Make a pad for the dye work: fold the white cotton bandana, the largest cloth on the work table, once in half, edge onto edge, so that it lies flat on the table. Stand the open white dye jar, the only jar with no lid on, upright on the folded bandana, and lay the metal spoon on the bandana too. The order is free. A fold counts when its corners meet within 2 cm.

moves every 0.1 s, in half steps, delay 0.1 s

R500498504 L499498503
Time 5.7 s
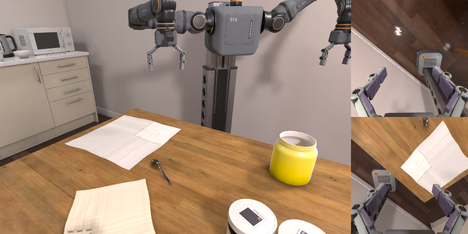C523 R490537460500600500402500481106e454489532 L677540495500600500402500482106e693450568

R500496504 L501496502
R499486506e500488500 L502488503e498486497
R498474504e500480500 L502474503e499474498
R499458503e499466498 L500458504e502460499
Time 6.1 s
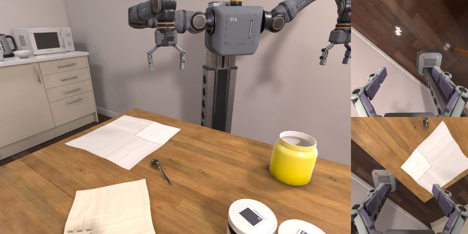C523 R490535460500600500402500482106e454487532 L677539495500600500402500482106e693449568

R499444503e500444500 L500444504e499444498
R500430504e501424502 L499430503e497434499
R499422506e502408503 L501422502e494428501
R500426504e502414503 L501426502e493430500
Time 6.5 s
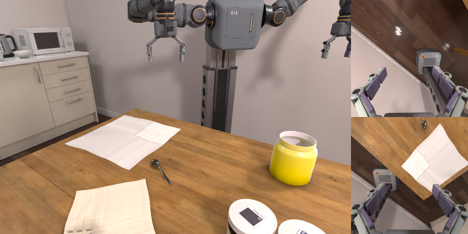C523 R490526460500600500402500482106e454477532 L677529495500600500402500482106e693440569

R500432504e501424502 L502432503e494434499
R499436503e500434500 L500438504e498438497
R499438503e500438500 L499438503e499438498
R499438503e500438500 L499438503e499438498
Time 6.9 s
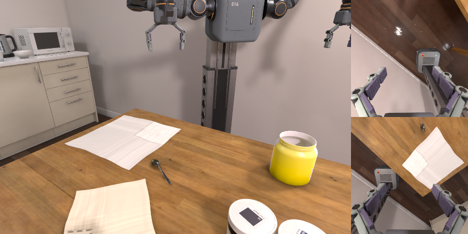C523 R490516460500600500402500482106e455466533 L677519495500600500402500482106e692430569

R500438504e500440500 L499438503e498438497
R499440506e500442500 L502440503e498438497
R499440506e500444500 L502442503e498440497
R498440504e500438500 L502440503e498440497
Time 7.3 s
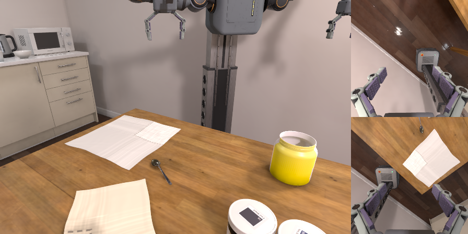C523 R490506460500600500402500482106e455457533 L677510495500600500402500482106e692421569

R499440503e500440500 L499440503e498440497
R499440503e500440500 L499440503e498438497
R500440504e500442500 L499440503e498438497
R500444504e499450498 L500444504e500440496
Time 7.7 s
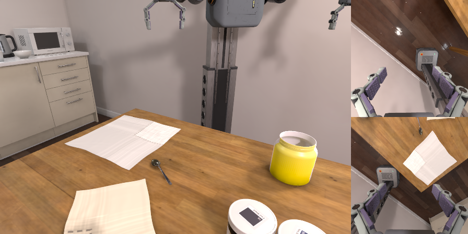C523 R490497460500600500402500482106e455448533 L677501495500600500402500482106e692412569

R500452504e498464497 L502454503e503446493
R500466504e498478497 L502468503e503460493
hold
hold
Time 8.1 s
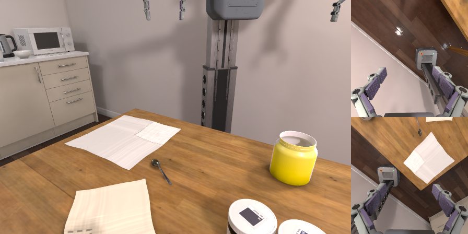C523 R490491460500600500402500482106e454444532 L677495495500600500402500482106e693405568

hold
hold
R499498506
R498510501501504497500
R495534492502514492500
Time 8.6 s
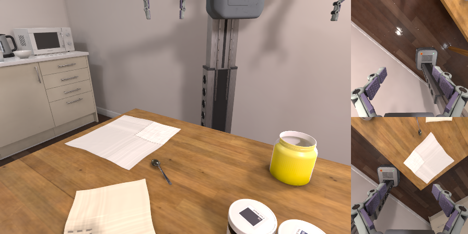C523 R490491460500600500402500482106e454443532 L677495495500600500402500482106e693405568

R491568482502528485500
R481608474505544478500e499544494 L499498503
R469650472505560474500e500564496
R447690479507576474500e498572508
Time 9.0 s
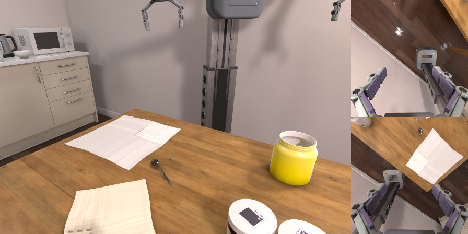C523 R488505456510599502401510501106e454449531 L677495495500600500402500482106e693405568

R422724499508590476500e501580513
R391750530511602484500e500584531
R362762570512608493500e501580544
R336762614514610503500e501574558
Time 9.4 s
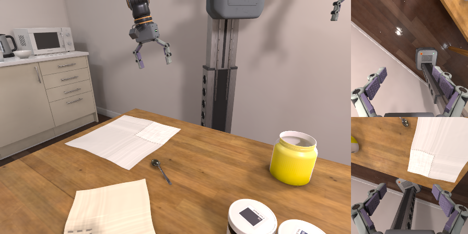C523 R474542457522597500415520549106e454462535 L677495495500600500402500482106e693405568

R318748658513608513500
R311718689514600522500
R317678706514588529500
R335634700513572532500
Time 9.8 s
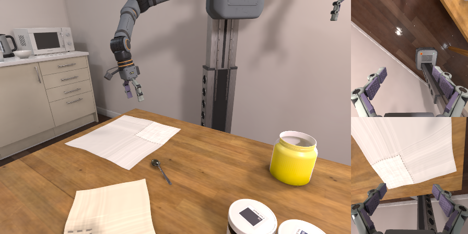C523 R447578482515599497452510587106e455471546 L677495495500600500402500482106e693405568

R365592676509556530500
R403556631508538524500
R442528581
R473510540503510508500
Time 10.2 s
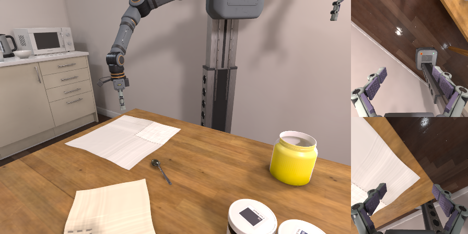C523 R429590505502600499475501597106e455473553 L677495495500600500402500482106e693405568

hold
hold
hold
hold
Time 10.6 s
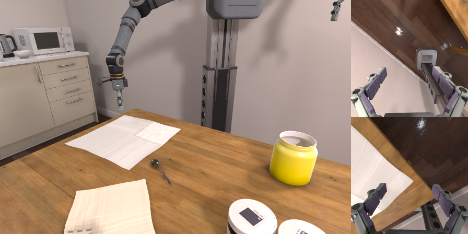C523 R428591507500600500476500597106e455473553 L677495495500600500402500482106e693404568

hold
R501496502
R504494502
hold
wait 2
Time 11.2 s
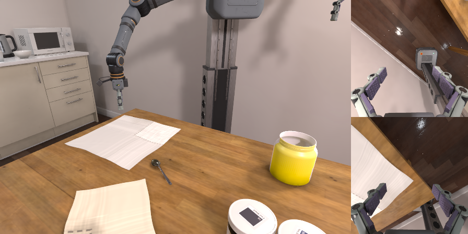C523 R428590507500600500476500597106e455472553 L677495495500600500402500482106e693405568

hold
R502502503500500500484
R505506504500500500462
R509510504
R510512505500500500460
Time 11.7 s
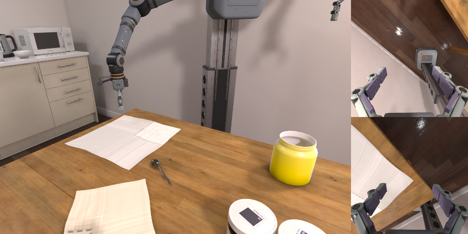C523 R428591507500600500476500597104e455473554 L677495495500600500402500482106e693405568

R512514504500500500460
R513514506500500500460
R512514504498500501460
R510514505498500501460
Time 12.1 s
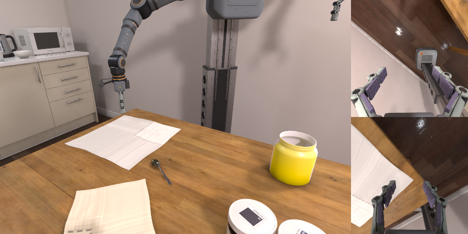C523 R430593507500600500476500597054e457476555 L677495495500600500402500482106e693405568

R508516505498500501474
R507518503
R505522504
R504524502
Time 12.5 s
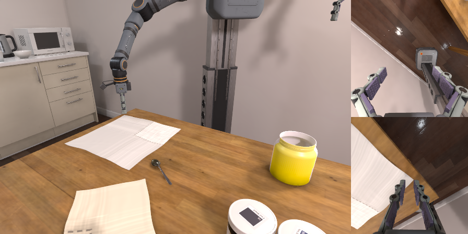C523 R431596508500600500476500597021e458480556 L677495495500600500402500482106e693405568

R502526503
R503524501
R501518502501500502500
R501512502
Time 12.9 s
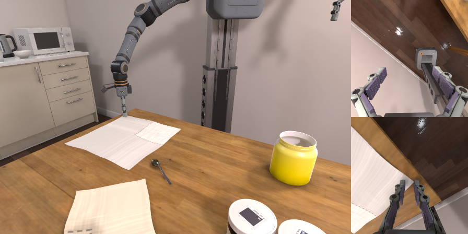C523 R431600507500600499476501597021e461485557 L677495495500600500402500482106e693404568

hold
R502510503500500500490
R503510501502500499490
R502510496502500499490
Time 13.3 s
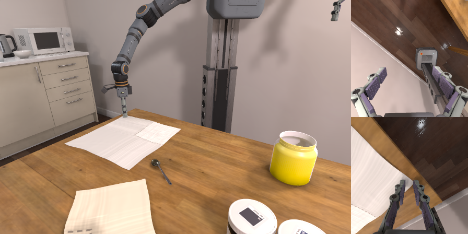C523 R431600507499600499476500597020e461486557 L678495495500600500402500482106e693404568

R503510493502500499491
R503508493502500499495
R503508493500500500494
hold
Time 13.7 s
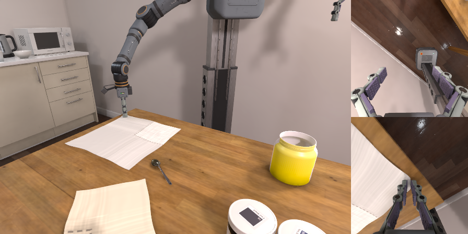C523 R432600506500600500476500597004e462487556 L678495495500600500402500482106e693404568

hold
hold
hold
R503488501
R509466499
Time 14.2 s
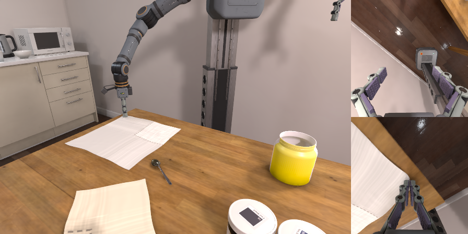C523 R432600506499600500476500597002e462487556 L678495495500600500402500482106e693404568

R512436497503500498500
R521414496507500496500
R531406493518500491500
R542410488528500487500
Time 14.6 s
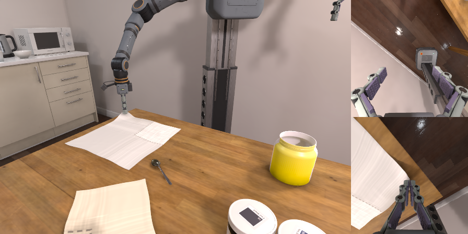C523 R433592505500600501476499597002e455471552 L677495495500600500402500482106e693404568

R550416478536500487500
R556418472540500489500
R564422467537500498500
R574428463529498505500
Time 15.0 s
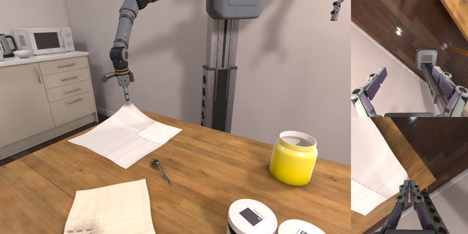C523 R441579501506598519476483596002e453464544 L677495495500600500402500482106e693404568

R586438460518496514500
R594448458508492516500
R599460455494486518500
R602470455485480514500
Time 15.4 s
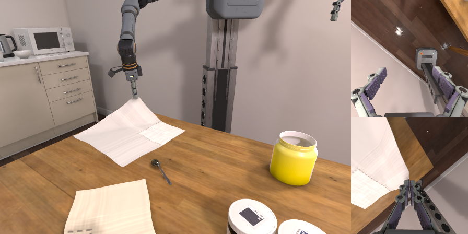C523 R453570495499596529475472593002e454465541 L677495495500600500402500482106e693405568

R598484457478472509500
R593494461473468503500
R584502464470466497500
R573504469472464494500
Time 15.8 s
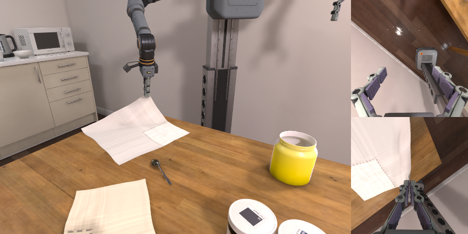C523 R468568488490598517463480591002e454466542 L677495495500600500402500482106e693405568

R564508474477464493500
R556508477482468494500
R539506483488478496500
R522504491
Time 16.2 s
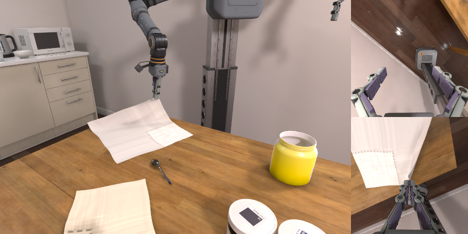C523 R478570483491600503447492584002e455473546 L677495495500600500402500482106e693405568

hold
hold
hold
hold
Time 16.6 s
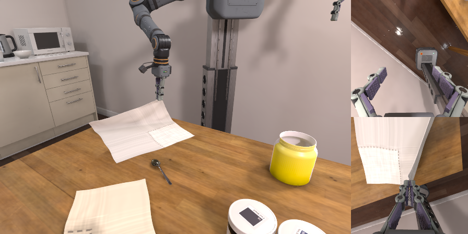C523 R480570482492600501444494583002e456475547 L677495495500600500402500482106e693405568

hold
hold
hold
R498498504
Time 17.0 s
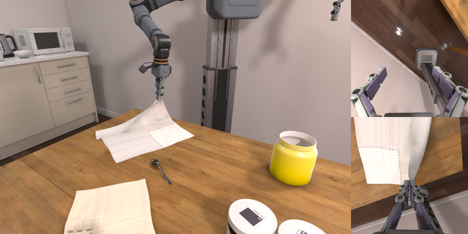C523 R480570482492600501444494583002e456475547 L677495495500600500402500482106e693405568

hold
hold
hold
R511502488502494503500
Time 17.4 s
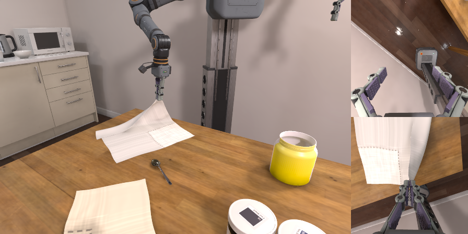C523 R479570482492600501444494583002e456474547 L677495495500600500402500482106e693405568

R526508470503486505500
R545516448504480507500
R560522437505474508500
R567530430505472508500
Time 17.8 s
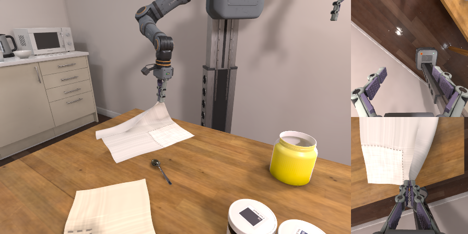C523 R483572476489599502438491578002e467495550 L677495495500600500402500482106e693405568

R570534430505472508500
R566540433505474508500
R562546437505476508500
R558550442505476508500
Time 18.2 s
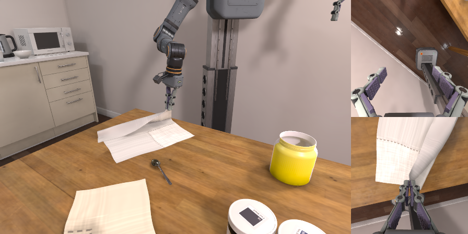C523 R493578465485599504428486568002e489513543 L677495495500600500402500482106e693405568

R556552446504476507500
R549548450504478507500
R542542457501482506500
R530528472500488504500
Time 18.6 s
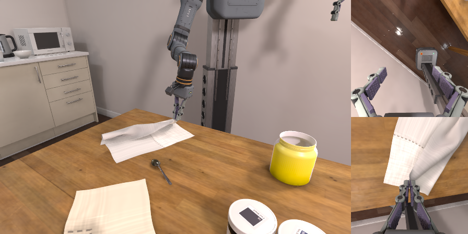C523 R501586457481598505421482559002e504518535 L677495495500600500402500482106e693405568

R517514485
hold
hold
hold
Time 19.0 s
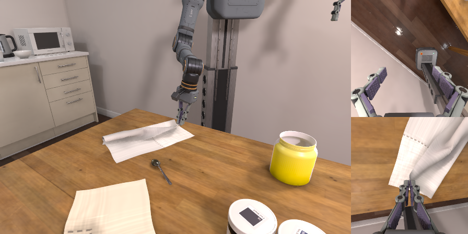C523 R503588455480598504420481557002e507519533 L677495495500600500402500482106e693405568

hold
hold
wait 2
R512506500501498502500
R524516497502496503500
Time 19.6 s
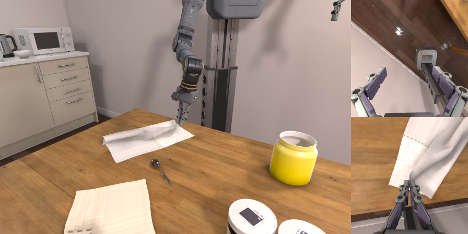C523 R503588455479598504420481557002e507519533 L677495495500600500402500482106e693405568

R538526493
R544530491502494503500
R546532490500494504500
R547532492501494506500
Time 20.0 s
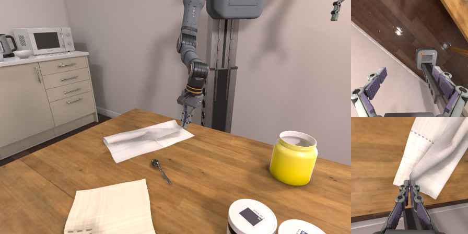C523 R509593453477597505419478554002e514520530 L677495495500600500402500482106e693405568

R545532493
R541528493500496504500
R527518495
R517508497501498502508
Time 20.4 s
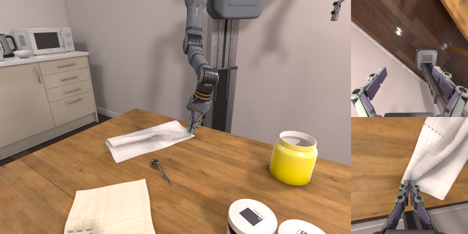C523 R515598452475597505418476553002e521519527 L677495495500600500402500482106e693405568

R508502497
R508500497500500500518
R508500495
R510498494
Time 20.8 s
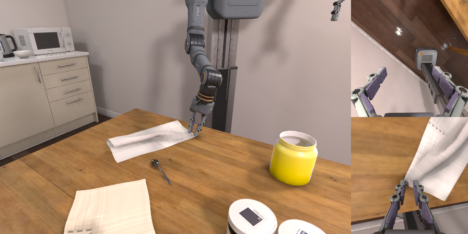C523 R517598451474596506418475552020e523519526 L677495495500600500402500482106e693405568

hold
hold
R501498502
hold
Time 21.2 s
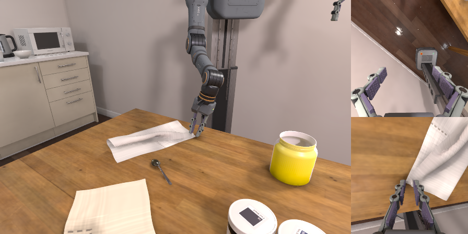C523 R518598451474596505418475552020e523519525 L677495495500600500402500482106e693405568

hold
R498478501
R494456499
R478432495498504497500
R456418490498508497500
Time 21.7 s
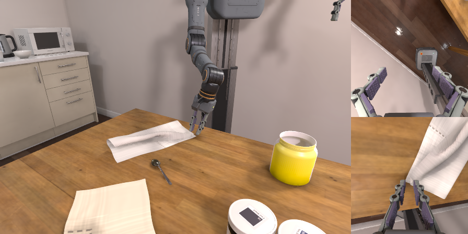C523 R518593450474597505419476553020e522519526 L677495495500600500402500482106e693405568

R428408483497512492500
R411404478497516492506
R400402475496518490500
R396400473496520490513
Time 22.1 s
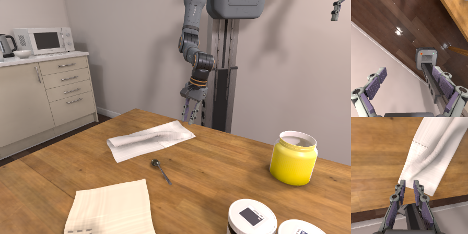C523 R506579447479598505422480559021e511517525 L677495495500600500402500482106e693405568

R394400474496520490500
R396400473496520490512
R396400473496520490500
R396400473496520490500
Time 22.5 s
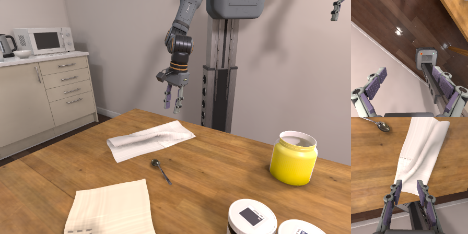C523 R490564443484599505427485567040e495510522 L677495495500600500402500482106e693405568

R396400473495520489500
R396398473494520490500
R395400476494520490500
R397398475495520492500
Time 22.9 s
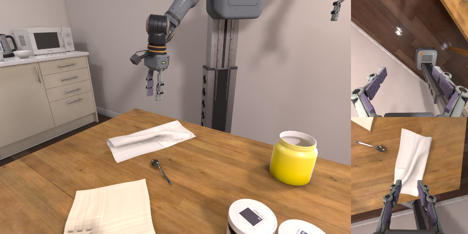C523 R474549439490599503434491575040e483499518 L677495495500600500402500482106e693405568

R397400475496520490500
R397400475496520490500
R398400476495520492500
R401404477495518492500
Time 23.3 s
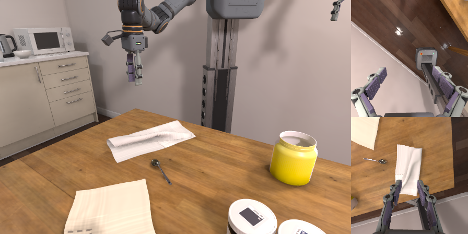C523 R458534434496600502442496582040e477488512 L677495495500600500402500482106e693405568

R417416481496516493500
R435434486497512495500
R462458493
R480476498498504501500
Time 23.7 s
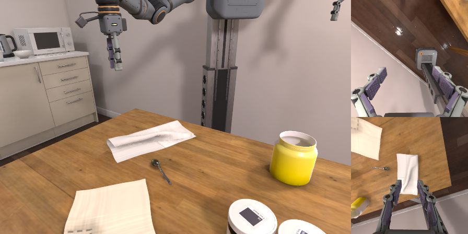C523 R446523431501600501449500586040e476480506 L677495495500600500402500482106e693405568

R493490500
hold
hold
hold
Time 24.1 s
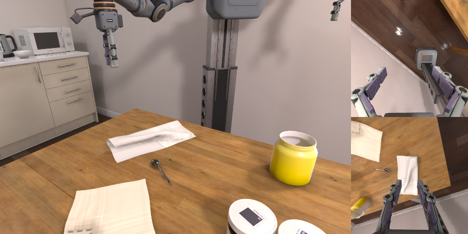C523 R445522431500600500449500586040e476479505 L677495495500600500402500482106e693405568

R502498503
R502502503 L502504503
R502510503e502514499 L502512503e498510497
R502522503e502526496 L502524503e498524497
R502536503e502540496 L502538503e496538498
R502548503e502550496 L502548503e498548497
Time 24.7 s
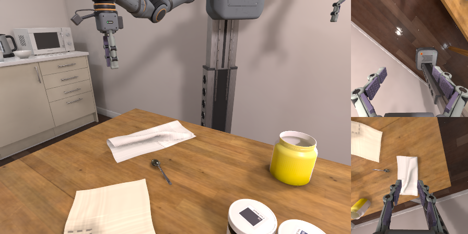C523 R446524431500600500449500586040e476482506 L677497495500600500402500482106e693408568

R502560503e503556498 L500560504e499554494
R502566503e503560498 L500566504e500558493
R500566504e503560498 L500566504e500558493
R500560504e503558498 L502562503e499558494
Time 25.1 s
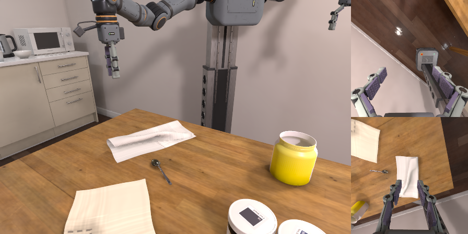C523 R446534431500600500449500586040e476491506 L677506495500600500402500482106e693417568

R499558503e502558496 L502558503e498556497
R501556502e502558496 L502558503e498556497
R501554502e502558496 L502556503e496554498
R502556503e502558496 L502556503e498556497
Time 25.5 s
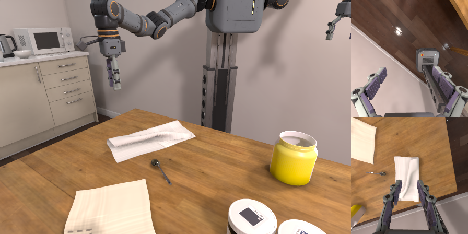C523 R445543431500600500449500586040e476500506 L677516495500600500402500482106e694426568

R502554503e501558497 L502556503e496554498
R502556503e502558499 L500558504e498556497
R502554503e502558496 L500556504e498554497
R500556504e502558496 L500558504e497554495
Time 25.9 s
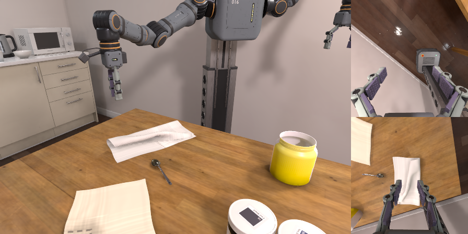C523 R446552431500600500449500586040e476509506 L677525495500600500402500482106e694435568

R501558502e502558496 L502558503e497554495
R501556502e502558496 L502556503e497554495
R501554502e502558496 L502556503e498554497
R502554503e501558497 L502554503e496554498
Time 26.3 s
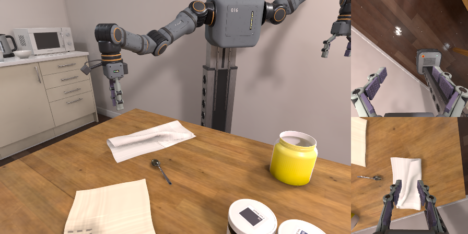C523 R446561431500600500449500586040e476518506 L677534495500600500402500482106e693444568

R500556504e502558499 L502558503e498556497
R500554504e502558499 L500556504e498554497
R499554503e502556496 L500556504e498554497
R501554502e502556496 L499554503e498554497
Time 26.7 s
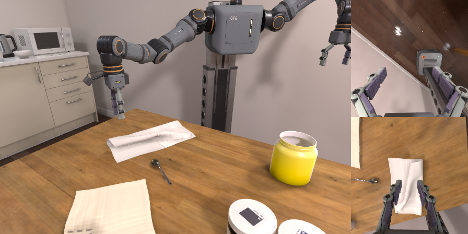C523 R446570431500600500449500586040e476527506 L677543495500600500402500482106e694453568

R501554502e502556496 L501556502e498554497
R502552503e502558496 L501554502e496554498
R502548503e501556497 L502548503e494552499
R502538503e501550497 L502538503e494544501
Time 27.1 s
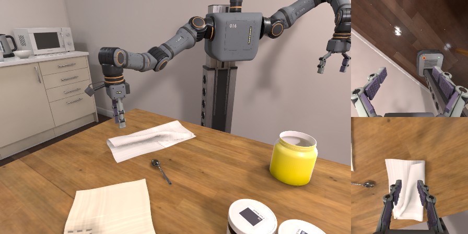C523 R446579431500600500449500586040e476536506 L677551495500600500402500482106e693462568

R501524502e501534497 L502526503e496532500
R499512503
hold
hold
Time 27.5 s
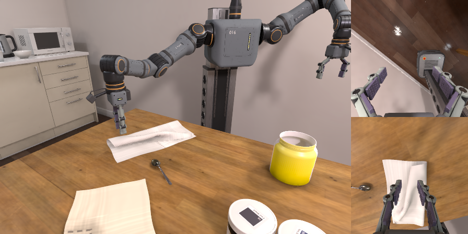C523 R446583431500600500449500586040e476540505 L677555495500600500402500482106e693466568

hold
R493514500500506500497
R485530498500510500496
R481542496500512500500
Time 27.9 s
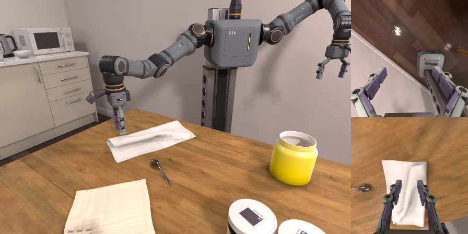C523 R444585431500600500451500587038e476540505 L677556495500600500402500482106e693466568

R482546497500510500500
R487544499
R493540500498504501500
R498536501 L500500504
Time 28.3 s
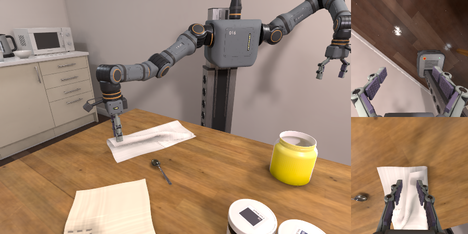C523 R442592430500600501455500589036e478539503 L677556495500600500402500482106e693466568

R502536503
R502536503
R500534504500500500494
R499522506
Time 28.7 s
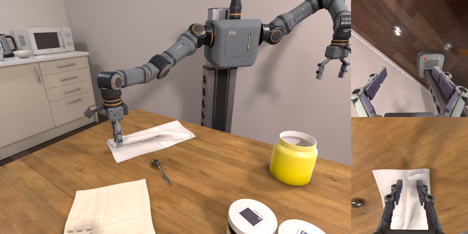C523 R442598430500600500455500590036e479541503 L677556495500600500402500482106e693466568

R497510507500500500485
R496502509
R496500512498500501484
R495500515
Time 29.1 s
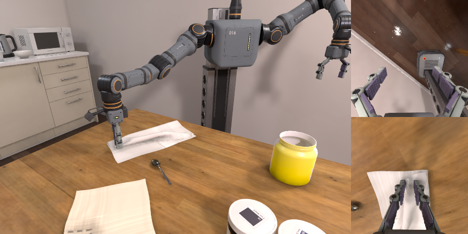C523 R441599431500600500455500590016e479541503 L677556495500600500402500482106e693466568

R493500516500500500492
R493498516
R495498515500500500497
hold
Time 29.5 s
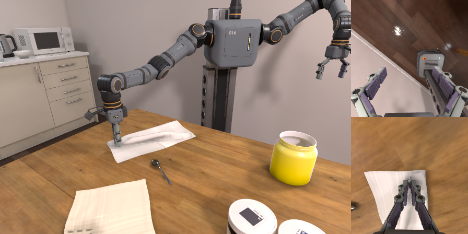C523 R440599433500600500455500590004e477542506 L677556495500600500402500482106e693466568

hold
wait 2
R500500504
hold
hold
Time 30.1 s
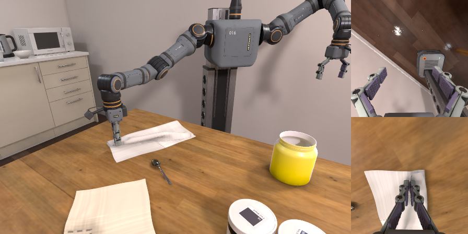C523 R440599434500600500455500590003e476543507 L677556495500600500402500482106e693466568

hold
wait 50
R498484501494500499500
R499468498488500496500
R500450496482500494500
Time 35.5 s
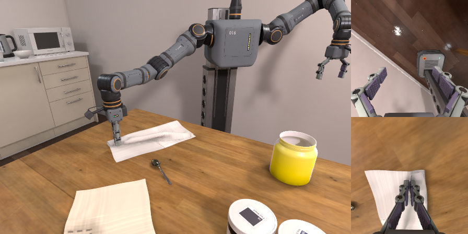C523 R440598434500600498456502590003e475543508 L677556495500600500402500482106e693466568

R503440493480500494500
R507434493477500493500
R510434489474500493500
R513438490476500492500
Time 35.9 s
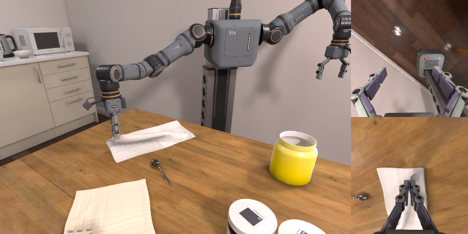C523 R440589432503599487456513589003e469541515 L677556495500600500402500482106e693466568

R511446491479500492500
R510462494484500493500
hold
hold
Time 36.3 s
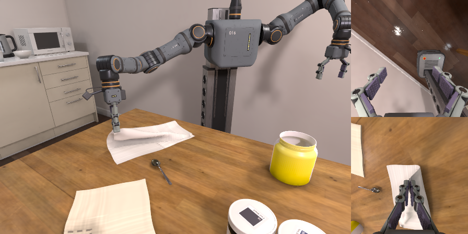C523 R442583431506597477456523587003e464537520 L677556495500600500402500482106e693466568

R501494502
hold
hold
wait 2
R493502519503500501500
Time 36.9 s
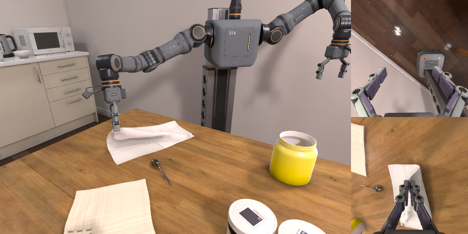C523 R442582431507597477456524587003e464537521 L677556495500600500402500482106e693466568

R483508537504500502500
R473516555507500503500
R469520564508500502500
R472526565510500501500
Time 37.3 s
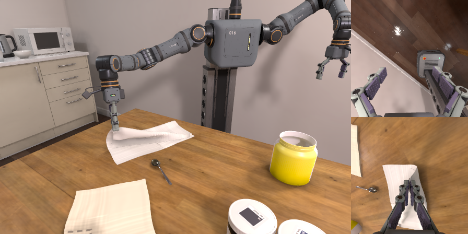C523 R439585437505598479456521587003e460533526 L677556495500600500402500482106e693466568

R473532559511500503500
R477538554511500503500
R479542549511500503500
R480544543511500503500
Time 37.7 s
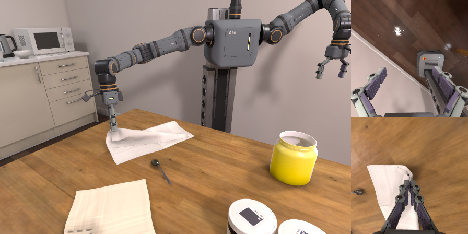C523 R435590445504599485456515588003e457528531 L677556495500600500402500482106e693466568

R484540538511500503500
R489528528
hold
hold
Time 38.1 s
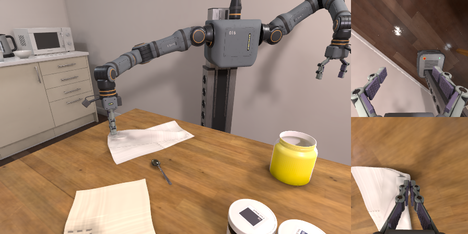C523 R432596449503599490456511589003e457529532 L677556495500600500402500482106e693466568

R500500504
hold
hold
hold
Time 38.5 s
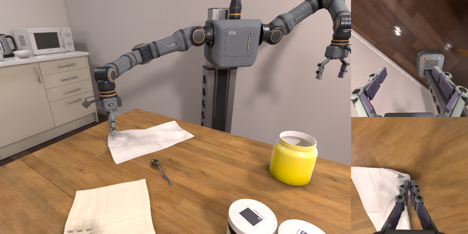C523 R432596449503599490456510589003e457530532 L677556495500600500402500482106e693466568

hold
hold
R502496503
R504496502
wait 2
R502496503
hold
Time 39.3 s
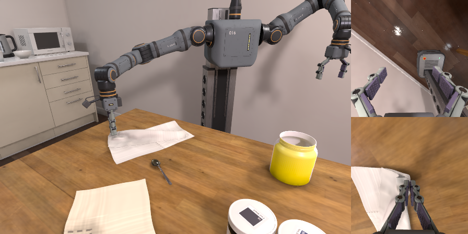C523 R432596449503599490456510589003e457529532 L677556495500600500402500482106e693466568

hold
hold
R502498503500500500509
hold
hold
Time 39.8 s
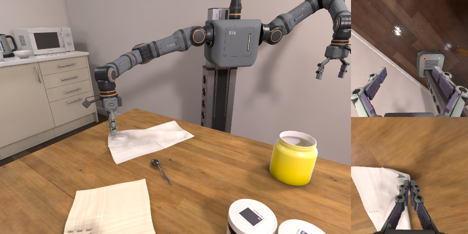C523 R433596449503599490456510589006e457529532 L677556495500600500402500482106e693466568

hold
R501496502500500500509
hold
hold
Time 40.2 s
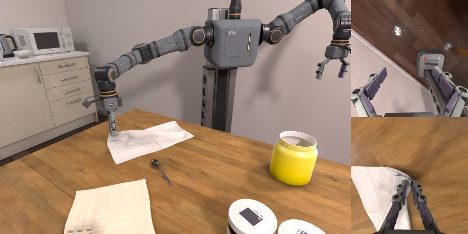C523 R433596449503599490456510589021e457530532 L677556495500600500402500482106e693466568

hold
R501486502
R503468501
R504454495499504503500
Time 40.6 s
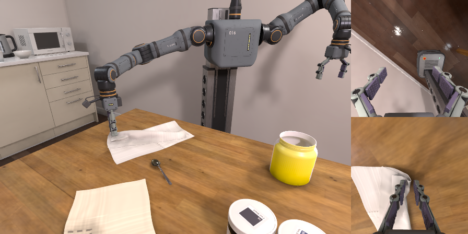C523 R432595449503599490456510589021e457529532 L677556495500600500402500482106e693466568

R504452488501514502500
R502462480502524503500
R499476475505536504500
R499488472506542506500
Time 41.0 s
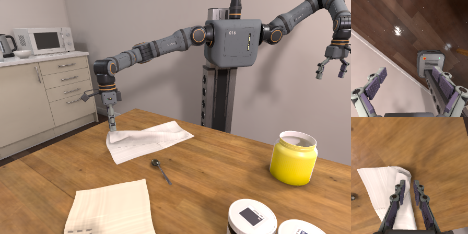C523 R432589447501600491465509593021e458530529 L677556495500600500402500482106e693466568

R498496471506546506500
R500500469506548506500
R499500468506548506500
R499500468507548507500
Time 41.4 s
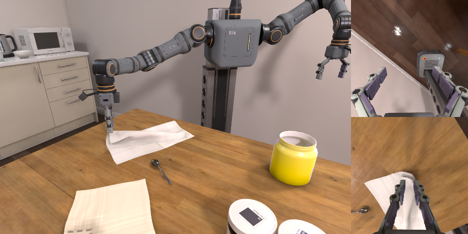C523 R432588442497600494489505599021e464538520 L677556495500600500402500482106e693466568

R499500468507548507500
R499500468507548507500
R499500468505548508500
R500500469505546508500
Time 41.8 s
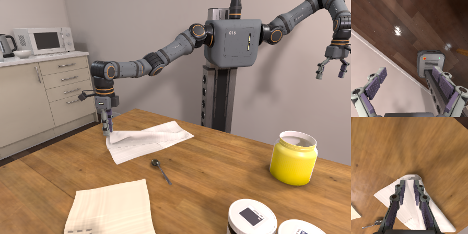C523 R431589436493600499514502599021e472539509 L677556495500600500402500482106e693466568

R500500474504540507500
R500498481503530505500
R501498490502518503500
hold
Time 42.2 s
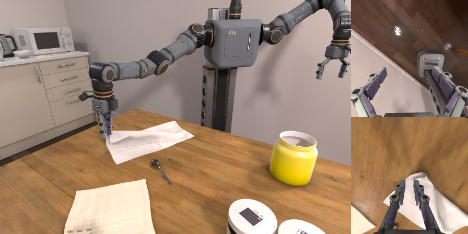C523 R431589433491600503532500595021e478535501 L677556495500600500402500482106e693466568

hold
R501498502
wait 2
R510510496501508506500
R518522491504518510500
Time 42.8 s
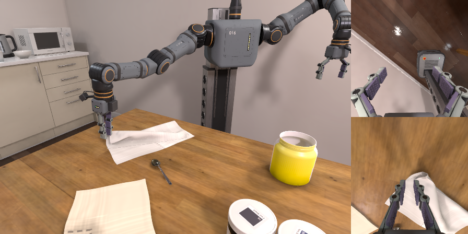C523 R431589432490599504534500594021e478535500 L677556495500600500402500482106e693466568

R528536487507526515500
R531542485508530516500
R524540490506522513500
R516534495504514510500
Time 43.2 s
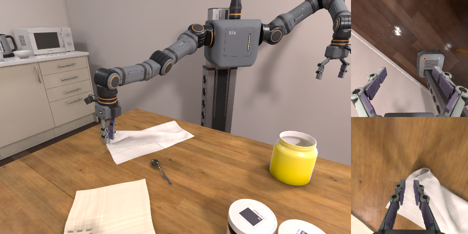C523 R434595430484598509546499589021e484535496 L677556495500600500402500482106e693466568

R506528501
R500524504498502504500
hold
R500508504498500501491
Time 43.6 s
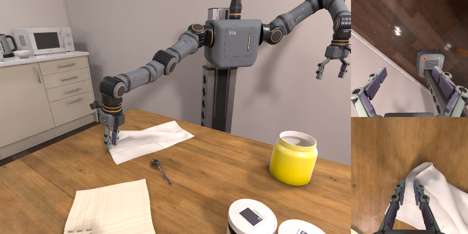C523 R435599429481598510549500587021e485535495 L677556495500600500402500482106e693466568

R501506506
R504506510500500500490
R505506511500500500493
R504506514
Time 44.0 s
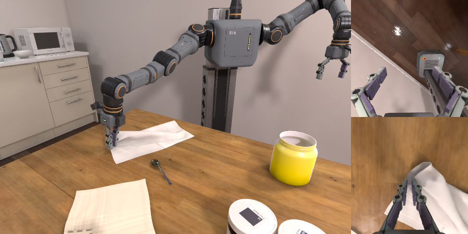C523 R435600430481598510549501587009e485538496 L677556495500600500402500482106e693466568

R505504511499500498495
R504504510
R503504508
R501504506500500500500
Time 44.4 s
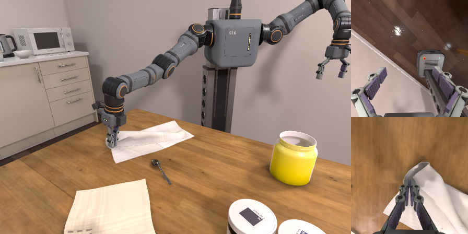C523 R436600431481598509549501587002e483540498 L677556495500600500402500482106e693466568

R501504506
hold
hold
hold
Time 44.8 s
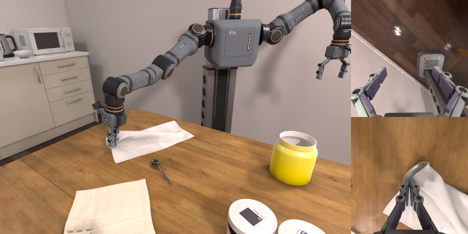C523 R436600431481598509549502587001e483541499 L677556495500600500402500482106e693466568

R504488500493492500500
R511474491483484499500
R520466478472476501500
R529466468468472501500
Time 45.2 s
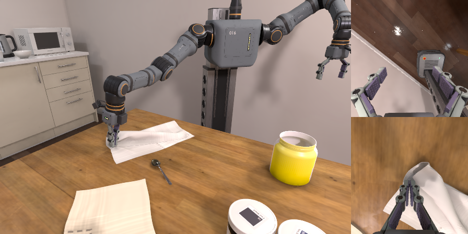C523 R437597430480598501544508589001e480544504 L677556495500600500402500482106e693466568

R539474457465470501500
R544482449465470501500
R543488447467470500500
R537492453469474500500
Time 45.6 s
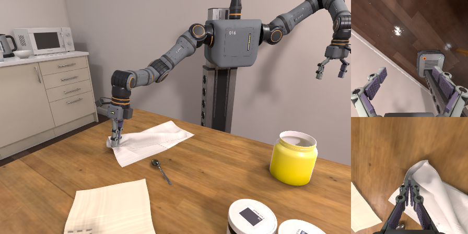C523 R443595422481596481530524592001e476548511 L677556495500600500402500482106e693466568

R525492468478482499500
hold
hold
R503496498497498499500
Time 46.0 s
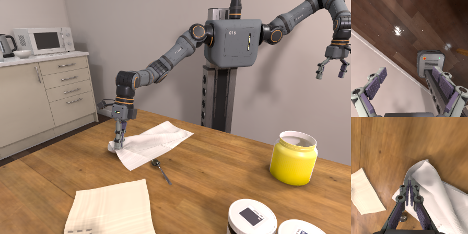C523 R446594418483594471523532592001e475549513 L677556495500600500402500482106e693466568

hold
R501498502
hold
hold
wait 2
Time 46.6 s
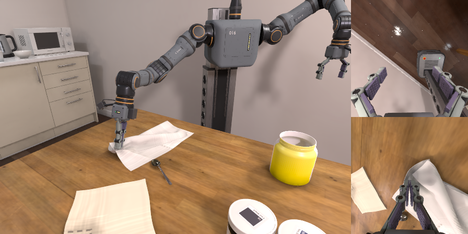C523 R446594418483594471523533592001e475549514 L677556495500600500402500482106e693466568

R491500515509504499500
R480502532519510500500
R469502545529516501500
R465504553535520499500
R464506556536522501500
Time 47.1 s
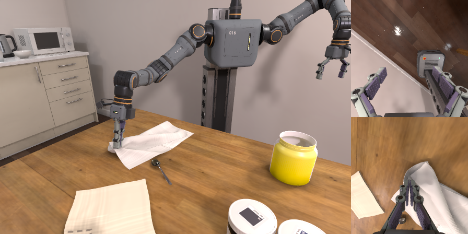C523 R443595422482596481527524593001e476547510 L677556495500600500402500482106e693466568

R466510554536522501500
R471516551533520500500
R478518544531518500500
R485514533522512501500
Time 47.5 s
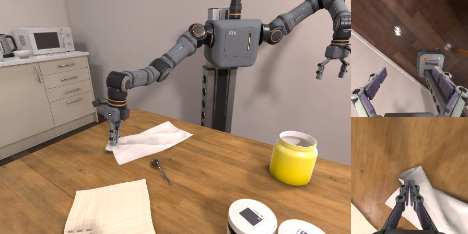C523 R437597430481598501538507592001e480544504 L677556495500600500402500482106e693466568

R493506519513506501514
R499500510506502501509
hold
hold
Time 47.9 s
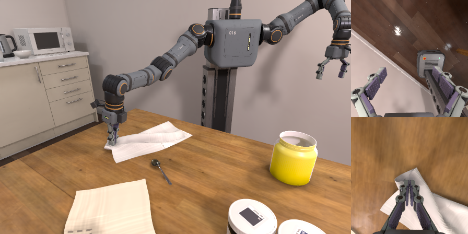C523 R436598433481598509542500591006e481542502 L677556495500600500402500482106e693466568

R501498502500500500510
hold
hold
hold
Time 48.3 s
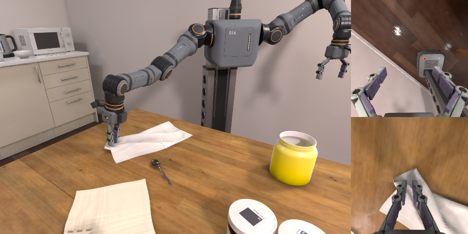C523 R436598433481598509542500591020e481542501 L677556495500600500402500482106e693466568

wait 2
R502496503
R504486502
R502472503
R496458505
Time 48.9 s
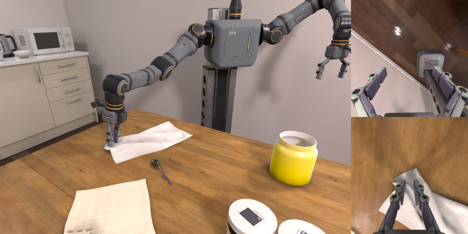C523 R436597433481598509542500591020e481542502 L677556495500600500402500482106e693466568

R486450508
R480452513
R477458512
R483470511
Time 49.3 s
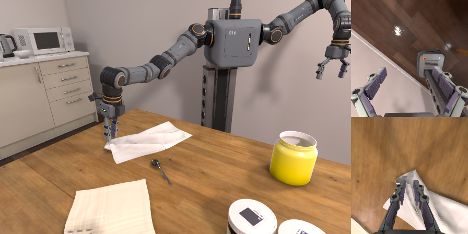C523 R434590434481598509542500591020e479540503 L677556495500600500402500482106e693466568

hold
hold
hold
hold
R504498500499492503503
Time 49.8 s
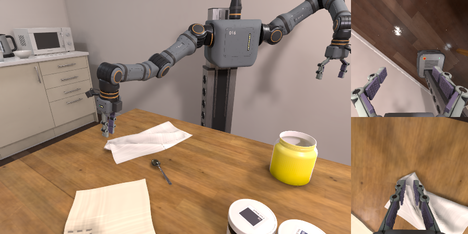C523 R432588434481598509542500591020e478539503 L677556495500600500402500482106e693466568

R510498494499480503497
R518498487499468506500
R523496481499460506491
R527496479500454507500
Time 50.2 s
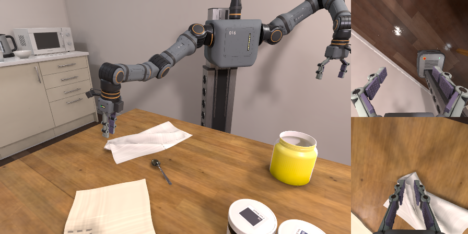C523 R434588433479598507532501595019e478541504 L677556495500600500402500482106e693466568

R528498478500452507497
R527498476500450507500
R527498476499450506500
R527496476499450506500
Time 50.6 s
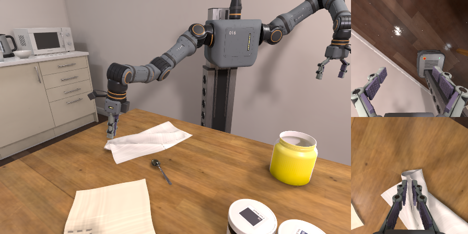C523 R438588429474597500507501600012e479545505 L677556495500600500402500482106e693466568

R529496475499452506497
R529498475499452506506
R527500476499452506500
R527504476499452506500
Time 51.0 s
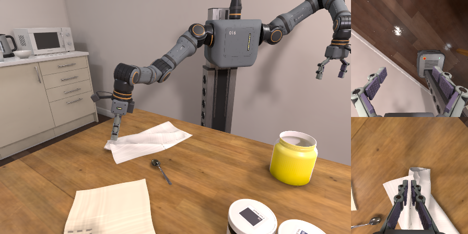C523 R442588425472596493481501598008e480547506 L677556495500600500402500482106e693466568

R528510473497452507500
R531524467500452507500
R534536460498452508500
R531542462499460506500
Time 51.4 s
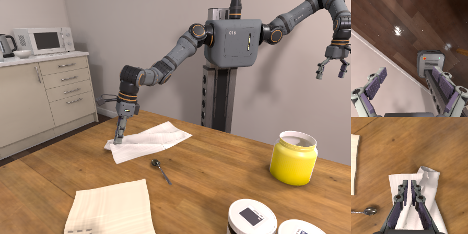C523 R446590420471595485456501590008e482549506 L677556495500600500402500482106e693466568

R524544471498470504500
R514540484
R507534493
R510524489
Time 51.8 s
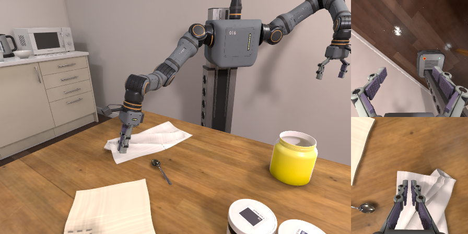C523 R450597415472594481443500582008e485551505 L677556495500600500402500482106e693466568

R516512480
R521504473
R526502470500500500497
R527502467
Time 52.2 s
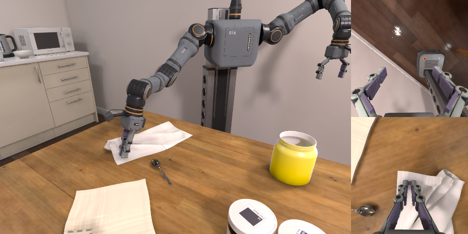C523 R452599412472594480442500582008e488551502 L677556495500600500402500482106e693466568

R525502465
R525502465
R523500469500500500508
R518500479
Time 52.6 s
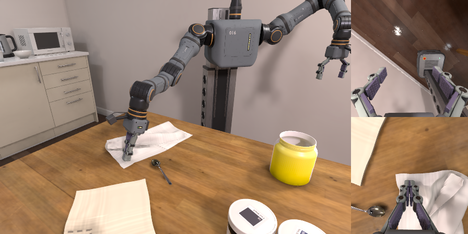C523 R455600407472594480442500582000e494547496 L677556495500600500402500482106e693466568

R511500488
hold
hold
hold
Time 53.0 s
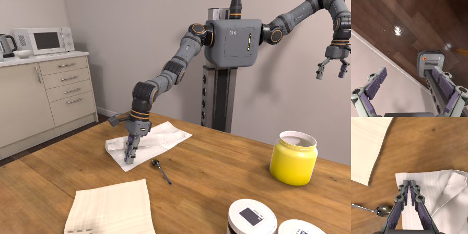C523 R457600404472594480442500582006e495546494 L677556495500600500402500482106e693466568

hold
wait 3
R497482507
R493464511500500500508
R482444523502502499500
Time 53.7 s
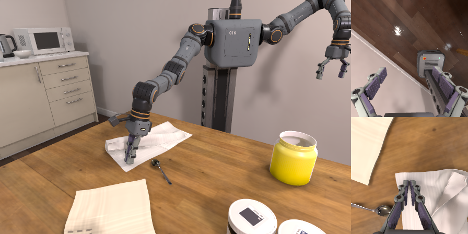C523 R457598405472594480442500582006e495546495 L677556495500600500402500482106e693466568

R469436541502506496522
R453440560505510492500
R441450575505514490518
R430462581507514489500
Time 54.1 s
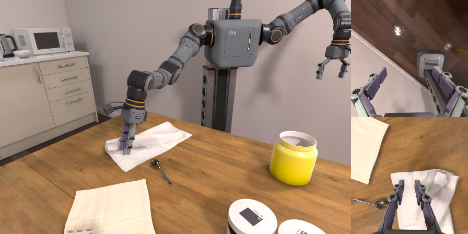C523 R451589412474595483445500584032e487547500 L677556495500600500402500482106e693466568

R430472581508514490500
R436480575506512491500
R448486563505510492500
R465492543
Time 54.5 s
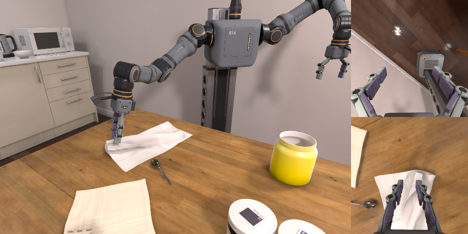C523 R441586423477597487451500587032e477545507 L677556495500600500402500482106e693466568

R483496525502504496505
R493498511502502499500
hold
R499496503
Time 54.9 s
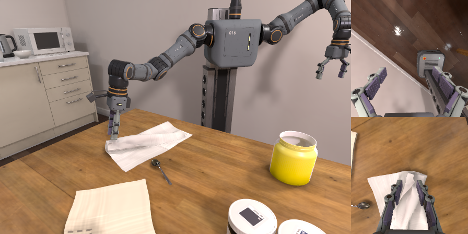C523 R439586426479597489452500588037e475544509 L677556495500600500402500482106e693466568

R501496502500500500497
hold
hold
hold
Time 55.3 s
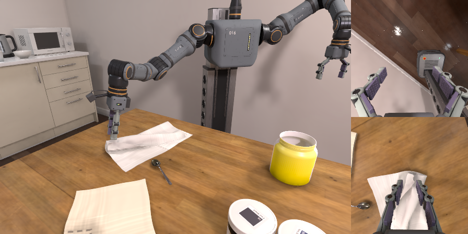C523 R439586426479597489452500588034e475544509 L677556495500600500402500482106e693466568

hold
R500498504
R496506505
R488522503502500496504
R482536502
R484544501503500493500
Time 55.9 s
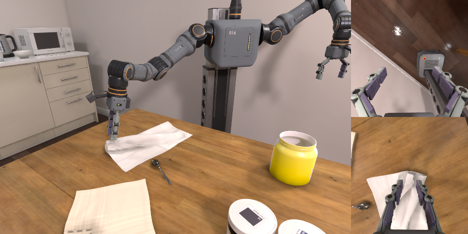C523 R438587426480597489453500588034e476544508 L677556495500600500402500482106e693466568

R489544502
R495542503
R498532504
R500520504
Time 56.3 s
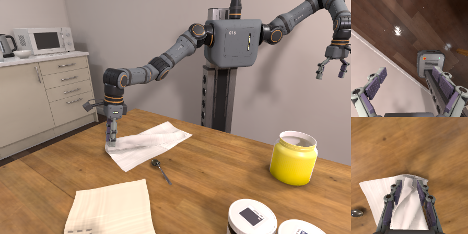C523 R436595426482598490453500588038e478544506 L677556495500600500402500482106e693466568

hold
R501502502498500501503
R503498501498500501489
hold
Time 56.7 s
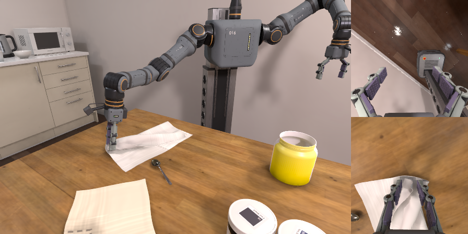C523 R436597426482598490453500588039e478545507 L677556495500600500402500482106e693466568

R503496501500500500500
hold
R501496502
hold
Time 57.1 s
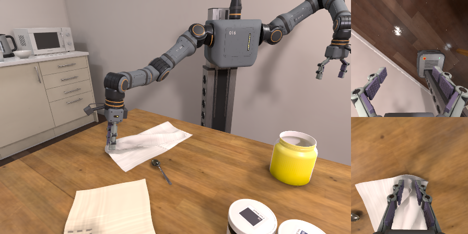C523 R436597426482598490453500588027e478545507 L677556495500600500402500482106e693466568

hold
R501496502500500500490
hold
hold
hold
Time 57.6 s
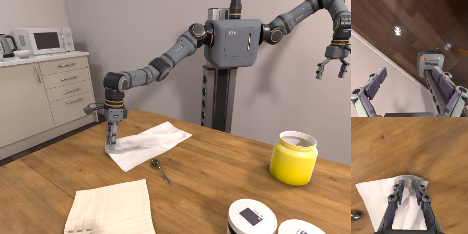C523 R436596425482598490453500588019e478544506 L677556495500600500402500482106e693466568

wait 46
R501498502500500500491
hold
R503496501
hold
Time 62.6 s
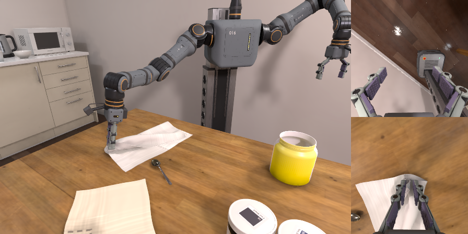C523 R436597425482598490453500588012e478544506 L677556495500600500402500482106e693466568

hold
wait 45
R502498503500500500495
hold
R501498502
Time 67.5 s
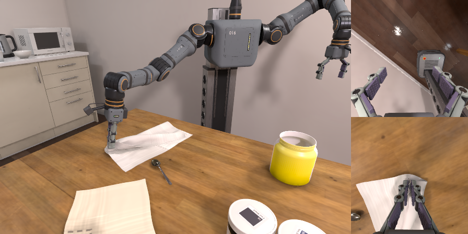C523 R437596425482598490453500588004e478544506 L677556495500600500402500482106e693466568

R501496502
hold
hold
hold
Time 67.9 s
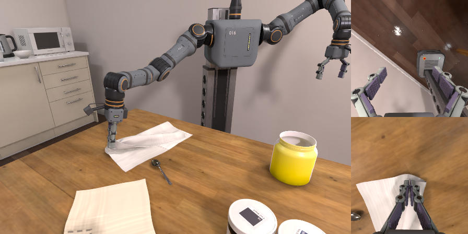C523 R437596425482598490453500588002e478544506 L677556495500600500402500482106e693466568

hold
hold
R501498502
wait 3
R508488495498496504500
R517478485496494505500
R527474471495490508500
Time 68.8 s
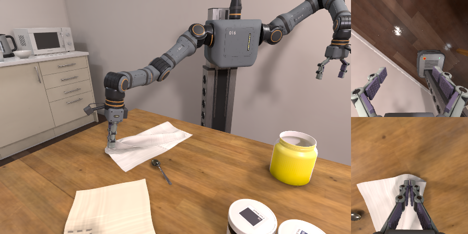C523 R437595424481598490451500587002e479545506 L677556495500600500402500482106e693466568

R535476462495488508500
R541482453494486509500
R545490451494484509500
R543492452494486509500
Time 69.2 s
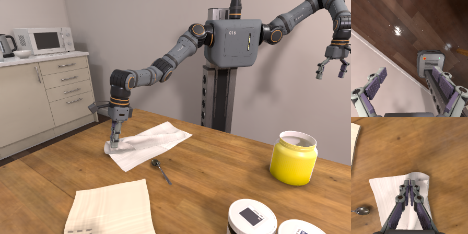C523 R443593417478596485446500584002e482545502 L677556495500600500402500482106e693466568

R537496458494486509500
R525496472
hold
R507496496
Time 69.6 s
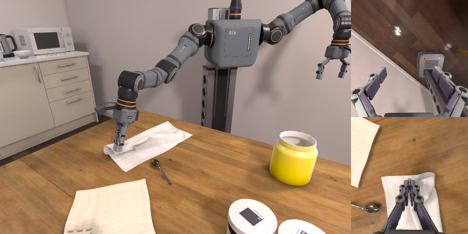C523 R447592412475595482441500581002e486546500 L677556495500600500402500482106e693466568

hold
hold
hold
R500506500
R499512498
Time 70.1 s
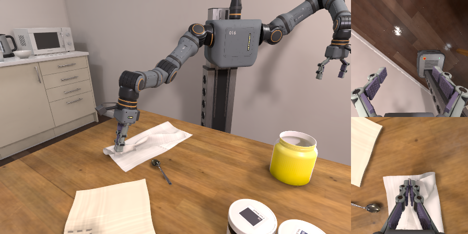C523 R448592412475595482441500581002e487546499 L677556495500600500402500482106e693466568

R499512498
R499506498500500500514
R501500502500500500509
hold
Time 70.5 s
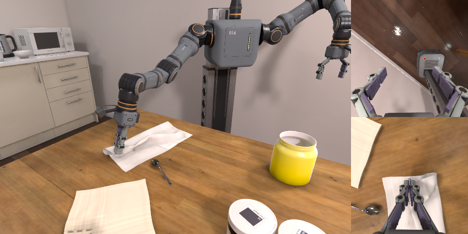C523 R447594411475595482441500581002e487545499 L677556495500600500402500482106e693466568

hold
R499498503
hold
hold
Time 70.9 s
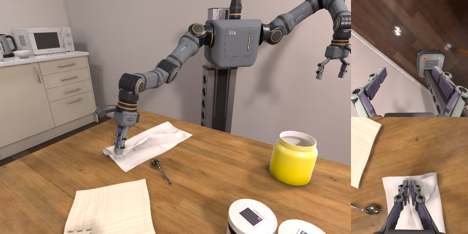C523 R447594411475595482441500581011e487545499 L677556495500600500402500482106e693466568

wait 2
R502494503
R502492503
R502490503
R502490503
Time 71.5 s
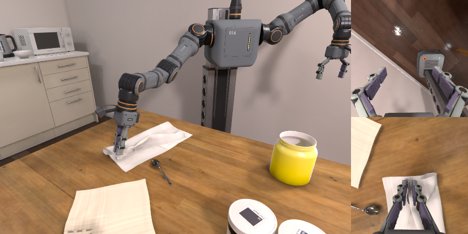C523 R447594411475595482441500581011e487545499 L677556495500600500402500482106e693466568

hold
hold
hold
hold
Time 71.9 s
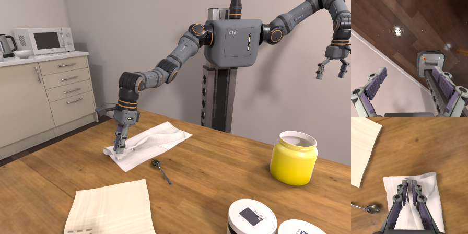C523 R448593411475595482441500581011e487545499 L677556495500600500402500482106e693466568

R501498502500500500496
R503498501500500500489
R504498500
hold
R503496501
hold
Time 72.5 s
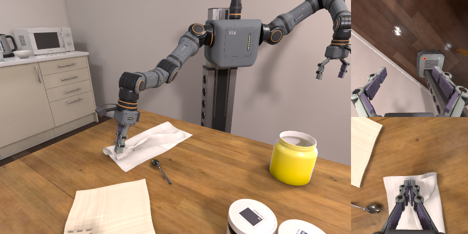C523 R448593411475595482441500581002e488545498 L677556495500600500402500482106e693466568

hold
hold
R501498502
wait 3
R507498493498498504500
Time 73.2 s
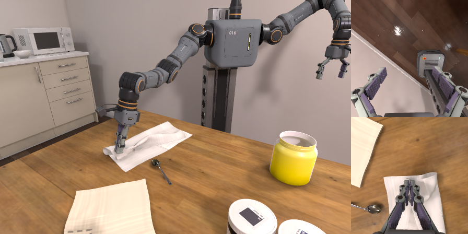C523 R448593411475595482441500581002e488545498 L677556495500600500402500482106e693466568

R515498483494496506500
R524498474492492510500
R527498471490490511500
R527500471490490511500
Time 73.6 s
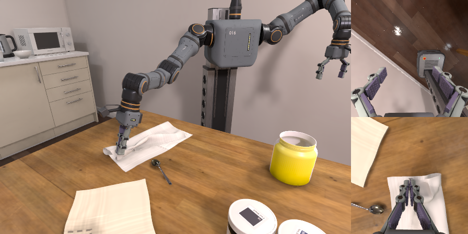C523 R451593407472594478438500579002e490546498 L677556495500600500402500482106e693466568

R524500474492492510500
R517500482
hold
R506498499498498501500
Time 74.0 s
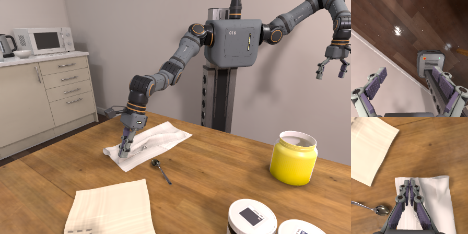C523 R454594403469592474436500577002e492547497 L677556495500600500402500482106e693466568

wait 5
R499498503
hold
R498498501
hold
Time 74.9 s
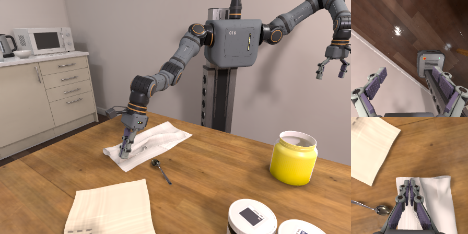C523 R454594403469591474435500576002e492548497 L677556495500600500402500482106e693466568

hold
hold
R509500492498496504500
R519504481494490506500
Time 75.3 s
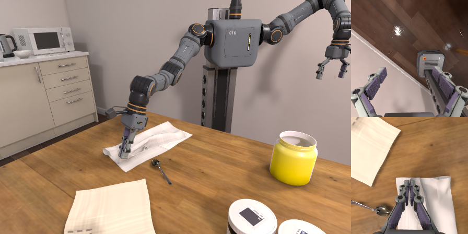C523 R454594403469591474435500576002e492547497 L677556495500600500402500482106e693466568

R526510470491486508500
R528514466489484509500
R526520470491486508500
R520522476493490507500
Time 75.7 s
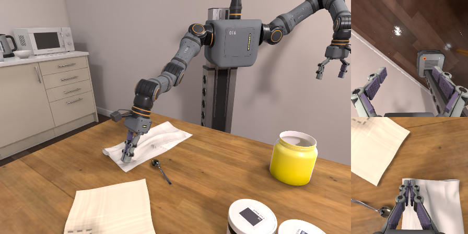C523 R458596398467589467430500571002e495549496 L677556495500600500402500482106e693466568

R514516484
R507508493497496502514
R507502496498498501508
R507500496500498500517
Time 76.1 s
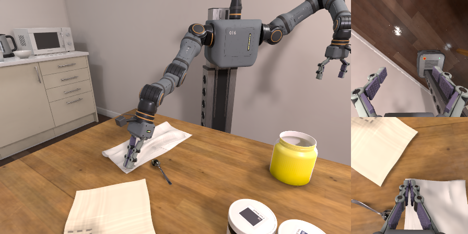C523 R459598396466587465428500569008e497549495 L677556495500600500402500482106e693466568

R509498492
R511496491
R512498493
R510496494
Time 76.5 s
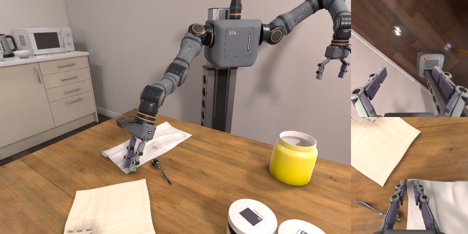C523 R461598394467587465428500569020e499548493 L677556495500600500402500482106e693466568

hold
hold
hold
hold
R500478504
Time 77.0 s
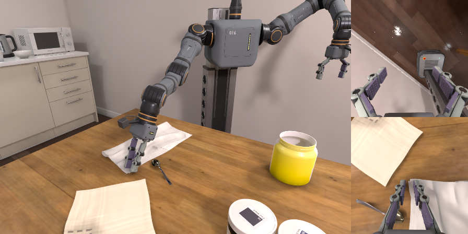C523 R461598393467587465428500569020e499547493 L677556495500600500402500482106e693466568

R502458503500498500500
R506448506502490499500
R510454508504478500500
R516470511504468500500
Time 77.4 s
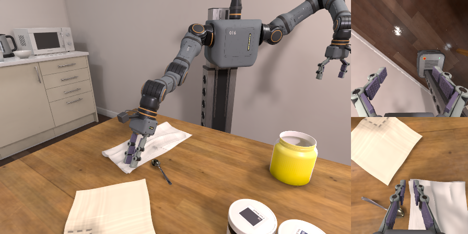C523 R462592394468588464425499566020e498547494 L677556495500600500402500482106e693466568

R519482512507460500507
R522488512507456500500
R522492512509452499517
R523492514508452497500
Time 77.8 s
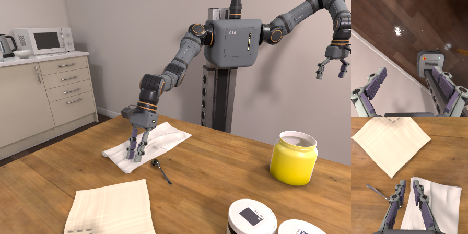C523 R465590395476589461412497548026e495549497 L677556495500600500402500482106e693466568

R522492512508452497521
R522492512508452497500
R522494512508452497506
R523494514509452499500
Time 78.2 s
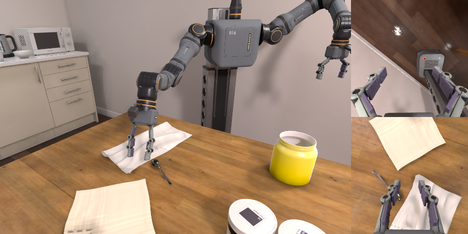C523 R469589397487591461403496523050e492549498 L677556495500600500402500482106e693466568

R524492511509452499500
R524492511509452499500
R524492511508452497500
R524494511508452497500
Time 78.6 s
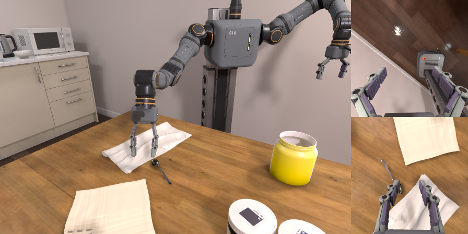C523 R472589398497593463400496498050e491548498 L677556495500600500402500482106e693466568

R524492511508454497500
R524492511507454500500
R524492511507454500500
R524494511507452500500
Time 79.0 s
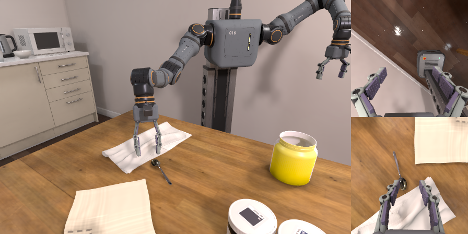C523 R476588400506594468404497473050e491546496 L677556495500600500402500482106e693466568

R524492511508454497500
R521494511508460497500
R517494508506468499500
hold
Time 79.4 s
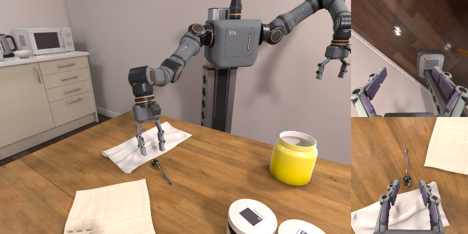C523 R479587401514595474412500452050e493543494 L677556495500600500402500482106e693466568

hold
R502496503
hold
hold
hold
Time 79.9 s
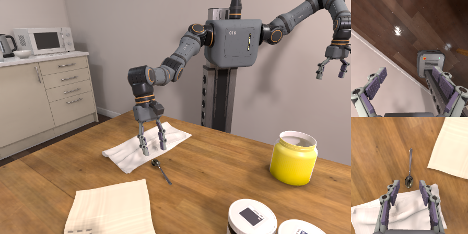C523 R480587401515596475415500448050e493542493 L677556495500600500402500482106e693466568

R501518502500500500497
R501540502500502500505
R504556502
R503558501498504501490
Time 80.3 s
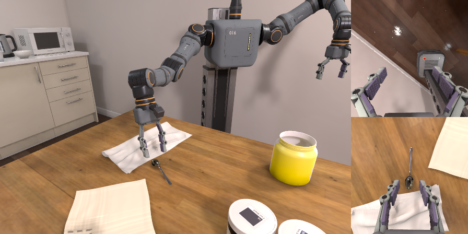C523 R480592401515596475414500449045e494543493 L677556495500600500402500482106e693466568

R504550502498502501497
R502540503
R500526504
hold
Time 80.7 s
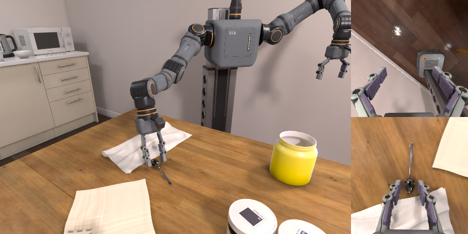C523 R480599401515596475414500449042e495545493 L677556495500600500402500482106e693466568

hold
R501498502500500500492
hold
hold
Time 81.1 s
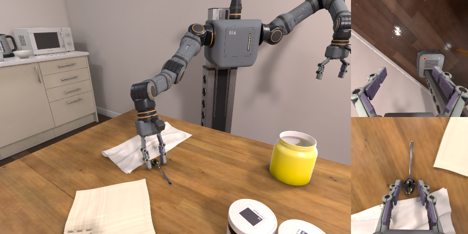C523 R480600401515596475414500449039e495544493 L677556495500600500402500482106e693466568

hold
R499498503500500500492
hold
hold
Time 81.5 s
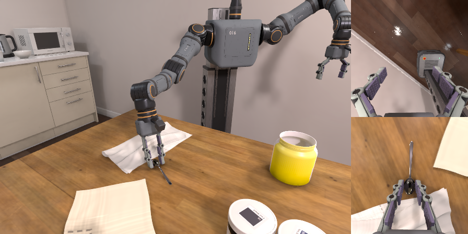C523 R480600401515596475414500449028e495544493 L677556495500600500402500482106e693466568

hold
R499498503500500500497
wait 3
R500484504500500500496
R500468504
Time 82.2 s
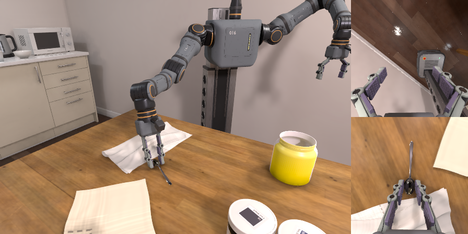C523 R480599401515596475414500449027e495544493 L677556495500600500402500482106e693466568

R495452508
R490444514
R484442520
R480448522
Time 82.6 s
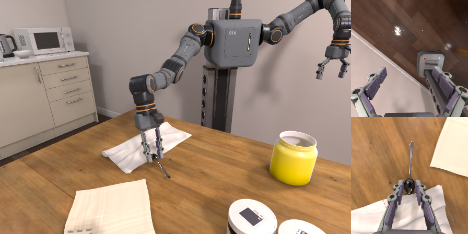C523 R479592402514596475414499449027e493544495 L677556495500600500402500482106e693466568

R485462517
hold
hold
hold
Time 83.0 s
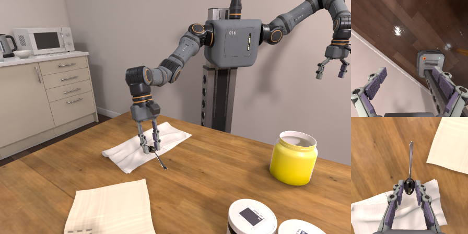C523 R477588404515596475414500449027e491544496 L677556495500600500402500482106e693466568

hold
hold
R485496517500506500500
R468496532500510500500
R445494551500516500500
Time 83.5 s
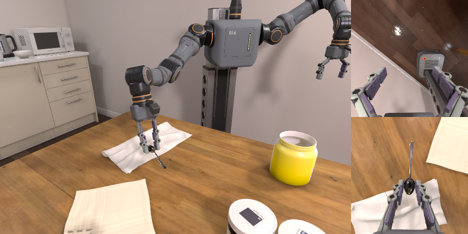C523 R475588405514596475413500451027e489545497 L677556495500600500402500482106e693466568

R428494566499520498500
R419492574499524498500
R414492577499526498500
R416494576500526500500
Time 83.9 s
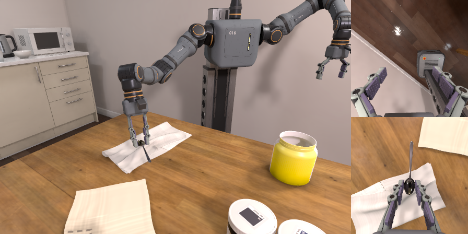C523 R464587415511596472408499462027e477547509 L677556495500600500402500482106e693466568

R419500574502526499500
R432514564502520499500
R446530553
R462544538500506500500
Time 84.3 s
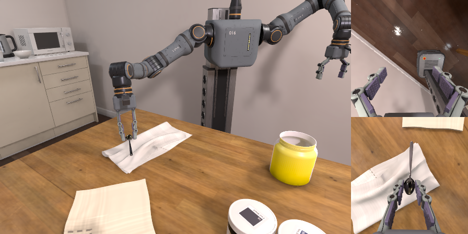C523 R452589425508596472404500473027e467543520 L677556495500600500402500482106e693466568

R477550524
R488548515
R495542508
hold
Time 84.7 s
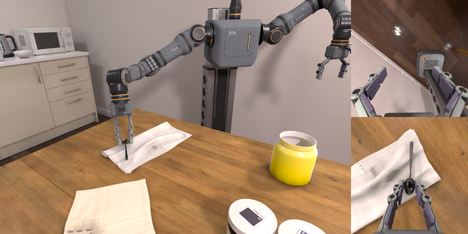C523 R449596428508596472404500474027e466543523 L677556495500600500402500482106e693466568

R500514504500500500514
hold
hold
hold
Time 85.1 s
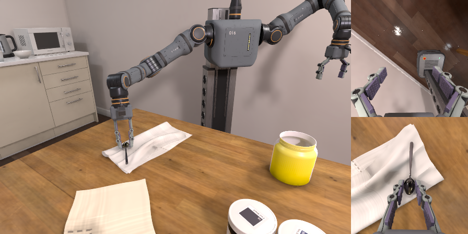C523 R449599428508596472404500474035e466544523 L677556495500600500402500482106e693466568

hold
hold
hold
R501496502
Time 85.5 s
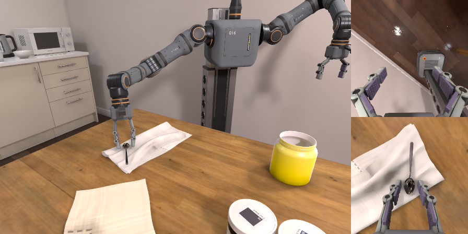C523 R449599428508596472404500474042e466544523 L677556495500600500402500482106e693466568

hold
hold
hold
hold
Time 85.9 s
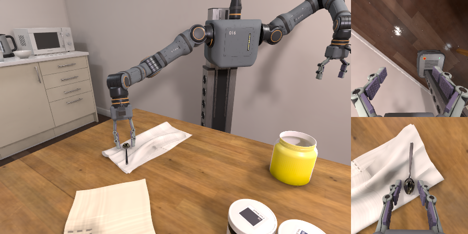C523 R449598428508596472404500474042e466544523 L677556495500600500402500482106e693466568

R500478507
R499458513
R507438522500502500500
R522432528500506500497
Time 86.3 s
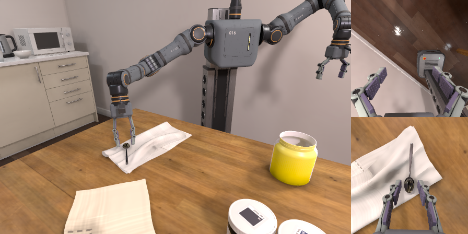C523 R449594429508596472404500474042e464541525 L677556495500600500402500482106e693466568

R558442532503514501500
R592456534504522500494
R620472538506528499500
R633480539506532499500
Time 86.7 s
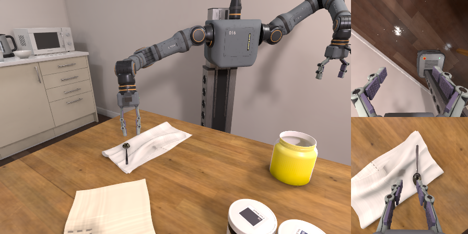C523 R460587434504596472401499483036e458532531 L677556495500600500402500482106e693466568

R640488542508534497500
R641494544508534497497
R640500547508534497500
R638504548506532499500
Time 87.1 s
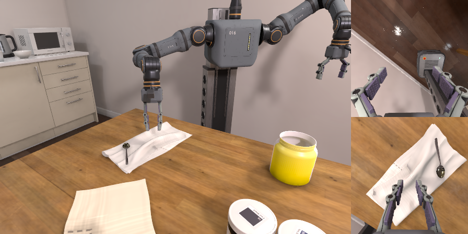C523 R481586440500597476400500501033e459535532 L677556495500600500402500482106e693466568

R636508547506532499500
R630510546504532500500
R613508541504528500500
R589506534504524500503
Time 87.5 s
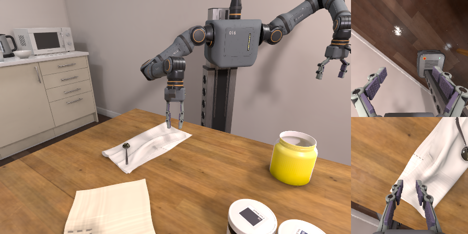C523 R501588447496598478401500517033e471555530 L677556495500600500402500482106e693466568

R557502523
R529500513502508499500
R511500507500502500494
hold
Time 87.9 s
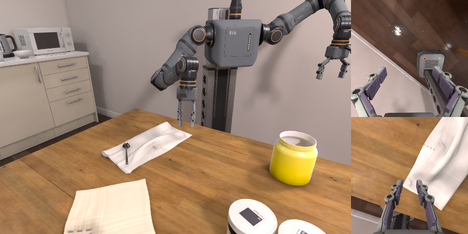C523 R508588449495598480403500524035e479563529 L677556495500600500402500482106e693466568

hold
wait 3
R498498501
R499502503500500500495
R499518510502500499500
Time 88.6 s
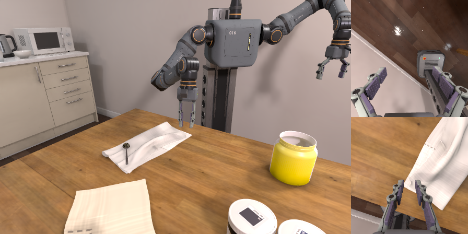C523 R508588449495598480403500523030e479563529 L677556495500600500402500482106e693466568

R501534516503498498493
R500546519
R501546516502496499500
R500542512
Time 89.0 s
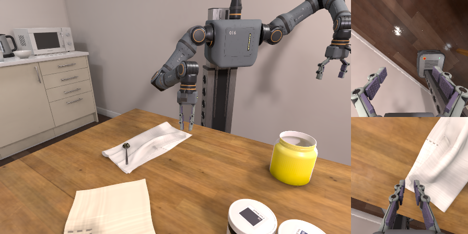C523 R509594451496598481403500523023e479565532 L677556495500600500402500482106e693466568

R500536507
R500524504500500500500
hold
R499504503
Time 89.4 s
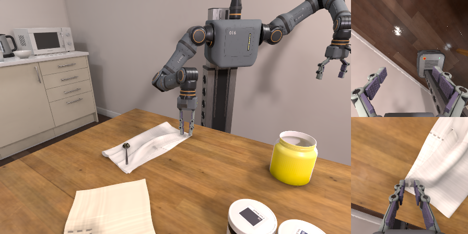C523 R509599452496598481402500522023e480566534 L677556495500600500402500482106e693466568

R499500503500500500491
hold
hold
R498498501
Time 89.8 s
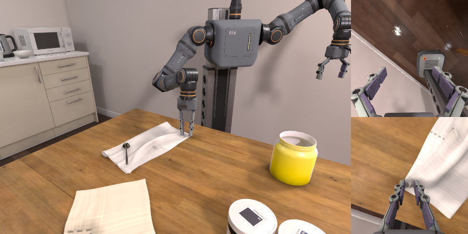C523 R509599452496598481402500522014e480566534 L677556495500600500402500482106e693466568

hold
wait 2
R499498503500500500495
hold
hold
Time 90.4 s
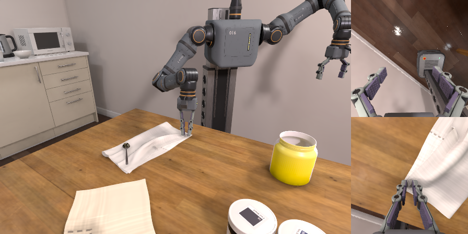C523 R509599452496598481402500522014e480566534 L677556495500600500402500482106e693466568

hold
hold
R498498501500500500497
hold
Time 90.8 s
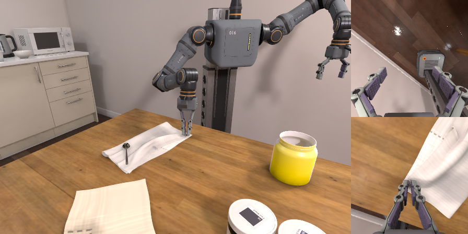C523 R509599452496598482402500522002e480566534 L677556495500600500402500482106e693466568

R498498501500500500506
hold
R501498502500500500495
hold
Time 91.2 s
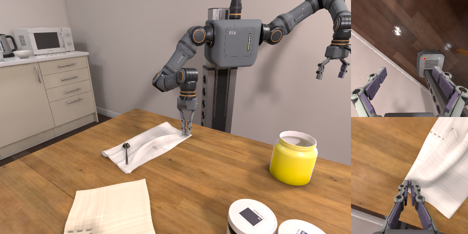C523 R509599452496598482402500522005e480566534 L677556495500600500402500482106e693466568

hold
hold
hold
hold
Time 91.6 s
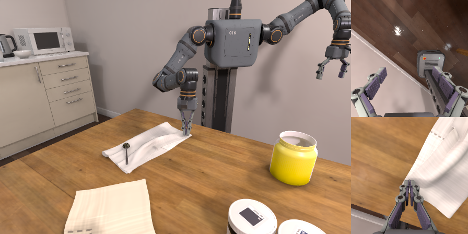C523 R509599452496598482402500522001e480567534 L677556495500600500402500482106e693466568

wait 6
R508492505
R514488508
R522486510
R525490510
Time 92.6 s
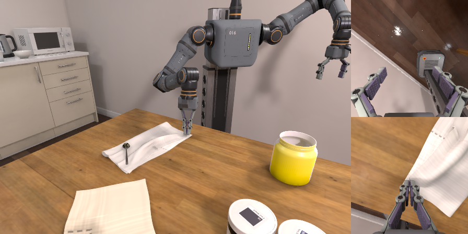C523 R510598453496598482402500522001e482567534 L677556495500600500402500482106e693466568

R526500512
R522506510
R517508508
hold
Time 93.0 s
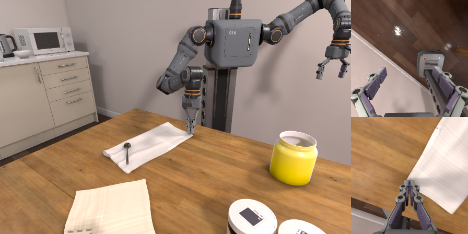C523 R514599454496598482402500522001e486571534 L677556495500600500402500482106e693466568

hold
hold
hold
hold
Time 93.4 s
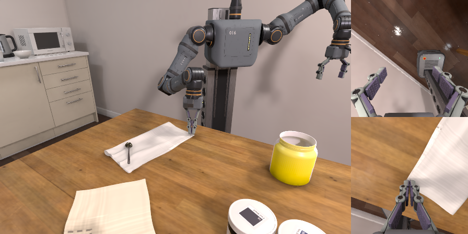C523 R515599454496598482402500522001e487571534 L677556495500600500402500482106e693466568

R503498501500500500514
R509498499500500500519
R513498499
R518500498
R516500499
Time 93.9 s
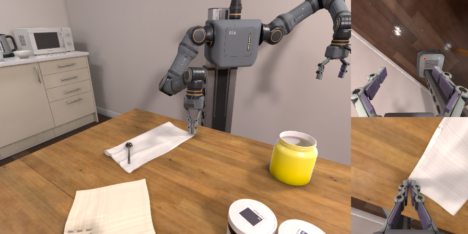C523 R516599454496598482402500522014e490573534 L677556495500600500402500482106e693466568

R513500499
R512500500
R511500498
hold
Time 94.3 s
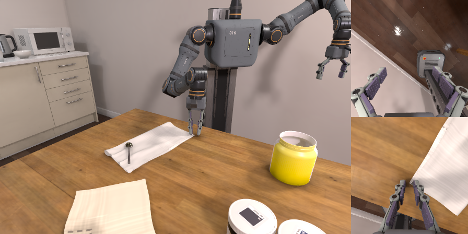C523 R518599453496598482402500522020e494575533 L677556495500600500402500482106e693466568

R504502500
hold
hold
hold
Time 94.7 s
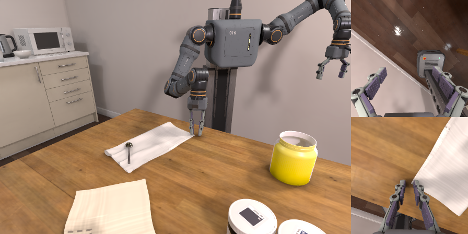C523 R519599453496598482402500522020e495576533 L677556495500600500402500482106e693466568

R498480501496500498500
R502458499493498493500
R515438486486496490500
R535430469481494488500
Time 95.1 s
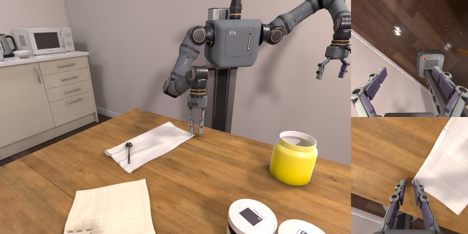C523 R520595452498598479402503521020e492574532 L677556495500600500402500482106e693466568

R559434447476494489500
R580442431471494492516
R585452425472494501500
R583458429474498511539
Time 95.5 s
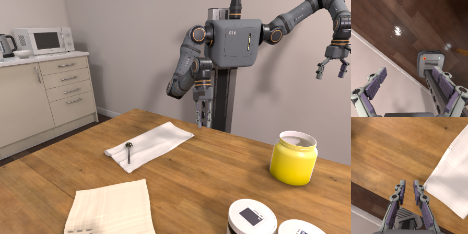C523 R530586443503594466402510517027e505577526 L677556495500600500402500482106e693466568

R577462435482500516500
R573462440490502518540
R572462441498500515530
R571462439502498511539
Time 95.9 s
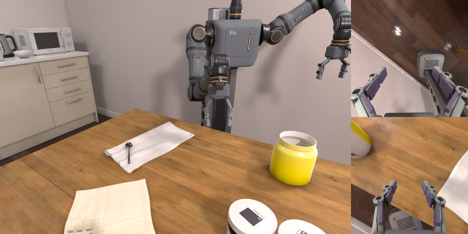C523 R541580433496591460401503517079e531577519 L677556495500600500402500482106e693466568

R570464438504498507500
R570462435504496502513
R576460429503496501500
R585454421502494499500
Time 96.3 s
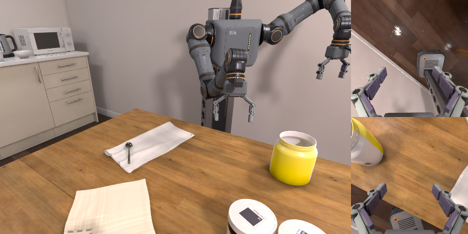C523 R552575422494592462401500515106e544569510 L677556495500600500402500482106e693466568

R592452414498494497500
R596448409492492495500
R598448408490490495500
R598448408489490493500
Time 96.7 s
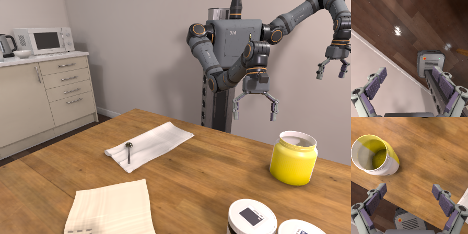C523 R567568408497592461401501512106e552556499 L678556495500600500402500482106e693466568

R599448410488492496500
R596450412486494500500
R584456426483496503500
R566464443481498507500
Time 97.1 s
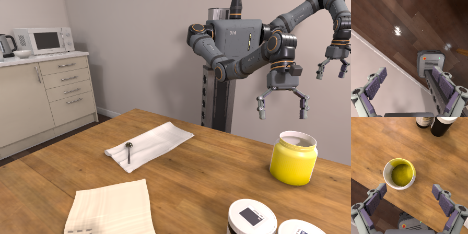C523 R582561394498590456400502508106e557540491 L677556495500600500402500482106e693466568

R543476466
hold
hold
R497498499497500499500
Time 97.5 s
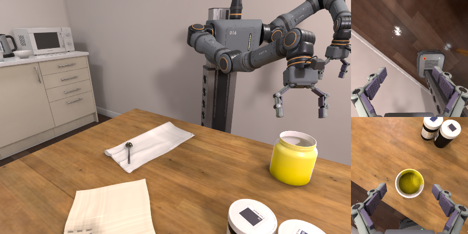C523 R587558390496587451400500508106e559534489 L677556495500600500402500482106e693466568

hold
hold
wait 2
R496498500
R494498501
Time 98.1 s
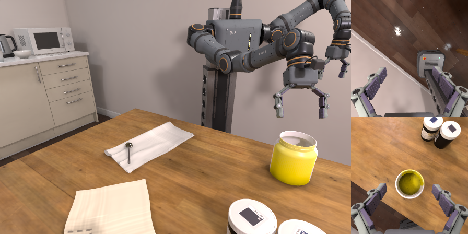C523 R587558390496587450400500508106e559534490 L677556495500600500402500482106e693466568

hold
hold
R497498502
hold
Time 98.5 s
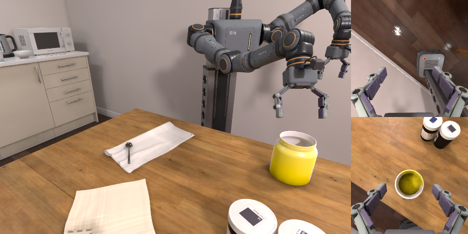C523 R587558390496587450400500508106e559534489 L677556495500600500402500482106e693466568

hold
R495520496
R495542492
R493562488
R494566490
R496562493
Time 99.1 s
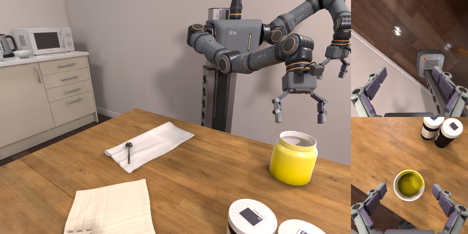C523 R586564388496587450400500508106e558535489 L677556495500600500402500482106e693466568

R496556498
R497550502
R497544502
R497530502
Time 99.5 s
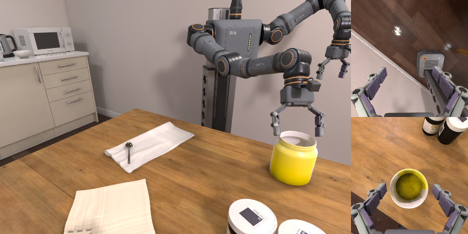C523 R586573387496587450400500508106e558538490 L677556495500600500402500482106e693466568

hold
hold
R498500504
R498498504500500500460
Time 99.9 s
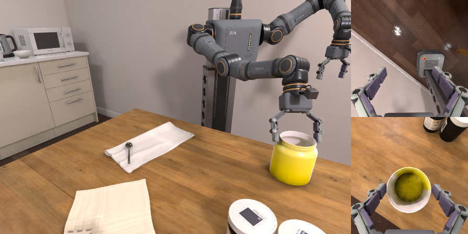C523 R586576387496587450400500508106e557538490 L677556495500600500402500482106e693466568

R498498504500500500460
R498498504500500500460
R497498502500500500460
R497500502500500500460
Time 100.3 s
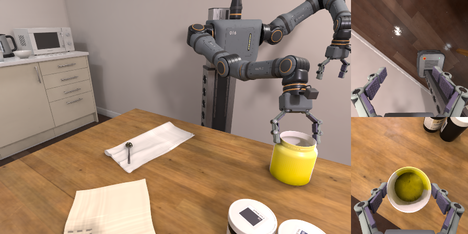C523 R586576387496587450400500508096e557538490 L677556495500600500402500482106e693466568

R497502502500500500490
R497504502500500500490
R497504502500500500490
hold
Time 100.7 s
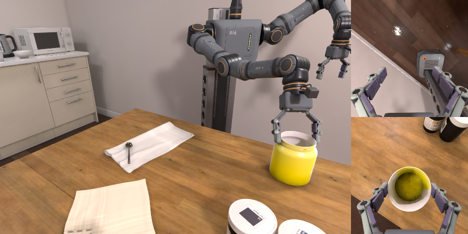C523 R586576387496587450400500508095e558538490 L677556495500600500402500482106e693466568

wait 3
R496482500
R494460501
R479438504500504500500
R459426509499508498500
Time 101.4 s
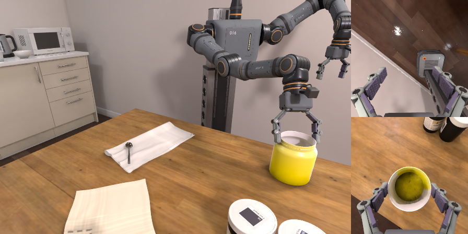C523 R586574387495587451400499508095e558537490 L677556495500600500402500482106e693466568

R423442517499512498500
R391464521499518498500
R368486526500522500500
R356496531500524500500
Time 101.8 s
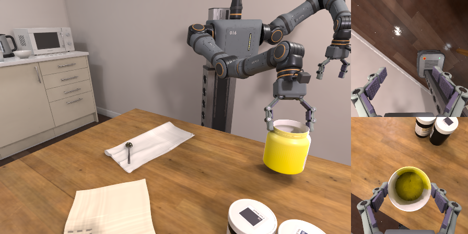C523 R575565389493587450401501514095e553544491 L678556495500600500402500482106e693466568

R356500538501524502500
R355500543501526502500
R356500550499526503500
R359500553501526502500
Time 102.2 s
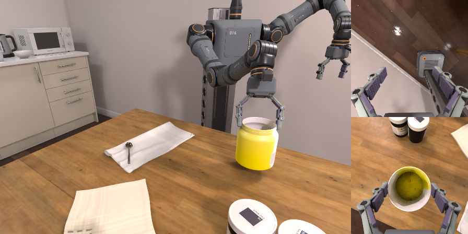C523 R553565394487587452404501527095e543554494 L677556495500600500402500482106e693466568

R359500557501526502500
R361500561501528502500
R364500566501528502500
R367500571498528501500
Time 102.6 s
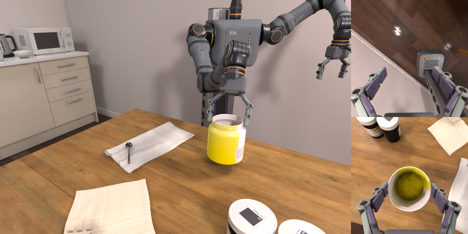C523 R532566403480587454408500540095e530561497 L677556495500600500402500482106e693466568

R372500578498528501500
R373502584496528500500
R376502592494526499500
R378502595492526498500
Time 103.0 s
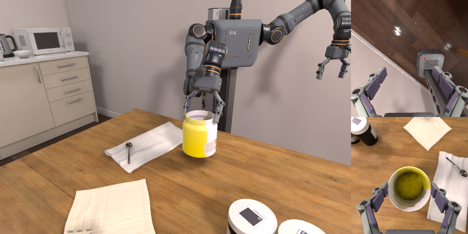C523 R513566414474586456415501553095e512567505 L677556495500600500402500482106e693466568

R383500599495526496500
R389500602500526496500
R397498607506530499500
R404498607510532501500
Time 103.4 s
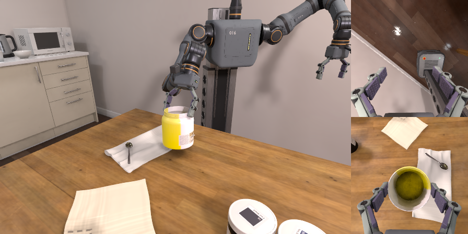C523 R495567429470585457423505564095e483561519 L677556495500600500402500482106e693466568

R418498596511530503500
R438498579509524504500
R462496552507516503500
R481496531
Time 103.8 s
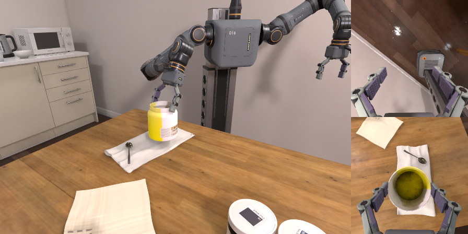C523 R483567443463586465433501574095e462542529 L677556495500600500402500482106e693466568

R492496514
hold
hold
hold
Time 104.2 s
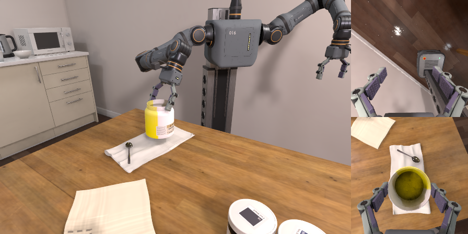C523 R482567445462586468435500576095e461538530 L677556495500600500402500482106e693466568

hold
R500512504
R501526506
R501534506
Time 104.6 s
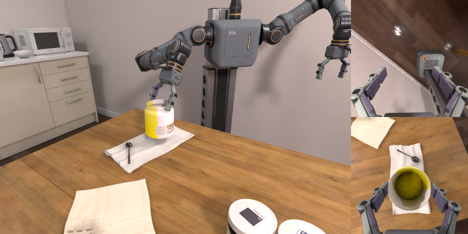C523 R482568445462586467435500576095e461539530 L677556495500600500402500482106e693466568

R501532506
R500526504
R502522503
hold
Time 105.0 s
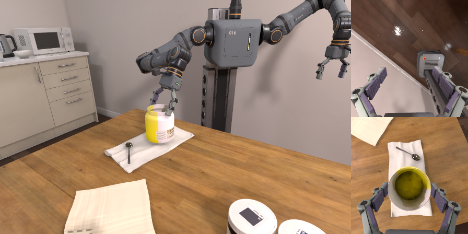C523 R482574445462586467435500576095e462542531 L677556495500600500402500482106e693466568

R500508504500500500514
hold
R499502503
hold
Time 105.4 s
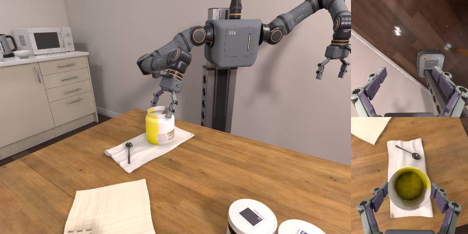C523 R482575446462586468435500576102e462543532 L677556495500600500402500482106e693466568

hold
hold
hold
hold
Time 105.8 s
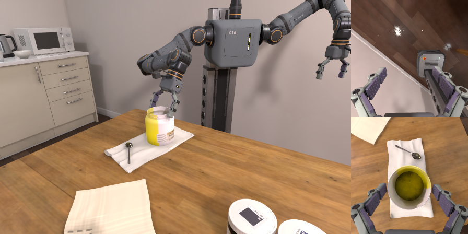C523 R482575445462586468435500576106e462543532 L677556495500600500402500482106e693466568

hold
R502498503
hold
hold
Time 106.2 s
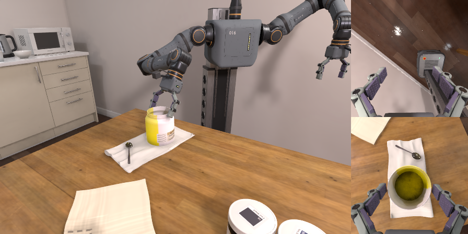C523 R482575446462586468435500576106e463544532 L677556495500600500402500482106e693466568

hold
R499480503
R499460503
R502438503
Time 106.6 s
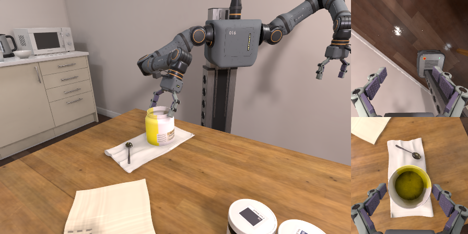C523 R483574446462586468435500576106e462543531 L677556495500600500402500482106e693466568

R510426505499500498500
R530422510497498495500
R549422514493494493500
R571426519488490489500
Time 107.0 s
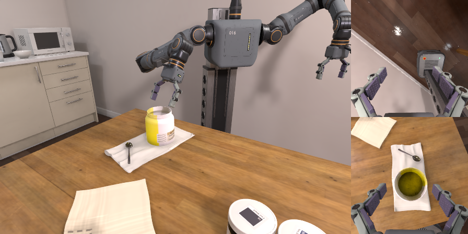C523 R486562446464587466434502575106e461539528 L677556495500600500402500482106e693466568

R582432522484488486500
R577444521486488485500
R563458517489490486500
R538474512
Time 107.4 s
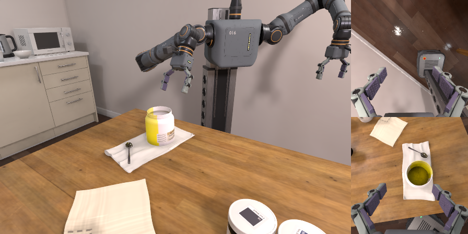C523 R498553449472586458430512571106e462538526 L677556495500600500402500482106e693466568

R519486507
R507494503498498497500
hold
R499498503
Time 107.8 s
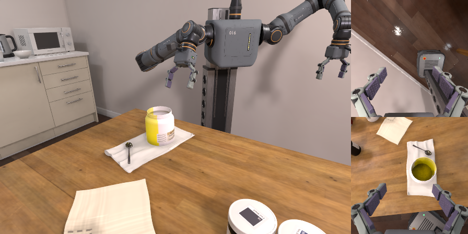C523 R500552449475586456430515569106e461536526 L677556495500600500402500482106e693466568

hold
hold
hold
hold
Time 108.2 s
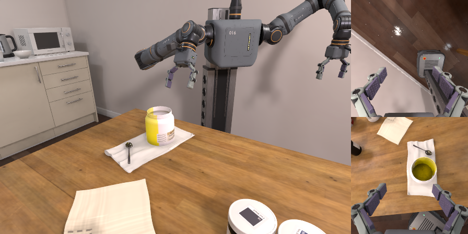C523 R500551450475586456430515569106e461535526 L677556495500600500402500482106e693466568

hold
hold
hold
hold
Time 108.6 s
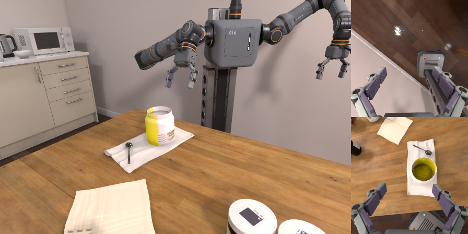C523 R500552450475586456430515569106e461535526 L677556495500600500402500482106e693466568

hold
hold
hold
hold
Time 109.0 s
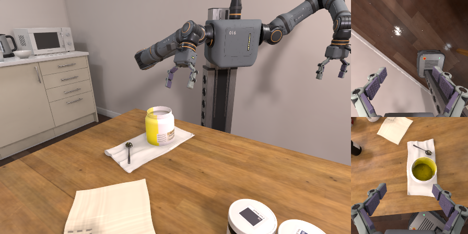C523 R500551450475586456430515569106e461535526 L677556495500600500402500482106e693466568

done
